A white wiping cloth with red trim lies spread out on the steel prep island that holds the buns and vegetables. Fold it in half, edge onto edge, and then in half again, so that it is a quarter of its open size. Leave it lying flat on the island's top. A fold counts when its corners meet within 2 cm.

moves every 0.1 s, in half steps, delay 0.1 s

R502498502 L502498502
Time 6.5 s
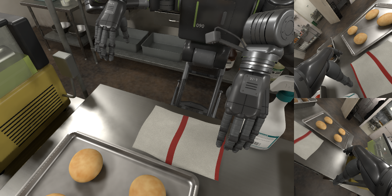C546 R477574383500600500458500409096t515488623i521606624m504606625r487607622l472604602e445561463 L548589314500600500541500591096t515512623i521394624m504394625r487393622l472396602e625580351

Lm500502500
Li498500500m500519499r500511501l500502501
Li496500500m500544485r500542494l502524507
Li495500500m502555462r502563467l506554496
Lm502540456r503550448l507561468
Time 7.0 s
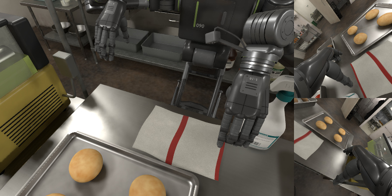C546 R477574383500600500458500409096t515488623i521606624m504606625r487607622l472604602e445561463 L548589314500600500541499591086t515512623i518395624m504428617r487423620l473411608e625580351

Li498500500r502523457l505538455
Ll501511465
Lm500501494l500500486
Lm500500495r500500498l501500497
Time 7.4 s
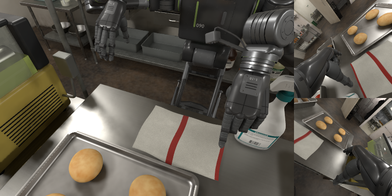C546 R477574383500600500458500409096t515488623i521606624m504606625r487607622l472604602e445561463 L548589314500600500541500591072t515512623i515395624m506457578r490461570l478462563e625580351

Rm500498500 Lr500500498l501500498
Ri498500500m500481499r500489501l500498501 Lr500500498
Ri496500500m500456485r500458494l502476507 Lr500500498
Ri495500500m502445462r502437467l506446496 Ll500500499
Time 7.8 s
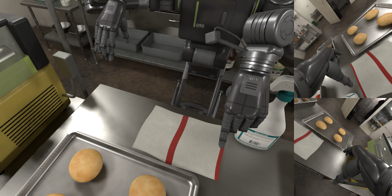C546 R477574383500600500458500409091t515488623i519605624m504583622r487590622l472597606e445561463 L548589314500600500541500591072t515512623i515394624m506456574r490461568l479462561e625580351

Rm502459456r503450448l507439468
Ri498500500m502483469l505462455 Lr500499499l500499499
Rl501489465
Rm500499494l500500486 Lr500499499
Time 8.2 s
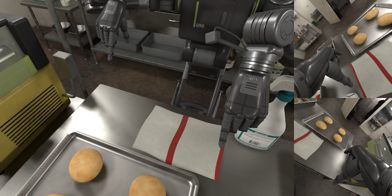C546 R477574383500600500458500409072t515488623i516605624m506544578r490540571l479538566e445561463 L548589314500600500541500591072t515512623i515394624m506456574r490460567l479461560e625580351

Rm500500496r500501495l501500495
R504492502l501501497 L502492502
R504478502l500501497e502488498 L504476502e490496507
R502460502r500500499l500501499e504474498 L504458502e483486513
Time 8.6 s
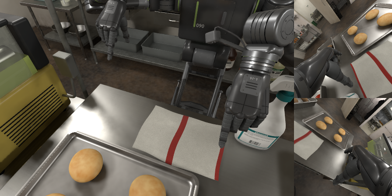C546 R477573383500600500459500409072t515488623i515605624m506544575r490541567l479539560e445560462 L548587314500600500541499591072t515512623i515394624m506456574r490460566l479461560e624580352

R502446504e506460498 L502446502e481472515
R502442504e506456496 L502444502e481466513
R502446500e506456498 L502448502e485466511
R502452498e504458500 L502454500e489466511
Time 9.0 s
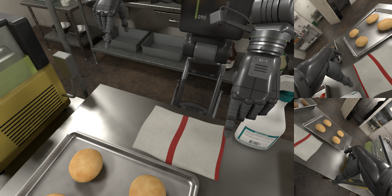C546 R477561384500600500458500409072t515488623i515605624m506544575r490541566l479539560e446551462 L549575315500600500542500591072t515512623i515394624m506456574r490460566l479461560e620573354

R502458500e504460502 L502460500e491468511
R502454500e502458502 L502456500e489468511
R502460502e502462502 L502460502e487472511
R504474502e500470504 L502476502e489484511
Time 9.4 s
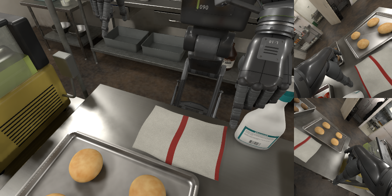C546 R477553383500600500458500409072t515488623i515606624m506544575r490541566l479539560e447543462 L548567314500600501542499591072t515512623i515394624m506456574r490460566l479461560e618566356

Re500486502 Le490498509
hold
hold
hold
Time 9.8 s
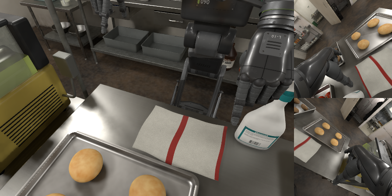C546 R477552383500600500458500409072t515488623i515606624m506544575r490541566l479539560e447541462 L548566314500600501541499591072t515512623i515394624m506456574r490460566l479461560e617566358

hold
R513516489494492500500t500504501i500496501 L502512508494498502500t500496501i500504501
R525538477488484501500t500510501i500491501 L503528512490494505500t500490501i500509501
R536558466484478501500t500511501i500488501 L503544516486492505500t500489501i500512501
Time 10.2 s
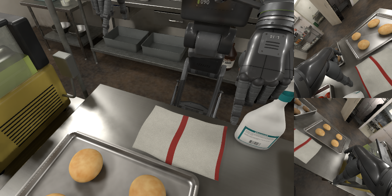C546 R479556381500600496463497407065t515492624i515600625m506544575r490541566l479539560e447543463 L548569315499600497540503592065t515508624i515400625m506456574r490460566l479461560e618569358

R542568460482474501500t500513500i500487500 L503550518482492505500t500487500i500513500
R546576455480472501500t500504501i500495501 L503560522480492505500t500496501i500505501
R548578453478472501500t500514501i500485501m500500498r500500498l500500498 L503564524478490507500t500486501i500515501m500500498r500500498l500500498
R548578453478470501500t500504500i500497500m500500499r500499500l500500499 L501566524478488507500t500496500i500503500m501500500r500500499l500500499
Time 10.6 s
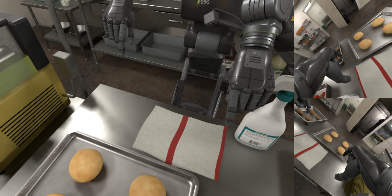C546 R488571371501599483482484403047t515504625i515588626m506544574r490541566l479539560e447553464 L548581319496598483533517593046t515496625i515412626m506456574r490460566l479461559e624581363

R548580453478470501500t500508500i500492500r500500499 L501568524478488507500t500492500i500508500m500500499
R546580453478470499500t500496499i500505499m500500501r500500501l500500501 L501568524478490507500t500504499i500495499m500500501r500500501l500500501
R548582453476470499500t500498499 L501570526476490507500t500502499
R545580452476470501500 L501568524476490507500
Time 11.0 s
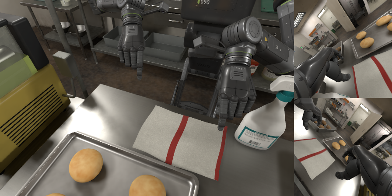C546 R497588361506595469503469405042t515507625i515586625m506544574r490540566l479539559e450564463 L548596323493594467525534591042t515493625i515414625m506456574r490460566l478461559e629592370

R547580451476470501500 L501570524478488507500e520540535
R545580452478470501500 L503570522480490507500
R544582454478470501500 L503570518482492505500
R536586460482476499500 L501570512488494503500
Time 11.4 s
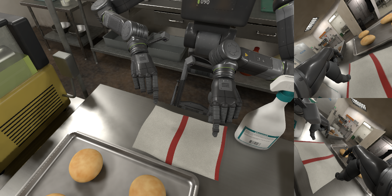C546 R506605350513589457523455414044t515507624i515587625m506544574r490540566l479539560e455574459 L548610327491588453516548586043t515493624i515413625m506456574r490460566l478461560e633600378

R528590470486482499500 L500566508494496502500
R515580485492490500500 L502554504
R506564496 L502540502
R502536502 L502518502e502500500
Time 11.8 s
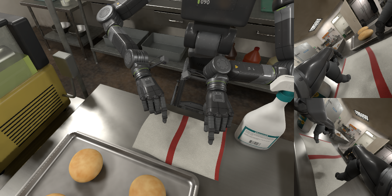C546 R510621346517587453530450419044t515507624i515587625m506544574r490540566l479539560e459581457 L548622327491587451514550585043t515493624i515413625m506456574r490460566l478461560e634605383

L502504502
hold
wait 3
R502496500
R502494500 L502496502
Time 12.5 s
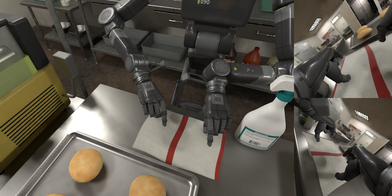C546 R510623346517587453530450419044t515507624i515587625m506544574r490540566l479539560e460582457 L548623327491587451514550585043t515493624i515413625m506456574r490460566l478461560e634604382

hold
hold
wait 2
R502500502 L502500502
R502504502 L502504502
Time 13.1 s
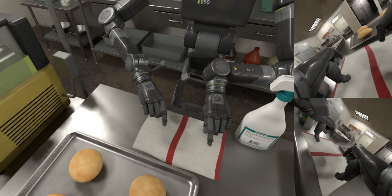C546 R510623346517587453530450419044t515507624i515587625m506544574r490540566l479539560e460582457 L548623327491587451514550585043t515493624i515413625m506456574r490460566l478461560e634604382

R502504502 L502506502
R502504502 L502504500
R502504502 L502504500
R498504506 L498506504
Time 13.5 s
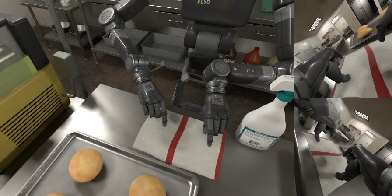C546 R510623346517587453530450419042t515508624i515587625m506544574r490540566l479539560e460583457 L548624327491587451514550585042t515492624i515413625m506456574r490460566l478461560e635604383

R493504512 L493504512t500502500
R485504523t500497501 L487504523t500503501
R480504533 L480504533t500505501
R478504539t499494500 L476504537t501506501
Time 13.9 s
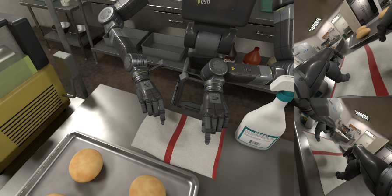C546 R508624350517587453530450419040t516511625i515587625m506544574r490540566l479539560e458581461 L546624331491587451514550585039t514489625i515413625m506456574r490460566l478461560e632606384

R476506541t499493500 L476504539t501508500
R476506541t499492500 L476506541
R476506541t499491500 L476506541t502509499
R476506541 L476506539
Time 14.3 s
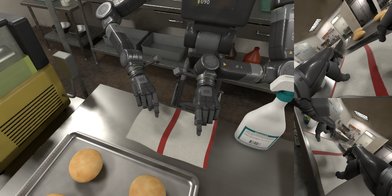C546 R503624358517586453530450419040t515511625i515587625m506544574r490540566l479539560e455579469 L541624339491587451514550585040t514490625i515413625m506456574r490460566l478461560e627608387

R476506541t500490499 L476506537t502510499
R478506537t500490499 L478506535t502510500
R480506535t500489499 L480506533
R482508531 L484506529t502509500
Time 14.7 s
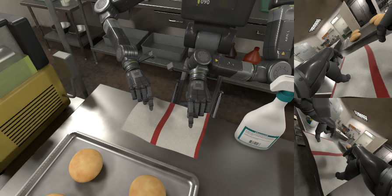C546 R498623365517586453530450419043t515508624i515587625m506544574r490540566l479539560e452575476 L536623346491586451514550585043t515492625i515413625m506456574r490460566l478461560e622610390

R485508527 L485508525
R489508519 L491508519t502509499
Rt500490499
hold
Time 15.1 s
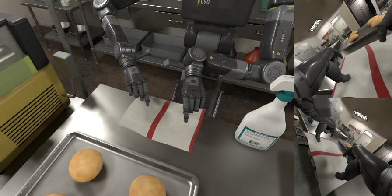C546 R496623369517586453530450419043t515508624i515587625m506544574r490540566l479539560e451573480 L534623350491587451514550585043t515493624i515413625m506456574r490460566l478461560e619611392

Rt499490499 L500508500
hold
R500508502
hold
R500502502t500501500i500496500 L502504500t500503500i499501500
R500494500t500504500i500492500m500500499r500500499l500500499 L502494500t500495500i500508500r500500499l501500499
R500482500t500500501i499497500m501500500r499500500l501500500 L502482500t500499500i500503500r500499500l501500500
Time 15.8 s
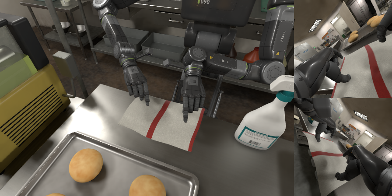C546 R496623369517587453530450419042t515508624i515585625m506544574r490540566l479539560e451572480 L533623350491587451515550585043t515493624i515413625m506456574r490460566l478461560e619611392

R502466500t500503500i500496500m501500500 L502466498t500496500i500505500r500499500
R505466510496500498500t500501500i500502500m500500501 L510468505496500500500t500499500i500499500r500500501
R507482526490500497500 L525484517490500503500
R508500544486500495500r501500500 L540500530484500503500e538508506
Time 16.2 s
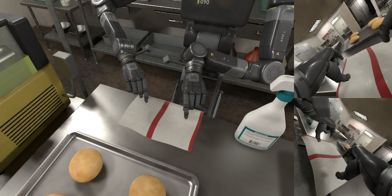C546 R496618370518586452529448420038t515510624i515582625m507544574r489540566l479539560e450571483 L534618350491586449515551585037t515490624i515418625m506456574r490460566l479461560e620611391

R509506556480500493500 L550504537480500503500
R509508564477500491500 L556506543476500503500
R510510568475500491500 L560508545476500503500
R509518560478500493500 L556516541478500503500
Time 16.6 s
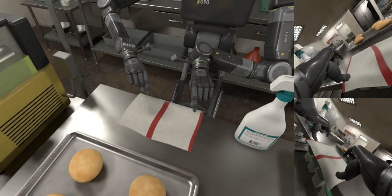C546 R497619381522577440526436428038t515510624i515583625m506544575r490540566l479539560e456579500 L544619358489577437513564576038t515490624i515417625m506456574r490460567l479461560e632613395

R506532544484500495500 L544528532482500503500e545504516
R503548524492500496500 L527544519488500503500e529504514
R502558508496500498500 L512558505e515504513
R502558500 L504562500
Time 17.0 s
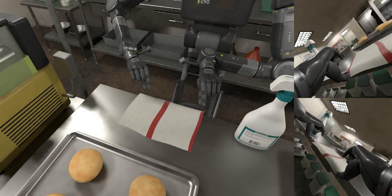C546 R499626390525570433524428435038t515510624i515583625m506544575r491540566l479539560e462585507 L552626364488569429512572568038t515490624i515417625m506456574r490460567l479461560e639614398

R502550498 L500556498
R502532498 L500538498
R502516498
hold
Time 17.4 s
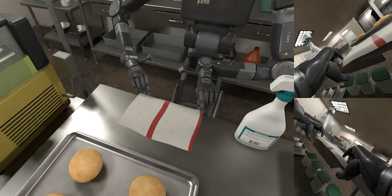C546 R499636390525569432524428435038t515510624i515583625m506544575r491540566l479539560e464589505 L552636364488569429512572568038t515490624i515417625m506456574r490460567l479461560e639615400

hold
L502500498
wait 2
R500500498 L502502496
hold
L502502496
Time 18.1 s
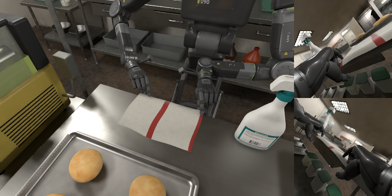C546 R498636389525569432524428435038t515510624i515583625m506544575r491540566l479539560e464589505 L552636363488569429512572568039t515490624i515416625m506456574r490460567l479461560e639615400

hold
Li500502501
R502498496
R501496488 L497498490
R499496480 L495496480i500503500
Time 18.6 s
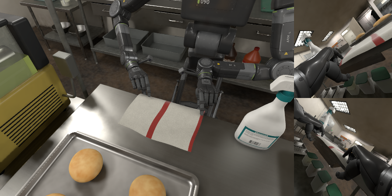C546 R499636389525569432524428435038t515510624i515583625m506544575r491540566l479539560e464589505 L552636363488569429512572568039t515490624i515415626m506456574r490460567l479461560e639615400

R499494472 L493496474i500503500
R498494470 L493496472
R499494472 L491494476
R499492478e489494479 L493492480500498500500
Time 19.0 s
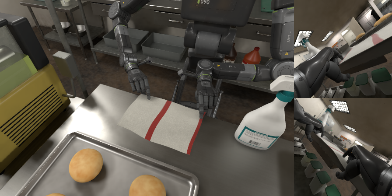C546 R498635383525569432524428435039t515510624i515583625m506544575r491540566l479539560e463590500 L550635358488569429512572568038t515490624i515418626m506456574r490460567l479461560e638614398

R499482486e487488487 L497482488i500499499
R502470496e488484499 L500470494e497492486
R502460500e490484507 L502460498
R502458500e490484509 L502460500i500499500
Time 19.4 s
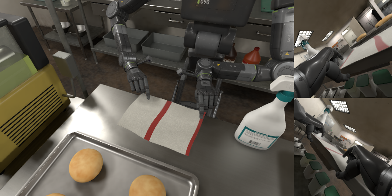C546 R498631382525569432524428435039t515510624i515583625m506544575r491540566l479539560e461588499 L549631356488569429512572568038t515490624i515417625m506456574r490460567l479461560e637613396

R502474500e494490504 L502474500
R502490500e498496502 L502490500
hold
hold
hold
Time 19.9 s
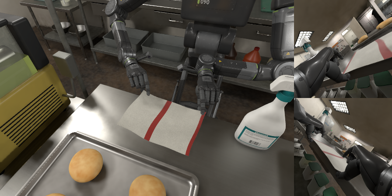C546 R498626382525569432524428435039t515510624i515583625m506544575r491540566l479539560e460586500 L550626356489569429512572568038t515490624i515417625m506456574r490460567l479461560e637613395

R502498500t500503500i500497500 L504498500t500497500i500503500
R500498502t500505500i500495500 L504498502500502502500t500495500i500506500
Ri500495500
R500498502t500504500i500495500 L502500502t500496500i500505500
Rt500504500i500495500 L500500502t500496500i500505500
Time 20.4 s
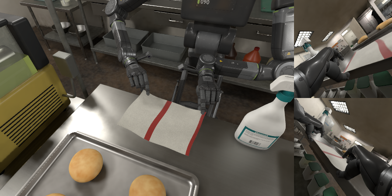C546 R498626382525569432524428435031t515515624i515578625m506544575r491540566l479539560e460585500 L550626357487569429512572568031t515485624i515423625m506456574r490460567l479461560e638613395

R500500502i500495500 L500500502
Rt501504500i500496500 L502500502t500496500i500505500
R500500500502500500500t501504500i500496500 Lt500496500i500504500
R500498500t500504500i500496500 L502498502t500496500i500504500
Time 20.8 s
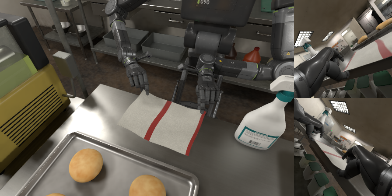C546 R497626383525570433524428435024t515519624i515573625m506544575r491540566l479539560e460585500 L550626358487569429512572568023t515480624i515428625m506456574r490460567l479461560e637613395

Rt500504500i500496500 L502498502t500496500i500504500
R500498502t500504500i500496500 Lt500496500i500504500
Rt500504500i500496500 L502500502t500496500i500504500
R500500502t500504500i500496500 Lt500496500i500504500
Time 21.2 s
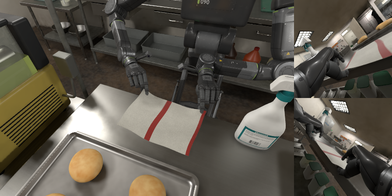C546 R497626383525570433524428434017t515524624i516568625m506544575r491540566l479539560e459584501 L550626358487569429512572568017t515476624i515432625m506456574r490460567l479461560e637613395

Rt500505500i500496500 L502500502t500496500i500504500
Rt500505500i500496500 Lt500496500i500504500
R500498500t500505500i500496500 Lt500496500i500505500
Rt500504500i500495500 L502498502t500496500i500505500
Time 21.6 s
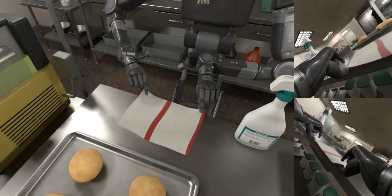C546 R497626383525570433524428434009t515530624i516563625m506544575r491540566l479539560e459584501 L550627358487569429512572568009t515471624i516437625m506456574r490460567l479461560e637613396

R500498502t499504500i500495500 Lt499496500i500505500
Rt499505500i500495500 Lt499496500i500505500
Rt500505500i501495500 Lt500496500i501505500
Rt500505500i500495500 Lt500495500i501505500
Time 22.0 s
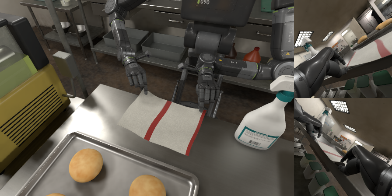C546 R497626384525570433524429434000t515535625i516557626m506544575r491540566l479539560e459584501 L550626359487569429512572568002t515466624i516443626m506456574r490460567l479461560e638613396

Rt500505500i500495500 Lt500495500i501505500
Rt500505500i501495500 Lt500495500i500505500
Rt500505500i501494499 Lt500495500i500505499
Rt500507499i501493498 Lt500495500i501506498
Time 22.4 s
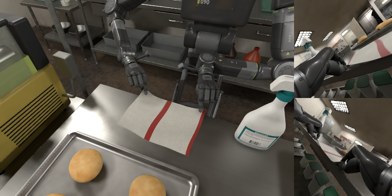C546 R497626384525570433524428434000t515539625i517553626m506544575r491540566l479539560e459584501 L550626359487569429512572568000t515463625i516448626m506456574r490460567l479461560e638613396

Rt500508499 Lt500493499
Rt500505498i500495498 Lr500500499
Rt501511496i502489496m500500498r500500498l500500499 Lt502485495i502511496m500500498r500500498l500500498
Rt502516494i503484494m500500497r500500497l500500497 Lt502480493i503516493m500500497r500500497
Rt502517493i503483493m500500497 Lt502478493i503517493m500500497r500500497l501500497
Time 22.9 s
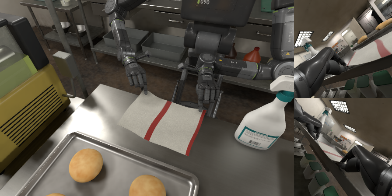C546 R497626384525570433524428434000t515541625i517552626m506544574r491540565l479539559e459584501 L550626359487569429512572568000t515463626i517450625m506456573r490460565l479461559e638613396

Rm500500497r500500497l501500497 Lm500500497r500500497
Rt501517494m500500497r499500497 Lm500500497r500500497l501500497
Rm500500497l501500498 Lm500500497r500500497
R500498498m500500497r500500497l500500498 L500498498502500498500m500500497r500500497l500500498
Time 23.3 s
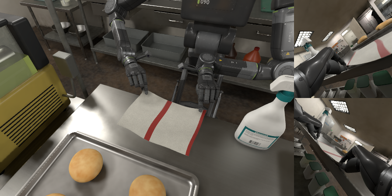C546 R497626384525570433524428434000t516541625i519550625m506544570r490540562l479539556e459584501 L550626359487569429512572568000t514461626i516448626m506456569r490460561l479461555e638613396

R498492494506504498500m500500497l500500498 L496492492508500496500m500500497r500500497l500500498
R491484488514510493500m500500497r500501497l500500498 L489484485514500493500m500500497l500500498
R487476481522516491500m500500497l500501498 L483476477520502491500m500500497r500499498l500499498
R485472477526518491500m500500497r500501498 L479470473525502489500
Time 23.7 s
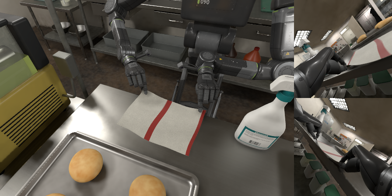C546 R495625382524573436519432429000t516541625i519551626m506544566r490540558l479539553e459584501 L549625357490574434514567573000t514461626i516448626m506456565r491460558l479461553e635612394

R485468473528520491500m500501498l500501499 L474464467527502487500m500499498
R484468469528520491500m500501498r500501499l500501499 L474464461529502486500r499499499l500499499e452478465
R484468467529522488500 L476464457529502486500
R484466465529522488500r499501499l500501499 L478466455529502486500r500499499l500499499
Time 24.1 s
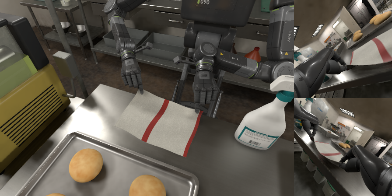C546 R492619377522583449503447415000t515542625i519551626m506545563r490541557l478541551e458585495 L543618351497587450521549584000t514461626i516448626m506455563r490459557l479459551e626608387

R484470467529522488500r499501499 L478472457529502486500r500498499
R484476467528520491500 L480480457529502486500
R484482467528520491500r500501499 L480486455529502484500
R486490465529520488500 L481492453529502486500
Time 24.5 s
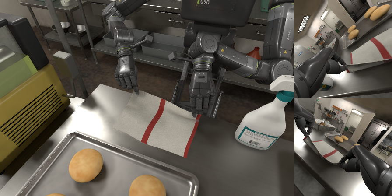C546 R488614371523590463486466407000t514542625i519551625m506545562r490542556l478542551e458587484 L539614342506595470526528592000t514462626i516448626m506455563r490457556l478458551e615603382

R488494463529522488500t503515494 L481500453527502487500
R486500461530522490500 L481508451525502489500
R484510459528520491500 L479518451523500489500
R482522455528520491500 L479526451522500491500
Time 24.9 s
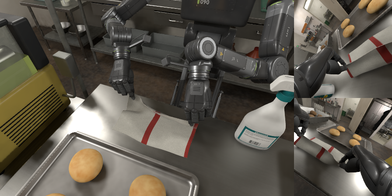C546 R485614363526594479469488406000t513542624i519550625m506545562r490543556l478542551e460588469 L534615333515598489529506595000t514462626i516448626m506455563r490457556l478458551e606596377

R481532453524518491500 L479530453516502493500
R479534453518514493500 L484528455510502495500
R484530461510508497500 L486524463e479478491
R488524471 L489518473e486484495
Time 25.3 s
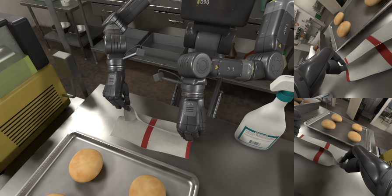C546 R480621354531595491459505409000t513543624i519550625m506545562r490543556l478542551e464588457 L530622323521598500530494595000t514462626i516448626m506455563r490457556l478458551e599590375

R495514482 L495512484e492492498
hold
hold
R502496502500500500500
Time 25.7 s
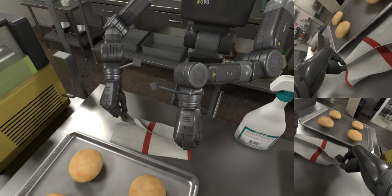C546 R479624350530595491458505409000t512543624i519550625m506545562r490543556l478542551e465589455 L528624321520598500530494595000t514462626i516448626m506455563r490457556l478458551e598589375

hold
hold
hold
hold
R504496502 L504496502
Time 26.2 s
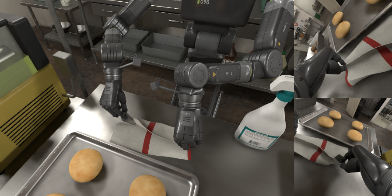C546 R479624351531595491458505409000t512543624i519550625m506545562r490543556l478542551e465588455 L529624321520598499530495595000t514462626i516448626m506455563r490457556l478458551e598589375

R504496504 L504494504
hold
hold
hold
R504488508496500500500 L507488510498498502500
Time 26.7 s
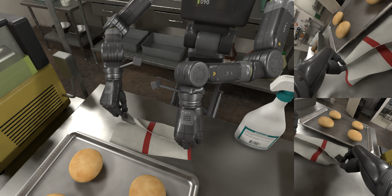C546 R479624351531595491458505409000t512543624i519550625m506545562r490543556l478542551e465588455 L529624321520598499530495595000t514462626i517448626m506455563r490457556l478458551e599589375

R507476516494500500500 L511474519494498504500
R509466526490500501500 L516466531488500505500
R512464533484498501500 L520464539486500505500
R514466539480498501500 L524466545482498507500
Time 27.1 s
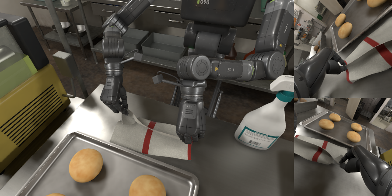C546 R480619354530594486459500409000t512543624i519550625m506545562r490543556l478542551e462588462 L531619325518598494529501596000t514462626i517448626m506455563r490457556l478458551e603593376

R516470545478498499500 L527470551480498509500
R519476547474498499500 L527478555478498509500
R521486549472498499500 L527486555478498509500
R523496551472498499500 L527496555478498509500e539528518
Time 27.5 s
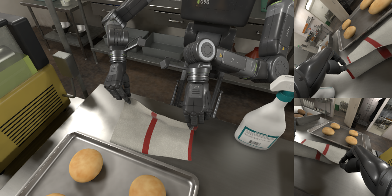C546 R482614362530591473460486410000t512542624i519550625m506545562r490543556l478542551e460589473 L535614334512597481528515595000t514462626i517448626m506455563r490457556l478458551e609598378

R523502551474498499500 L527504557478498509500e541528520
R523510547476498499500 L527512555480498509500e537528522
R522516545480498499500 L527516553484498507500e533526524
R520516539486498499500i500486494 L522516545490498505500
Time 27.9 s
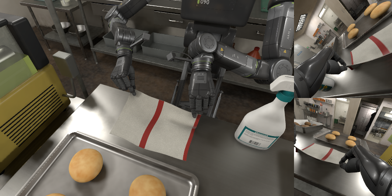C546 R487615372531584455461468414000t511543624i519549625m506545562r490543556l478542551e462591493 L540615346505594465524533591000t514462626i517448626m506455563r490457556l478458551e620605384

R518514531490498499500e526518545 L518514535492498504500
R511508517494500500500e521518525 L511510519
Re511510509
R502500498500500500500
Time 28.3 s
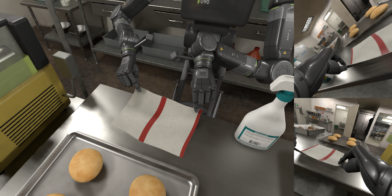C546 R490617378531580449461462416000t510545623i523546624m506545562r490543556l478542551e466594499 L543617352503592460523538590000t514462626i517448626m506455563r490457556l478458551e622608387

R500500498i496490495
hold
Ri499488495
hold
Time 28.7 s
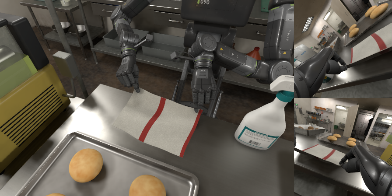C546 R490617377532580450461462416000t507546622i517549625m506545562r490543556l478542551e465594499 L543617352504592461523537590000t514462626i517448626m506455563r490457556l478458551e622608387

hold
Rt509513496i503486494
L502498500
R500494496502504498500 L500494496504500498500
R497486490508508496500 L495484486508500498500
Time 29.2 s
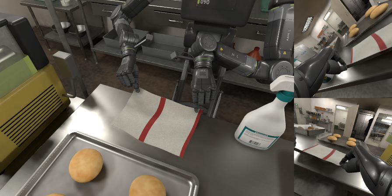C546 R490617377532580450461463416000t507545623i517548625m506545562r490543556l478542551e466594498 L543617352504592461523537590000t514462626i517448626m506455563r490457556l478458551e622608387

R493478480514514493500 L489476475514500495500
R489474475516518491500 L484472467520500495500
R484474471517522489500 L480472461522502495500
R482476467519524487500 L478476457524502495500
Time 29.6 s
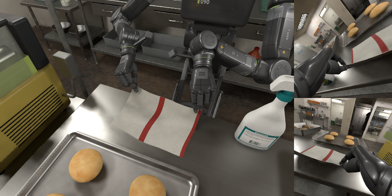C546 R487613374531583454450473418000t507545623i517548625m506545562r490543556l478542551e466596490 L540613347507596472524526594000t514462626i517448626m506455563r490457556l478458551e615604383

R482480465521524487500 L476480455526500493500
R482484463521524487500 L475486453526500493500
R480492463521524489500 L476496455522500495500
R478500461521524489500 L475504453520500495500
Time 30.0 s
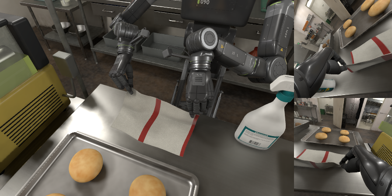C546 R483610366532586461435490425000t507545623i517548625m506545562r490543556l478542551e467597475 L535610338512599489525507596000t514462626i517448626m506455563r490457556l478458551e605597379

R480510463517522489500 L476512455518500497500e469466484
R480516463514518491500 L478518457514500497500
R480524465510512495500 L480524461508500500500
R482528467e514506469 L482528465
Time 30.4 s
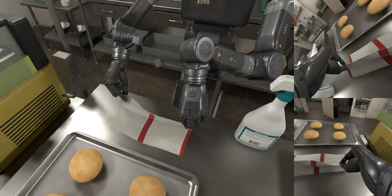C546 R478613359534588467425504434000t507545623i517548625m506545562r490543556l478542551e469597464 L530613329515599501525495597000t514462626i517448626m506455563r490457556l478458551e599590376

R484530471502502500500e515508477 L484530469
R485532475 L484530471
R487528477 L485528475
R489526481 L489524479
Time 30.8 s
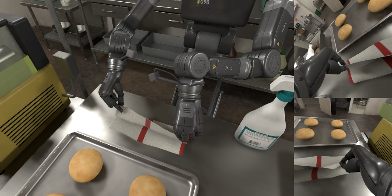C546 R475620353534588468424506435000t507545623i517548625m506545562r490543556l478542551e471598460 L526620322515599502525494597000t514462626i517448626m506455563r490457556l478458551e596588376

R495516486 L493516484e494488492
R500506494
L504500498
L504498502500500500500
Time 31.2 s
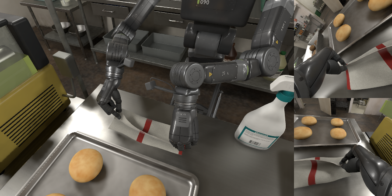C546 R473623350534588468424506435000t508545623i517548625m506545562r490543556l478542551e472599459 L524623320515599502525495597000t514462626i517448626m506455563r490457556l478458551e595587375

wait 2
L502498502
hold
R502498502
hold
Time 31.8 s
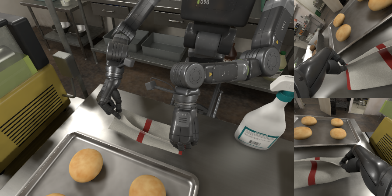C546 R473623350534588468424505435000t508545623i517548625m506545562r490543556l478542551e472599459 L524623320515599502525495597000t514462626i517448626m506455563r490457556l478458551e595587375

R500500498 L502500502
R496504492 L500504500
R493508488 L498508500
R491512488 L498510500e500496498
R493512488 L498510500e502492494
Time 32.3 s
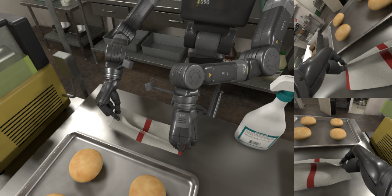C546 R472625348534588468424506435000t508545623i517548625m506545562r490543556l478542551e472598457 L524624320515599502525494597000t514462626i517448626m506455563r490457556l478458551e594587375

R493508488 L500508500e502492492
R495504490 L502506502e502494496
hold
L502502500
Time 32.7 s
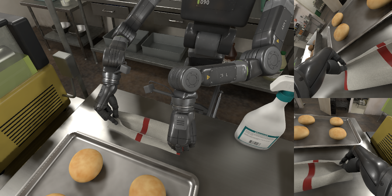C546 R470627346534588468424506435000t508545623i517548625m506545562r490543556l478542551e473598456 L523626320515599502525495597000t514462626i517448626m506455563r490457556l478458551e595586374

L502502500
hold
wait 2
Rt508510497i501490496m500500501r500500501l500500501 Lt502486495i502512495m500500501l500500501
Rt507494501i499506501m500499505r500499504l500500503 Lt501511502i499486503m500501505r500502503l501501503
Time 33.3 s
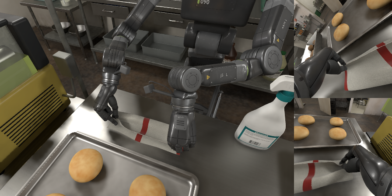C546 R470627346534588468424505436000t508545623i517548625m506545562r490543556l478542551e473598456 L523626320515599502525495597000t514462626i517448626m506455563r490457556l478458551e595585374

Rt507476502i498522502m500499506r500498508l501498507 Lt501541500i498458501m500501509r500501505l501502507
Rt508474502i498528501m500498508r500498505l501498504 Lt502548498i499452499m500499508r500502506l500502505
Rt505474500i499523500m500498505r500500502l500499502 Lt501539495m500499504l500501503
Rt501487500i499514499m500499504r500500502l500500502 Li500479495m500500502r500500502l500500502
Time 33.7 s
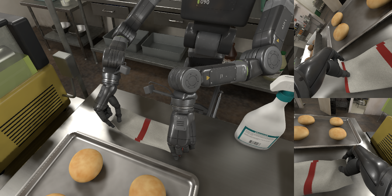C546 R470627346534588468424505436019t514523625i515571626m506543570r490541562l479540556e473598456 L523627320515599502525494597053t515500626i515410628m506456572r490459562l478461557e595586374

Rt500495499i500506499m500501503 Lm500501502r500500502
Lm500501502r500500502l500500502
Rr500500502l500500501 Lr500500502
Rl500500501 Lr500500502
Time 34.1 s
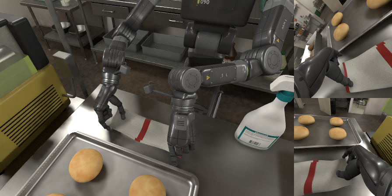C546 R470627346534588468424505436032t515514624i515580625m506543574r490541565l478540558e473598456 L523627320515599502525495597070t515513623i515398625m506456574r490459565l478461559e595586374

Ll501500501
Rr500499501
Rl501499501
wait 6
R502494500 L502494500
R500490498 L502490498
R498486496 L502486496
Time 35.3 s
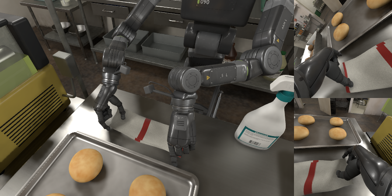C546 R470626346534588468424505436032t515514624i515580625m506544574r490540566l479539560e473598456 L523626319515599502525495597070t516513623i515398625m506456574r490459566l479461560e595585374

R498482496 L504482494
R496476498 L504476492
R496470498 L504466496
R500464500 L504452502
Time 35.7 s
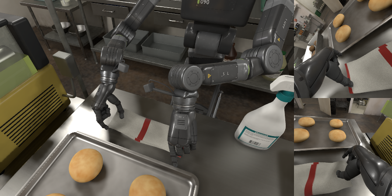C546 R469623345534588468424505436032t515514624i515580625m506544574r490540566l479539560e471596454 L523622318515599502525495597070t516513623i515398625m506456574r490459566l479461560e594583373

R504460504 L502444506500506500500
R504456508498498500500e494494496 L497452510500514502500
R505454516498494502500 L491468515502524502500
R505458526498490504500 L485486519502530504500
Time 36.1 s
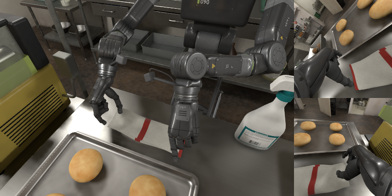C546 R469615346534588467424505435032t515514624i515580625m506544574r490540566l479539560e470594454 L522613319514599501532495595070t516513623i515398625m506456574r490459566l479461560e595582371

R504460536496486504500 L481494521502536504500
R504468546496482504500 L481500521502536504500
R505470550494480506500 L481500519502536504500
R507472552494478506500 L483500521502536504500
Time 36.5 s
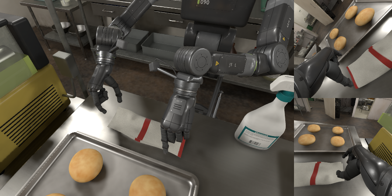C546 R469608354534589469432500427032t515514624i515580625m506544574r490540566l479539560e464592463 L518612323512599499554494584070t516513623i515398625m506456574r490459566l479461560e597583371

R507472552494478506500 L483500521504538504500
R505472552494478506500e481486551 L481500519504538506500
R505474552494478506500 L481500519502536506500
R505474554494478506500 L481500519502536504500
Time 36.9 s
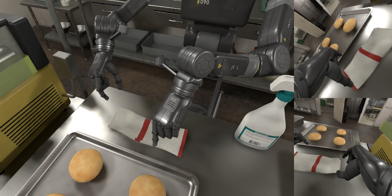C546 R470602364534589470444494418032t515514624i515580625m506544574r490540566l479539560e460589474 L513613327509600498575494566071t516513623i515398625m506456574r490459566l479461560e599583371

R507478558494478506500 L481498521502536504500
R509482560492478504500 L481498519502536504500
R509486562490480505500 L481500519502536506500
R507488564490480505500 L481500519502536506500
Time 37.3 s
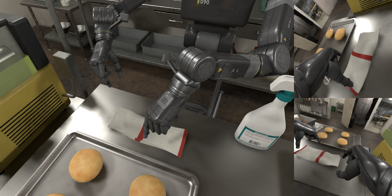C546 R471599376535589471457487410032t515514624i515580625m506544574r490540566l479539560e456583489 L509613331506600498589495544071t516513623i515398625m506456574r490459566l479461560e598582371

R510488566492480504500e492460581 L481498521502538504500
R510488566492480502500 L483498521502538504500
R509488564492480502500 L483500519504536504500
R507488562492480504500 L483500519504536504500
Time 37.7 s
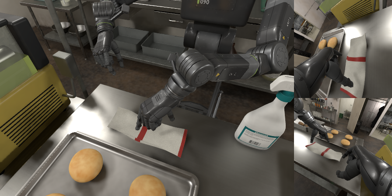C546 R472597390537588470471480406032t515514624i515580625m506544574r490540566l479539560e454572506 L504613335503600498598498519071t516513623i515398625m506456574r490459566l479461560e595581371

R509488554492482504500 L481498517502534504500e480478497
R508492544494486502500 L485500515502530504500e486474493
R508494530496490500500 L491500511502520504500e492478492
R505496516498494500500 L498498506500510502500e496488496
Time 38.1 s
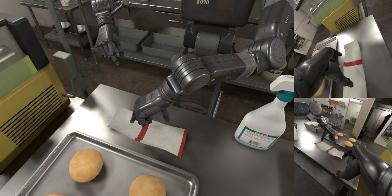C546 R473595400538587469482474405032t515514624i515580625m506544574r490540566l479539560e456566516 L500614338500600500600500496071t516513623i515398625m506456574r490459566l479461560e592576370

hold
hold
hold
hold
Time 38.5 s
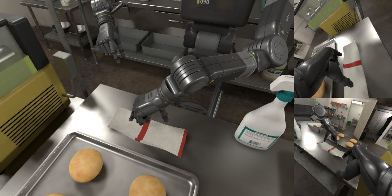C546 R474595401538587470484474405032t515514624i515580625m506544574r490540566l479539560e456566516 L500614339500600500600500493071t516513623i515397625m506456574r490459566l479461560e592576370

hold
hold
hold
hold
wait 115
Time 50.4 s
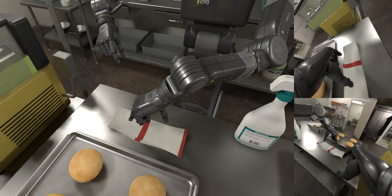C546 R474595401538587470484474405032t515514624i515580625m506544574r490540566l479539560e456566516 L500614339500600500600500493071t516513623i515396624m506456574r490459566l479461560e592576370

hold
hold
hold
hold
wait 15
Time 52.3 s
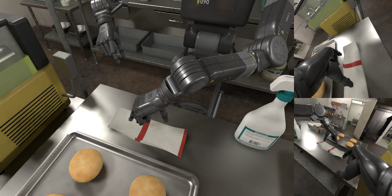C546 R474595401538587470484474405032t515514624i515580625m506544574r490540566l479539560e456566516 L500614339500600500600500493071t516513623i515396624m506456574r490459566l479461560e592576370

L500514502
L500532502e500502500
L500550502500500502500e500508502
L500552500e498508504
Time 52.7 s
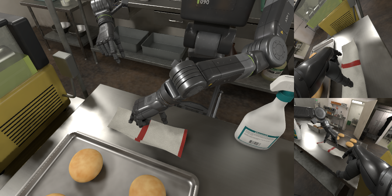C546 R473595401538587470484474405032t515514624i515580625m506544574r490540566l479539560e456566516 L499620339500600500600500493071t516513623i515396624m506456574r490459566l479461560e592576370

L500550504e496506504
L500538502e498498500
L502522500
hold
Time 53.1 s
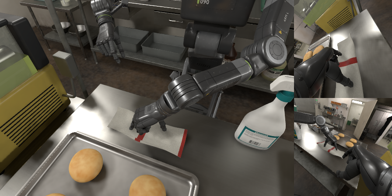C546 R473595401538587470484474405032t515514624i515580625m506544574r490540566l479539560e456566516 L499628339499600500600501493071t516513623i515396624m506456574r490459566l479461560e592577370

hold
L504498502i500498499
hold
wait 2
Li500496498
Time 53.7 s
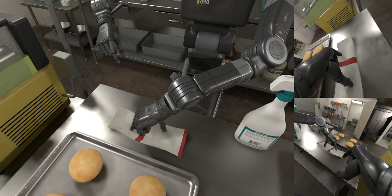C546 R474595401538587470484474405032t515514624i515580625m506544574r490540566l479539560e456566516 L499628339499600500600501493071t516513623i515397625m506456574r490459566l479461560e592577370

hold
Li501495498
Li501494498
hold
Li500495498
Li499500500
hold
L502502502502502500500i500501500
L502504500t499499500
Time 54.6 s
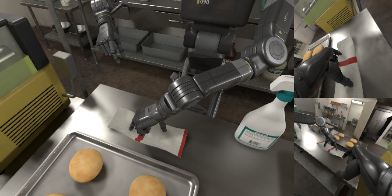C546 R474595401538587470484474405032t515514624i515580625m506544574r490540566l479539560e456566516 L499629339499600500600501493073t516513623i515394623m506456574r490459566l479461560e592577371

L502506500
L502508500
L504508502i500501501
hold
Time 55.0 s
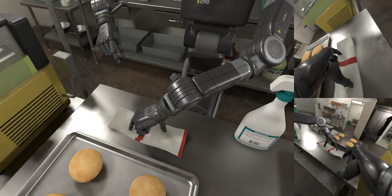C546 R474595401538587470484474405032t515514624i515580625m506544574r490540566l479539560e456566516 L499629339499600501600501493074t515514622i515394623m506456574r490459566l479461560e591577371

L506508504500492502500t499497501
L510510507500482502500
L515510511500474500500
L517510513500470500500t503496500i500502500
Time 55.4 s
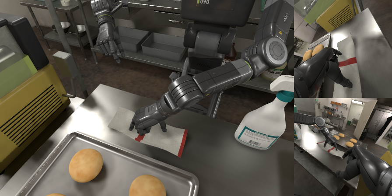C546 R474595401538587470484474405032t515514624i515580625m506544574r490540566l479539560e456566516 L499629340499600500600501501073t511513622i515393623m506456574r490459566l479461560e595579370

L517510515502468500500t505496501
L517510517502466502500t506496501
L519510517500466502500t506496502i500502501
L519510517500466500500i500503501
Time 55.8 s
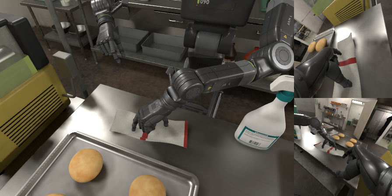C546 R474595401538587470484474405032t515514624i515580625m506544574r490540566l479539560e456566516 L502629343499600500597501523071t513511622i515394623m506456574r490459566l479461560e602584370

L517512517500464500500t505497501i501504501
L517512517500464502500i500505501
L517512517500464502500t504498500i500506502
L519512515500464502500i500506502
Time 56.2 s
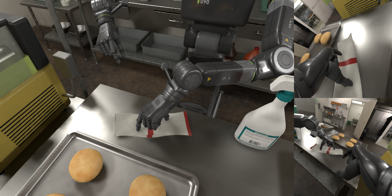C546 R474595401538587470484474405032t515514624i515580625m506544574r490540566l479539560e457566516 L505629346499600500589501546067t515509623i516397624m506456574r490459566l479461560e604588371

L517512513500466500500i500507502
L517512511500466500500i500507502
L512512507500464500500
L512512503502464500500i500506501
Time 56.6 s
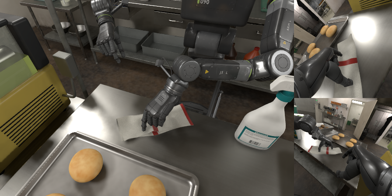C546 R474595401538587470484474405032t515514624i515580625m506544574r490540566l479539560e457566516 L507629348499600499575502566065t517508623i516401625m506456574r490459566l479461560e604591374

L510512499500464500500
L510512497500464500500t501500500i500505501
L510512497502464498500
L510512497502466498500
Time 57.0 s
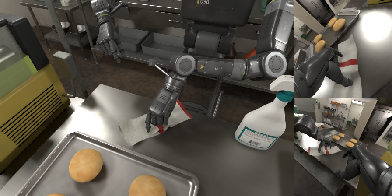C546 R474595401538587470484474405032t515514624i515580625m506544574r490540566l479539560e456566516 L508629348498600499559502581064t517509623i516404626m506456574r490459566l479461560e602593376

L510510495500464498500
L510510495502464498500t500499501
L510512495502464498500
L510512495502464498500t500499500i499502500
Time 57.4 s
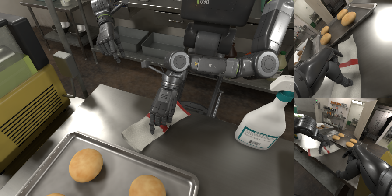C546 R474595401538587470484474405032t515514624i515580625m506544574r490540566l479539560e456566516 L509629347498600499535502594064t516509623i516404626m506456574r490459566l479461560e597594380

L510512497502466498500
L508512498502470498500
L508510498502474498500
L508510498502480498500
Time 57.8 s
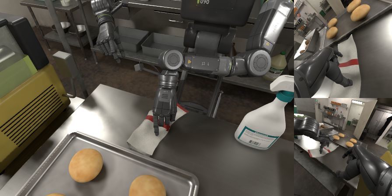C546 R474595401538587470484474405032t515514624i515580625m506544574r490540566l479539560e456566516 L510629346499600498514502599064t515509623i515404626m506456574r490459566l479461560e592593383

L506510498502488500500
L506510498502494500500
hold
hold
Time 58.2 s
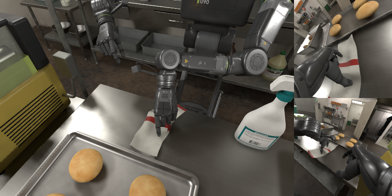C546 R474594401538587470484474405032t515514624i515580625m506544574r490540566l479539560e456566516 L510629346499600498507502600064t516509623i515404626m506456574r490459566l479461560e591593383

Li500503501
hold
hold
Lt502499500
Li500502500
hold
Lt501500500i500501500
hold
hold
Lt500499500
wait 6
Lt501500500
hold
hold
hold
hold
hold
Lt502500500
Li499502500
hold
hold
hold
Li500503501
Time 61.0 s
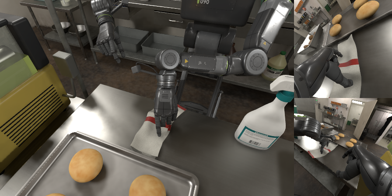C546 R474595401538587470484474405032t515514624i515580625m506544574r490540566l479539560e456566516 L510629346499600498507502600064t517509622i515404626m506456574r490459566l479461560e591593383

hold
hold
hold
hold
Li501503501
hold
hold
Li500502500
Li500501500
hold
Li500501500
Li500501500
Li500501500
Li500501500
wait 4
Li500502501
hold
hold
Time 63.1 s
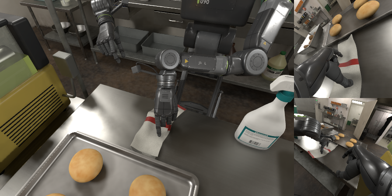C546 R474594401538587470484474405032t515514624i515580625m506544574r490540566l479539560e456566516 L510629346499600498507502600064t517509622i515404626m506456574r490459566l479461560e591593383

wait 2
Li500501500
hold
Li500501500
Li501500500
Li501500500
Li500500501
hold
Li500501500
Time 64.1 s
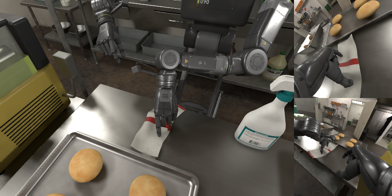C546 R474594401538587470484474405032t515514624i515580625m506544574r490540566l479539560e456566516 L510629346499600498507502600064t518509622i515403626m506456574r490459566l479461560e591593383

Li500501500
L504510500t499490504i500503501
L504502500t498487503i500506500
L504492500t498489502i500510500e499488488
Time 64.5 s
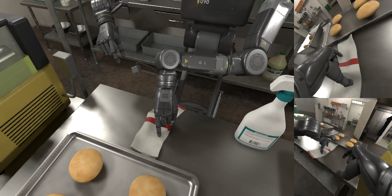C546 R474595401538587470484474405032t515514624i515580625m506544574r490540566l479539560e456566516 L511628346499600498507502600060t517505624i515404627m506456574r490459566l479461560e591593383

L504480500t498488500i500508499e501478478
L502468500t499496500i500501500e502470472
L506470502494506502500t500483500i500514500m500500498r500500498l500500498e509480475
L510482503488510503500t502471497i502528497m500500497r500500497l500500497e521492481
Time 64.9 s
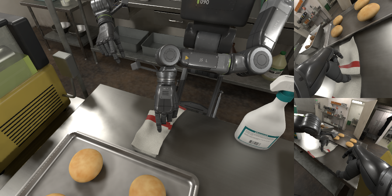C546 R473595401538587470484474405032t515514624i515580625m506544574r490540566l479539560e456566516 L511624346499600497508503600042t515492625i515414626m506456574r490459566l479461559e592589378

L512490507484516505500t500501499i500499499m500500501r500500501l500501500e531504484
L515488509482520507500t499507500i499493500m500500502r500500502l500500501
L517488509480520507500t499517500i499483500l500500502
L517488509478522507500t500508500
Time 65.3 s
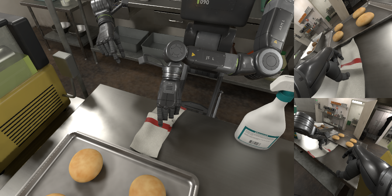C546 R474595401538587470484474405032t515514624i515580625m506544574r490540566l479539560e456566516 L513621347494599485520516597037t515489625i515417626m506456574r490459566l479461559e600590375

L517490509478522507500
L519490511478524507500i500499500
L519488509476522507500
L519492509476522507500
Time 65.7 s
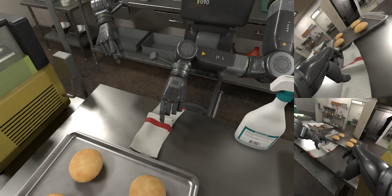C546 R474595401538587470484474405032t515514624i515580625m506544574r490540566l479539560e456566516 L516619349486595471534533588044t515494624i515413625m506456574r490459566l479461560e610592373

L516500507478522507500
L514508505480520505500e544512502
L510510503484516505500
L508512504488514505500
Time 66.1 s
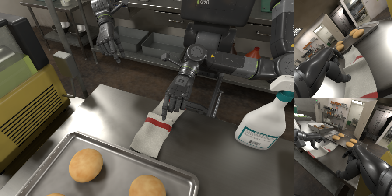C546 R474595401538587470484474405032t515514624i515580625m506544574r490540566l479539560e456566516 L518620349477589460544546577044t515494624i515413625m506456574r490459566l479461560e619594373

L506508502492508502500
L504502500
hold
hold
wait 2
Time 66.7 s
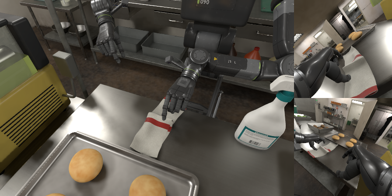C546 R474595401538587470484474405032t515514624i515580625m506544574r490540566l479539560e457566516 L519621349475587458546549574044t515494624i515413625m506456574r490459566l479461560e621595373

L502500498
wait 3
L502502500
L502508500
L502514500
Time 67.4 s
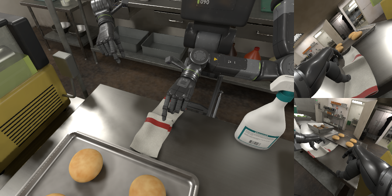C546 R474595401538587470484474405032t515514624i515580625m506544574r490540566l479539560e456566516 L519621349475587458546549574044t515494624i515413625m506456574r490459566l479461560e621595373

L502516500
L502514500
hold
hold
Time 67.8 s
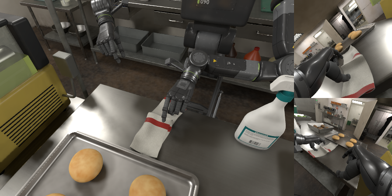C546 R474594401538587470484474405032t515514624i515580625m506544574r490540566l479539560e456566516 L519624350474587458546549574040t515490624i515413625m506456574r490459566l479461560e621596374

L502506496t501505500
L502506498t501506500
L502506504500496502500
L505506510500490502500t501507500
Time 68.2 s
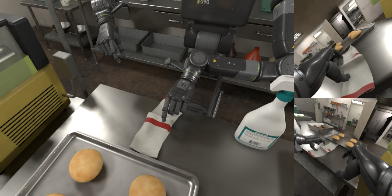C546 R474595401538587470484474405032t515514624i515580625m506544574r490540566l479539560e457566516 L519624349475587458547549574040t515490624i515413625m506456574r490459566l479461560e621596374

L505506518500486500500t501508500
L503504522500482500500t501509500
L503506524498480500500t501510500
L503506522498482500500t501510500
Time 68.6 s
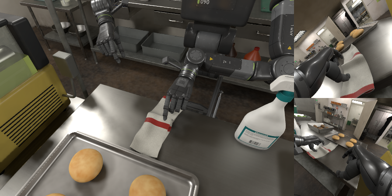C546 R474595401538587470484474405032t515514624i515580625m506544574r490540566l479539560e457566516 L519624353479587456538549579040t514490624i515413625m506456574r490459566l479461560e616599378

L503506520500484500500t501510500
L505506514500488500500t502511499
hold
Lt502511499
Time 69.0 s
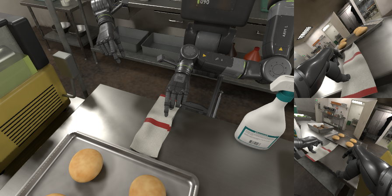C546 R474595401538587470484474405032t515514624i515580625m506544574r490540566l479539560e457566516 L520623356483587454530549582042t515492624i515413625m506456574r490459566l479461560e613601380

hold
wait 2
Lt501511499
hold
L502502500t500504500i500501500
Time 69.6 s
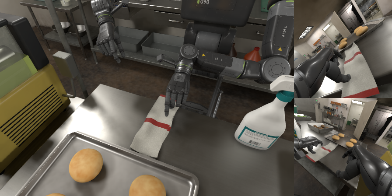C546 R474595401538587470484474405032t515514624i515580625m506544574r490540566l479539560e456566516 L520623356483587454530549582043t515493624i515413625m506456574r490459566l479461560e613601380

L502494500t500495501i500508500m500500499r500500499l500500499
L502482500500500500500t499500500i500503500m500500501r500501500l501500500
L502468498t500497500i500504500m500500501
L502466508496500502500t500488499i500511499m500500498r500500498l500500498
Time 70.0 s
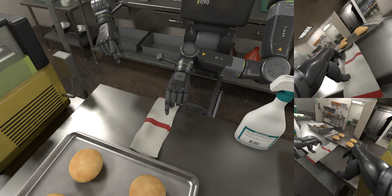C546 R474595401538587470484474405032t515514624i515580625m506544574r490540566l479539560e456566516 L520620356483587454530549582039t515491624i515418625m506456575r490460566l479461560e613600380

L503478524490502505500t500498500i500499500m500500499r500499500l499500500
L506490540484506507500l500500501e502506506
L507492550478506509500m500500501r500500501l500500501e504508508
L507492558475508511500e501512512
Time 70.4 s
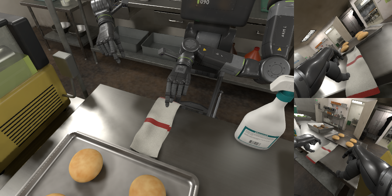C546 R474595401538587470484474405032t515514624i515580625m506544574r490540566l479539560e456566516 L520617363478581446530559575037t515489624i515418625m506456574r490459566l479461560e613601381

L507494564475508511500t500501500e499516518
L509508558478506509500e501518522
L513530549486504505500e503520526
L512552533494502502500e507520524
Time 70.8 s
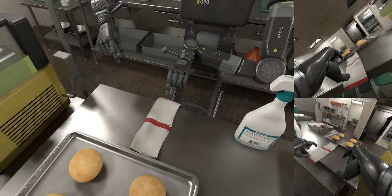C546 R474594401538587470484474405032t515514624i515580625m506544574r490540566l479539560e456566516 L522618375471570435529571564038t515490624i515417625m506456574r490460566l478461560e614605385

L507566518e507520522
L504568506e505516520
L502562500500500500500
L502540498
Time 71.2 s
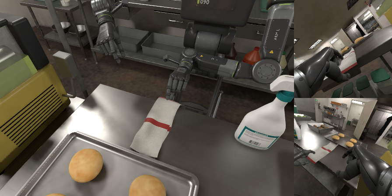C546 R474594401538587470484474405032t515514624i515580625m506544574r490540566l479539560e456566516 L522632377470570435529572563038t515490624i515417625m506456574r490460566l478461560e615608389

L502518498
hold
hold
L497498490
L493496482
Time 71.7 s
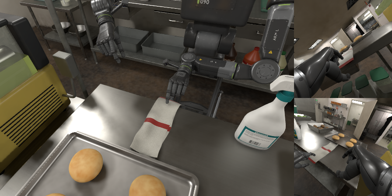C546 R474595401538587470484474405032t515514624i515580625m506544574r490540566l479539560e456566516 L522634377470570435529572563038t515490624i515417625m506456574r490460566l478461560e615609389

L491494476
L491494474
L491494474
L493494478
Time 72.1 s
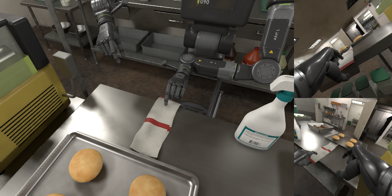C546 R474595401538587470484474405032t515514624i515580625m506544574r490540566l479539560e456566516 L520633373470570435529572563038t515490624i515417625m506456574r490460566l478461560e615608388

L497486488e493490490
L502476496e495490488
L502468500
L502468500
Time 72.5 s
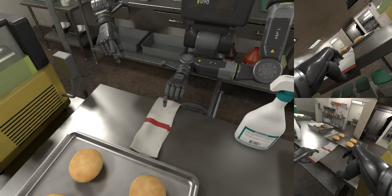C546 R474595401538587470484474405032t515514624i515580625m506544574r490540566l479539560e456566516 L519630370470570435529572563038t515490624i515417625m506456574r490460566l478461560e614606386

L502478500
hold
hold
hold
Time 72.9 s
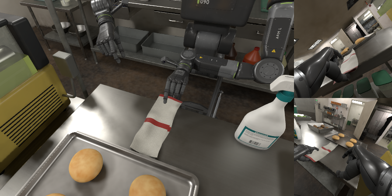C546 R474595401538587470484474405032t515514624i515580625m506544574r490540566l479539560e456566516 L519626370470570435529572563038t515490624i515417625m506456574r490460566l478461560e614605385

hold
L500498500t500495500i500505500
L500496502500500502500
Lt500495500i500505500
L502498502t500496500i500505500
L504500502t500496500i500505500
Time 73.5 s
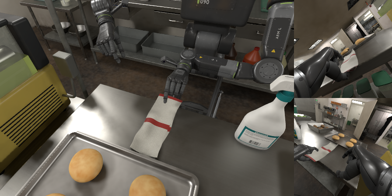C546 R474595401538587470484474405032t515514624i515580625m506544574r490540566l479539560e456566516 L519626371470569435529572563029t515484624i515423625m506456574r490460566l478461560e614605385

L504500504i500505500
Lt500496500i500505500
L502498502t500496500i500505500
L502498502t500496500i500505500
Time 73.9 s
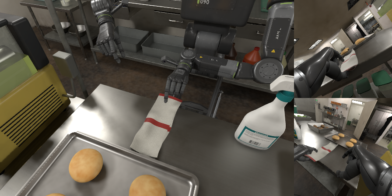C546 R474595401538587470484474405032t515514624i515580625m506544574r490540566l479539560e456566516 L520626371470569435529572563022t515480624i515429625m506456574r490460566l478461560e614606386

L504500502t500496500i500505500
L504500502t500496500i500505500
L504500502t500496500i500505500
Lt500495500i500505500
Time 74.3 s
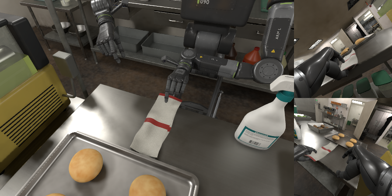C546 R474595401538587470484474405032t515514624i515580625m506544574r490540566l479539560e456566516 L520626372470569435529572563014t515475624i516435626m506456574r490460566l478461560e614606386

L502498502t500495500i500505500
L502498502t500495500i500505500
L502500504t499495500i500505500
L504500502t500495500i501506500
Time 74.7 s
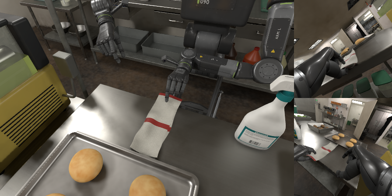C546 R474595401538587470484474405032t515514624i515580625m506544574r490540566l479539560e456566516 L520626373470569435529572563005t515469625i516441626m506456574r490460566l478461560e614606386

L504498502t500495500i501506500
Lt500495500i501506500
Lt500495500i501506499
Lt500495500i501506499
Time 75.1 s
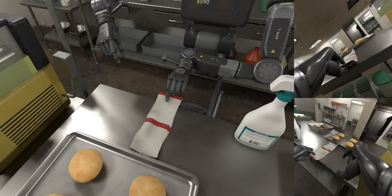C546 R474595401538587470484474405032t515514624i515580625m506544574r490540566l479539560e456566516 L520626373470569435529572563000t515464625i517447626m506456574r490460566l478461560e615606386

Lt500494499i501506498
Lt500493499
Lt500493498
Lt501486496i502512496m500500498r500500498l501500498
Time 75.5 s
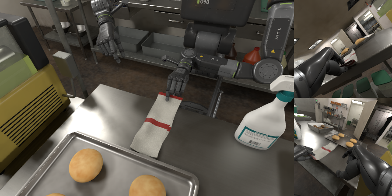C546 R474595401538587470484474405032t515514624i515580625m506544574r490540566l479539560e456566516 L520626373470569435529572563000t515464626i517448626m506456574r490460566l478461560e615606386

Lt502480493i503517493m500500497r500500497
Li502518493m500500497l501499497
Lm500500497r500500497
Lm500500497r500500497l501500498
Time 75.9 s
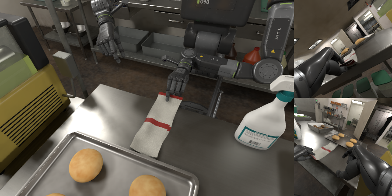C546 R474595401538587470484474405032t515514624i515580625m506544574r490540566l479539560e456566516 L520626373470569435529572563000t516464625i519448626m506456570r490460563l479460556e615606386

Lm500500497r500500497l500500498
Lt500480493m500500497r500500497l500500498
Lm500500497l500500498
Lm500500497r500499497l500499498
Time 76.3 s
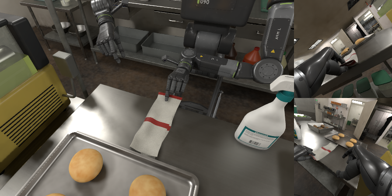C546 R474595401538587470484474405032t515514624i515580625m506544574r490540566l479539560e456566516 L520626373470569435529572563000t517464625i520448626m506456566r491460559l479460554e615606386

L502500498502500500500m500500497l500499498
L500496496508500496500m500499498l500499498
L498492492516500491500m500499498r499499499
L497488490525500489500l500499499e491488488
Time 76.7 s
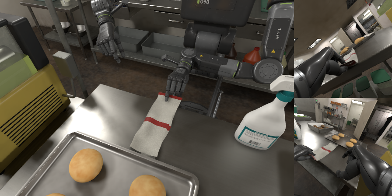C546 R474595401538587470484474405032t515514624i515580625m506544574r490540566l479539560e456566516 L520626372472574439531567567000t517464625i520449626m506455563r490459557l479459552e614606386

L497488488529500486500r499499499e489486487
L497486486531500486500r500499499e487486487
L495486484533500484500r500499499
L495484482533500484500
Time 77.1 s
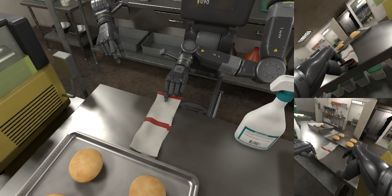C546 R474595401538587470484474405032t515514624i515580625m506544574r490540566l479539560e456566516 L519624371480588457536547580000t517464626i520449626m506455563r490458556l478458551e612603383

L493484480533500484500
L493484478533500484500
L491484474533500484500
L491484472533500486500
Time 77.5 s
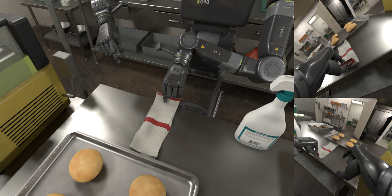C546 R474595401538587470484474405032t515514624i515580625m506544574r490540566l479539560e456566516 L518622367491597479541523588000t517464626i520449626m506455563r490457556l478458551e608600381

L488484471533500486500e467472484
L486486465533500486500e463466482
L484488457533500484500
L479492449533500484500
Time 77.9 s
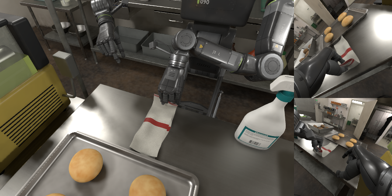C546 R474595401538587470484474405032t515514624i515580625m506544574r490540566l479539560e456566516 L515619361502600503542496591000t517464626i520449626m506455563r490457556l478458551e601594378

L477494443531500486500
L475496441526500491500e459440476
L477498441518500493500e466432470
L477498439508500496500e472430471
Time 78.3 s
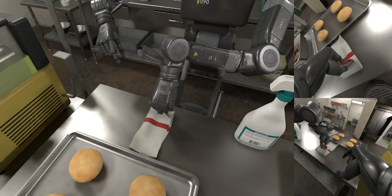C546 R473595401538587470484474405032t515514624i515580625m506544574r490540566l479539560e456566516 L510619350510597522541476588000t517464626i520449626m506455563r490457556l478458551e592582373

L477500439e471436480
L477502441e469438486
L477506443e466442496
L477508443e456446506
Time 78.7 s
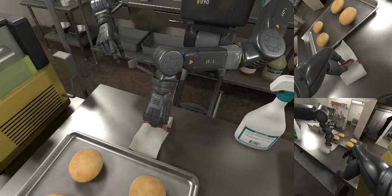C546 R474595401538587470484474405032t515514624i515580625m506544574r490540566l479539560e456566516 L504620338512596524540474588000t517464626i520449626m506455563r490457556l478458551e586569370

L479512447e447452517
L484514455e441460527
L488510465e442468535
L495504480
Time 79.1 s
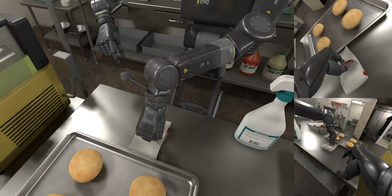C546 R473595401538587470484474405032t515514624i515580625m506544574r490540566l479539560e456566516 L500623328511596524540474588000t517464626i520449626m506455563r490457556l478458551e575560376

hold
L504498500
hold
hold
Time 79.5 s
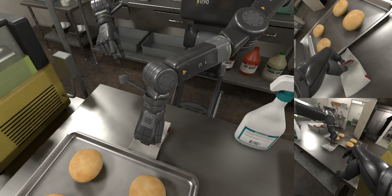C546 R474595401538587470484474405032t515514624i515580625m506544574r490540566l479539560e456566516 L500623327511597523540474588000t517464626i520449626m506455563r490457556l478458551e573559377

hold
L502498502
hold
hold
hold
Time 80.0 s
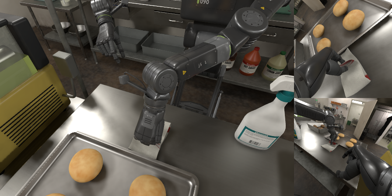C546 R473595401538587470484474405032t515514624i515580625m506544574r490540566l479539560e456566516 L500623327511597523540474588000t517464626i520449626m506455563r490457556l478458551e573559377

L502498496494500502500
L500500492488500507500
L497504490482500509500e529508476
L497506490480500509500
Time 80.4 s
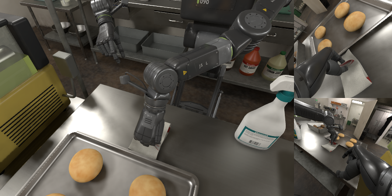C546 R473595401538587470484474405032t515514624i515580625m506544574r490540566l479539560e456566516 L499624325508598516541483589000t517464626i520449626m506455563r490457556l478458551e577561374

L497504490482500509500
L498504492484500509500
L498502492484500509500
L498502494486500507500
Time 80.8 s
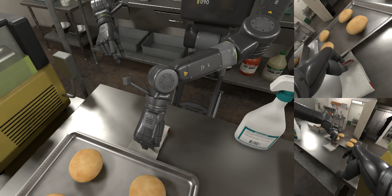C546 R473595401538587470484474405032t515514624i515580625m506544574r490540566l479539560e456566516 L498625323502600504542496591000t517464626i520449626m506455563r490457556l478458551e581563371

L500500496492500504500
hold
hold
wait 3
L502498502498500500500
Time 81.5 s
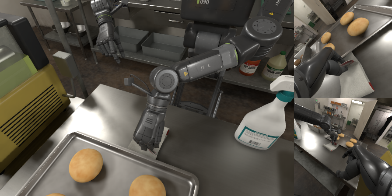C546 R473595401538587470484474405032t515514624i515580625m506544574r490540566l479539560e456566516 L497625322500600500542500591000t517464626i520449626m506455563r490457556l478458551e582563371

hold
hold
L504496502
hold
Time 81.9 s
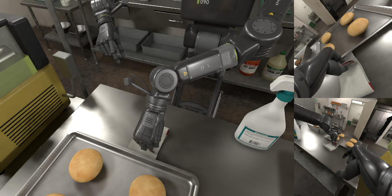C546 R473595401538587470484474405032t515514624i515580625m506544574r490540566l479539560e456566516 L497625322500600500542500591000t517464626i520449626m506455563r490457556l478458551e582563371

hold
hold
L502502502
L502508502
L502510502
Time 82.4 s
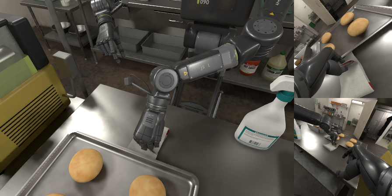C546 R474595401538587470484474405032t515514624i515580625m506544574r490540566l479539560e456566516 L497626322500600500542500591000t517464626i520449626m506455563r490457556l478458551e582564371

L504508502
hold
L504504500
hold
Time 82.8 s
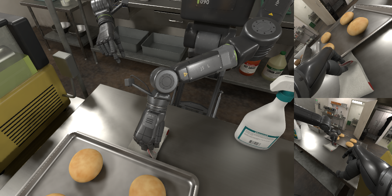C546 R474595401538587470484474405032t515514624i515580625m506544574r490540566l479539560e456566516 L497626322500600499542501591000t516464626i520449626m506455563r490457556l478458551e582564371

hold
L502502506
L505502510
L509504516
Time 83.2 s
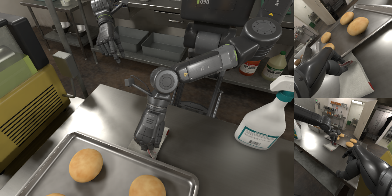C546 R474595401538587470484474405032t515514624i515580625m506544574r490540566l479539560e456566516 L497626322500600499542501591000t516464626i520449626m506455563r490457556l478458551e583564370

L513504521
L515502527
L518502529
L515502527
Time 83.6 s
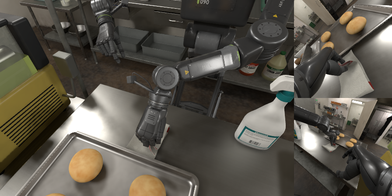C546 R474595401538587470484474405032t515514624i515580625m506544574r490540566l479539560e456566516 L499626327500600499542501591000t516464626i520449626m506455563r490457556l478458551e587565368

L513502525
L511502519
L509502514
L506502508
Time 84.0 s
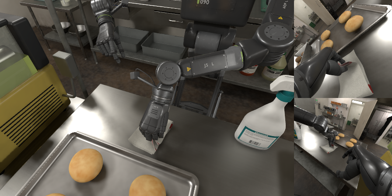C546 R474595401538587470484474405032t515514624i515580625m506544574r490540566l479539560e456566516 L501627331500600499542501591000t515464625i520449626m506455563r490457556l478458551e590566366

hold
L504500502
hold
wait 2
L502492502502502500500
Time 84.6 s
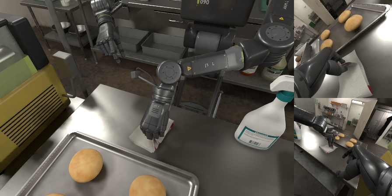C546 R474595401538587470484474405032t515514624i515580625m506544574r490540566l479539560e456566516 L502627332500600499542500591000t515464625i520449626m506455563r490457556l478458551e590566366

L502484502504506498500
L502474500506508498500
L500470498508510496500
L494472494508514496500
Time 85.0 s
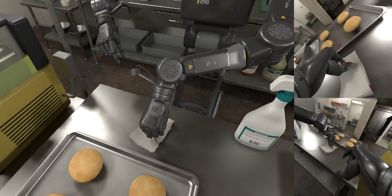C546 R474595401538587470484474405032t515514624i515580625m506544574r490540566l479539560e456566516 L502623331502600503546496589000t515464625i520449626m506455563r490457556l478458551e590564365

L488480493510516495500
L487492491508512498500
L488502493506510498500
L494512494
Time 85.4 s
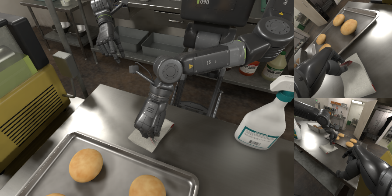C546 R473595401538587470484474405032t515514624i515580625m506544574r490540566l479539560e456566516 L499621330506599509554489583000t515464625i520449626m506455563r490457556l478458551e586562368

L498516498
L502516498
L502514500
L502508500
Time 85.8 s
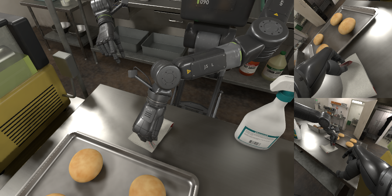C546 R474595401538587470484474405032t515514624i515580625m506544574r490540566l479539560e456566516 L498625329506599509555489583000t515464625i520449626m506455563r490457556l478458551e584564369

hold
hold
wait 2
Lt501483494i499515494m500500501r500500501
Lt501495497i498502498m500501505r500500503l500501501
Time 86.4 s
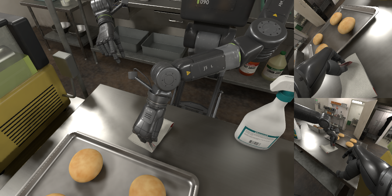C546 R473595401538587470484474405032t515514624i515580625m506544574r490540566l479539560e456566516 L498625329506599509555489583000t515464625i520449626m506455563r490457556l478458551e584564369

Lt501509499i497485501m500501509r500502508l500501505
Lt502514499i498479500m500499508r500501506l501502505
Lt501514500i498478499m500500506r500501503
Lt500508500i499489499m500500502r500500502l500500502
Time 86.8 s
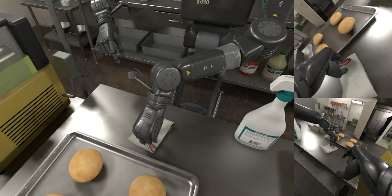C546 R473595401538587470484474405032t515514624i515580625m506544574r490540566l479539560e456566516 L498625329506599509555489583014t515474624i516435626m506455572r490459563l478460556e584564369

Lm500501501r500500502l500500502
Lm500500501r500500502
Lr500500502l500500502
Lm500500501r500501501
L502496502r500501501
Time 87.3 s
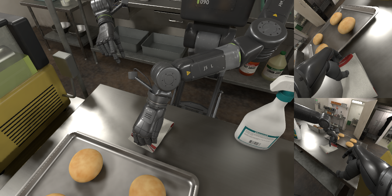C546 R473595401538587470484474405032t515514624i515580625m506544574r490540566l479539560e456566516 L498625329506599509555489583022t515479624i515428625m506456574r490460566l478460559e584564369

L502494500l501501501
L502490498
L500486496
L500482496
L500476496
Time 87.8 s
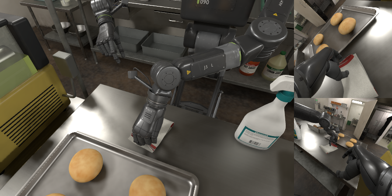C546 R474595401538587470484474405032t515514624i515580625m506544574r490540566l479539560e456566516 L498624329506599509555489583022t515479624i515428625m506456574r490460566l479461560e584563369

L502466496
L502452500
L509442510498500502500e519470481
L519436525494500504500
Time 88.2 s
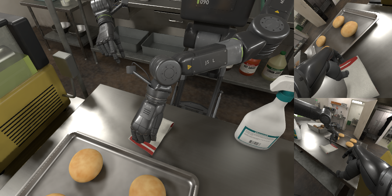C546 R473595401538587470484474405032t515514624i515580625m506544574r490540566l479539560e456566516 L497616328506599509555489583022t515479624i515428625m506456574r490460566l479461560e585559367

L536438540488500507500
L549444557485500511500
L556450567481500513500
L558452571481502513500
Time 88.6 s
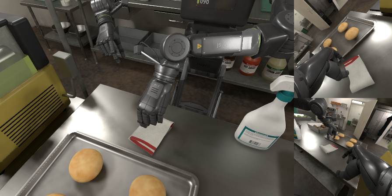C546 R474595401538587470484474405032t515514624i515580625m506544574r490540566l479539560e456566516 L504604337499600499555501583022t515479624i515428625m506456574r490460566l479461560e601556359

L558456571483502511500e557490481
L562460569486500509500e555488483
L566466567490500507500e547490487
L570468564492500506500e546490490
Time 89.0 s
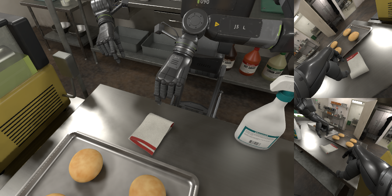C546 R474595401538587470484474405032t515514624i515580625m506544574r490540566l479539560e457566516 L516595351491599487555516582022t515479624i515428625m506456574r490460566l479461560e613554355

L570470564492500504500
L572472564492500504500
L565474561492500504500
L557478551494500502500
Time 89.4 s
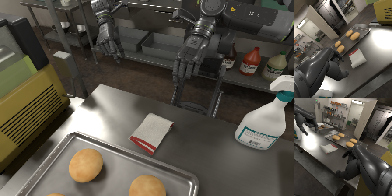C546 R474595401538587470484474405032t515514624i515580625m506544574r490540566l479539560e456566516 L530589364487597481554523581022t515479624i515428625m506456574r490460566l479461560e621553354

L540484536496500500500
hold
hold
hold
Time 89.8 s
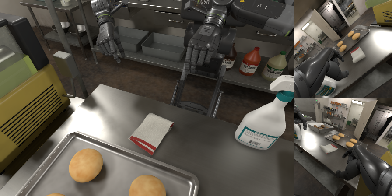C546 R474595401538587470484474405032t515514624i515580625m506544574r490540566l479539560e457566516 L537587370486596478554526580022t515479624i515428625m506456574r490460566l479461560e622553354

L502500500
hold
hold
hold
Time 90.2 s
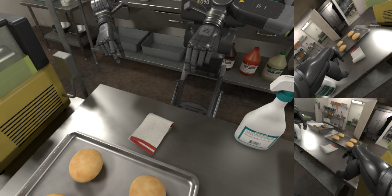C546 R474595401538587470484474405032t515514624i515580625m506544574r490540566l479539560e456566516 L536587369486597478554526580022t515479624i515428625m506456574r490460566l479461560e622553354

hold
hold
hold
hold
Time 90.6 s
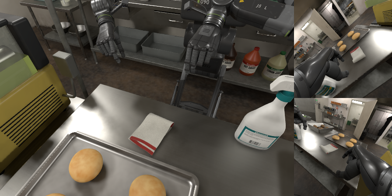C546 R474595401538587470484474405032t515514624i515580625m506544574r490540566l479539560e456566516 L537587369486597478554526580022t515479624i515428625m506456574r490460566l479461560e622553354

hold
hold
hold
hold
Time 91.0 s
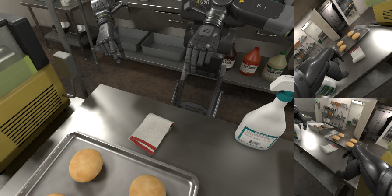C546 R474595401538587470484474405032t515514624i515580625m506544574r490540566l479539560e456566516 L537587369486597478554526580022t515479624i515428625m506456574r490460566l479461560e622553354

done
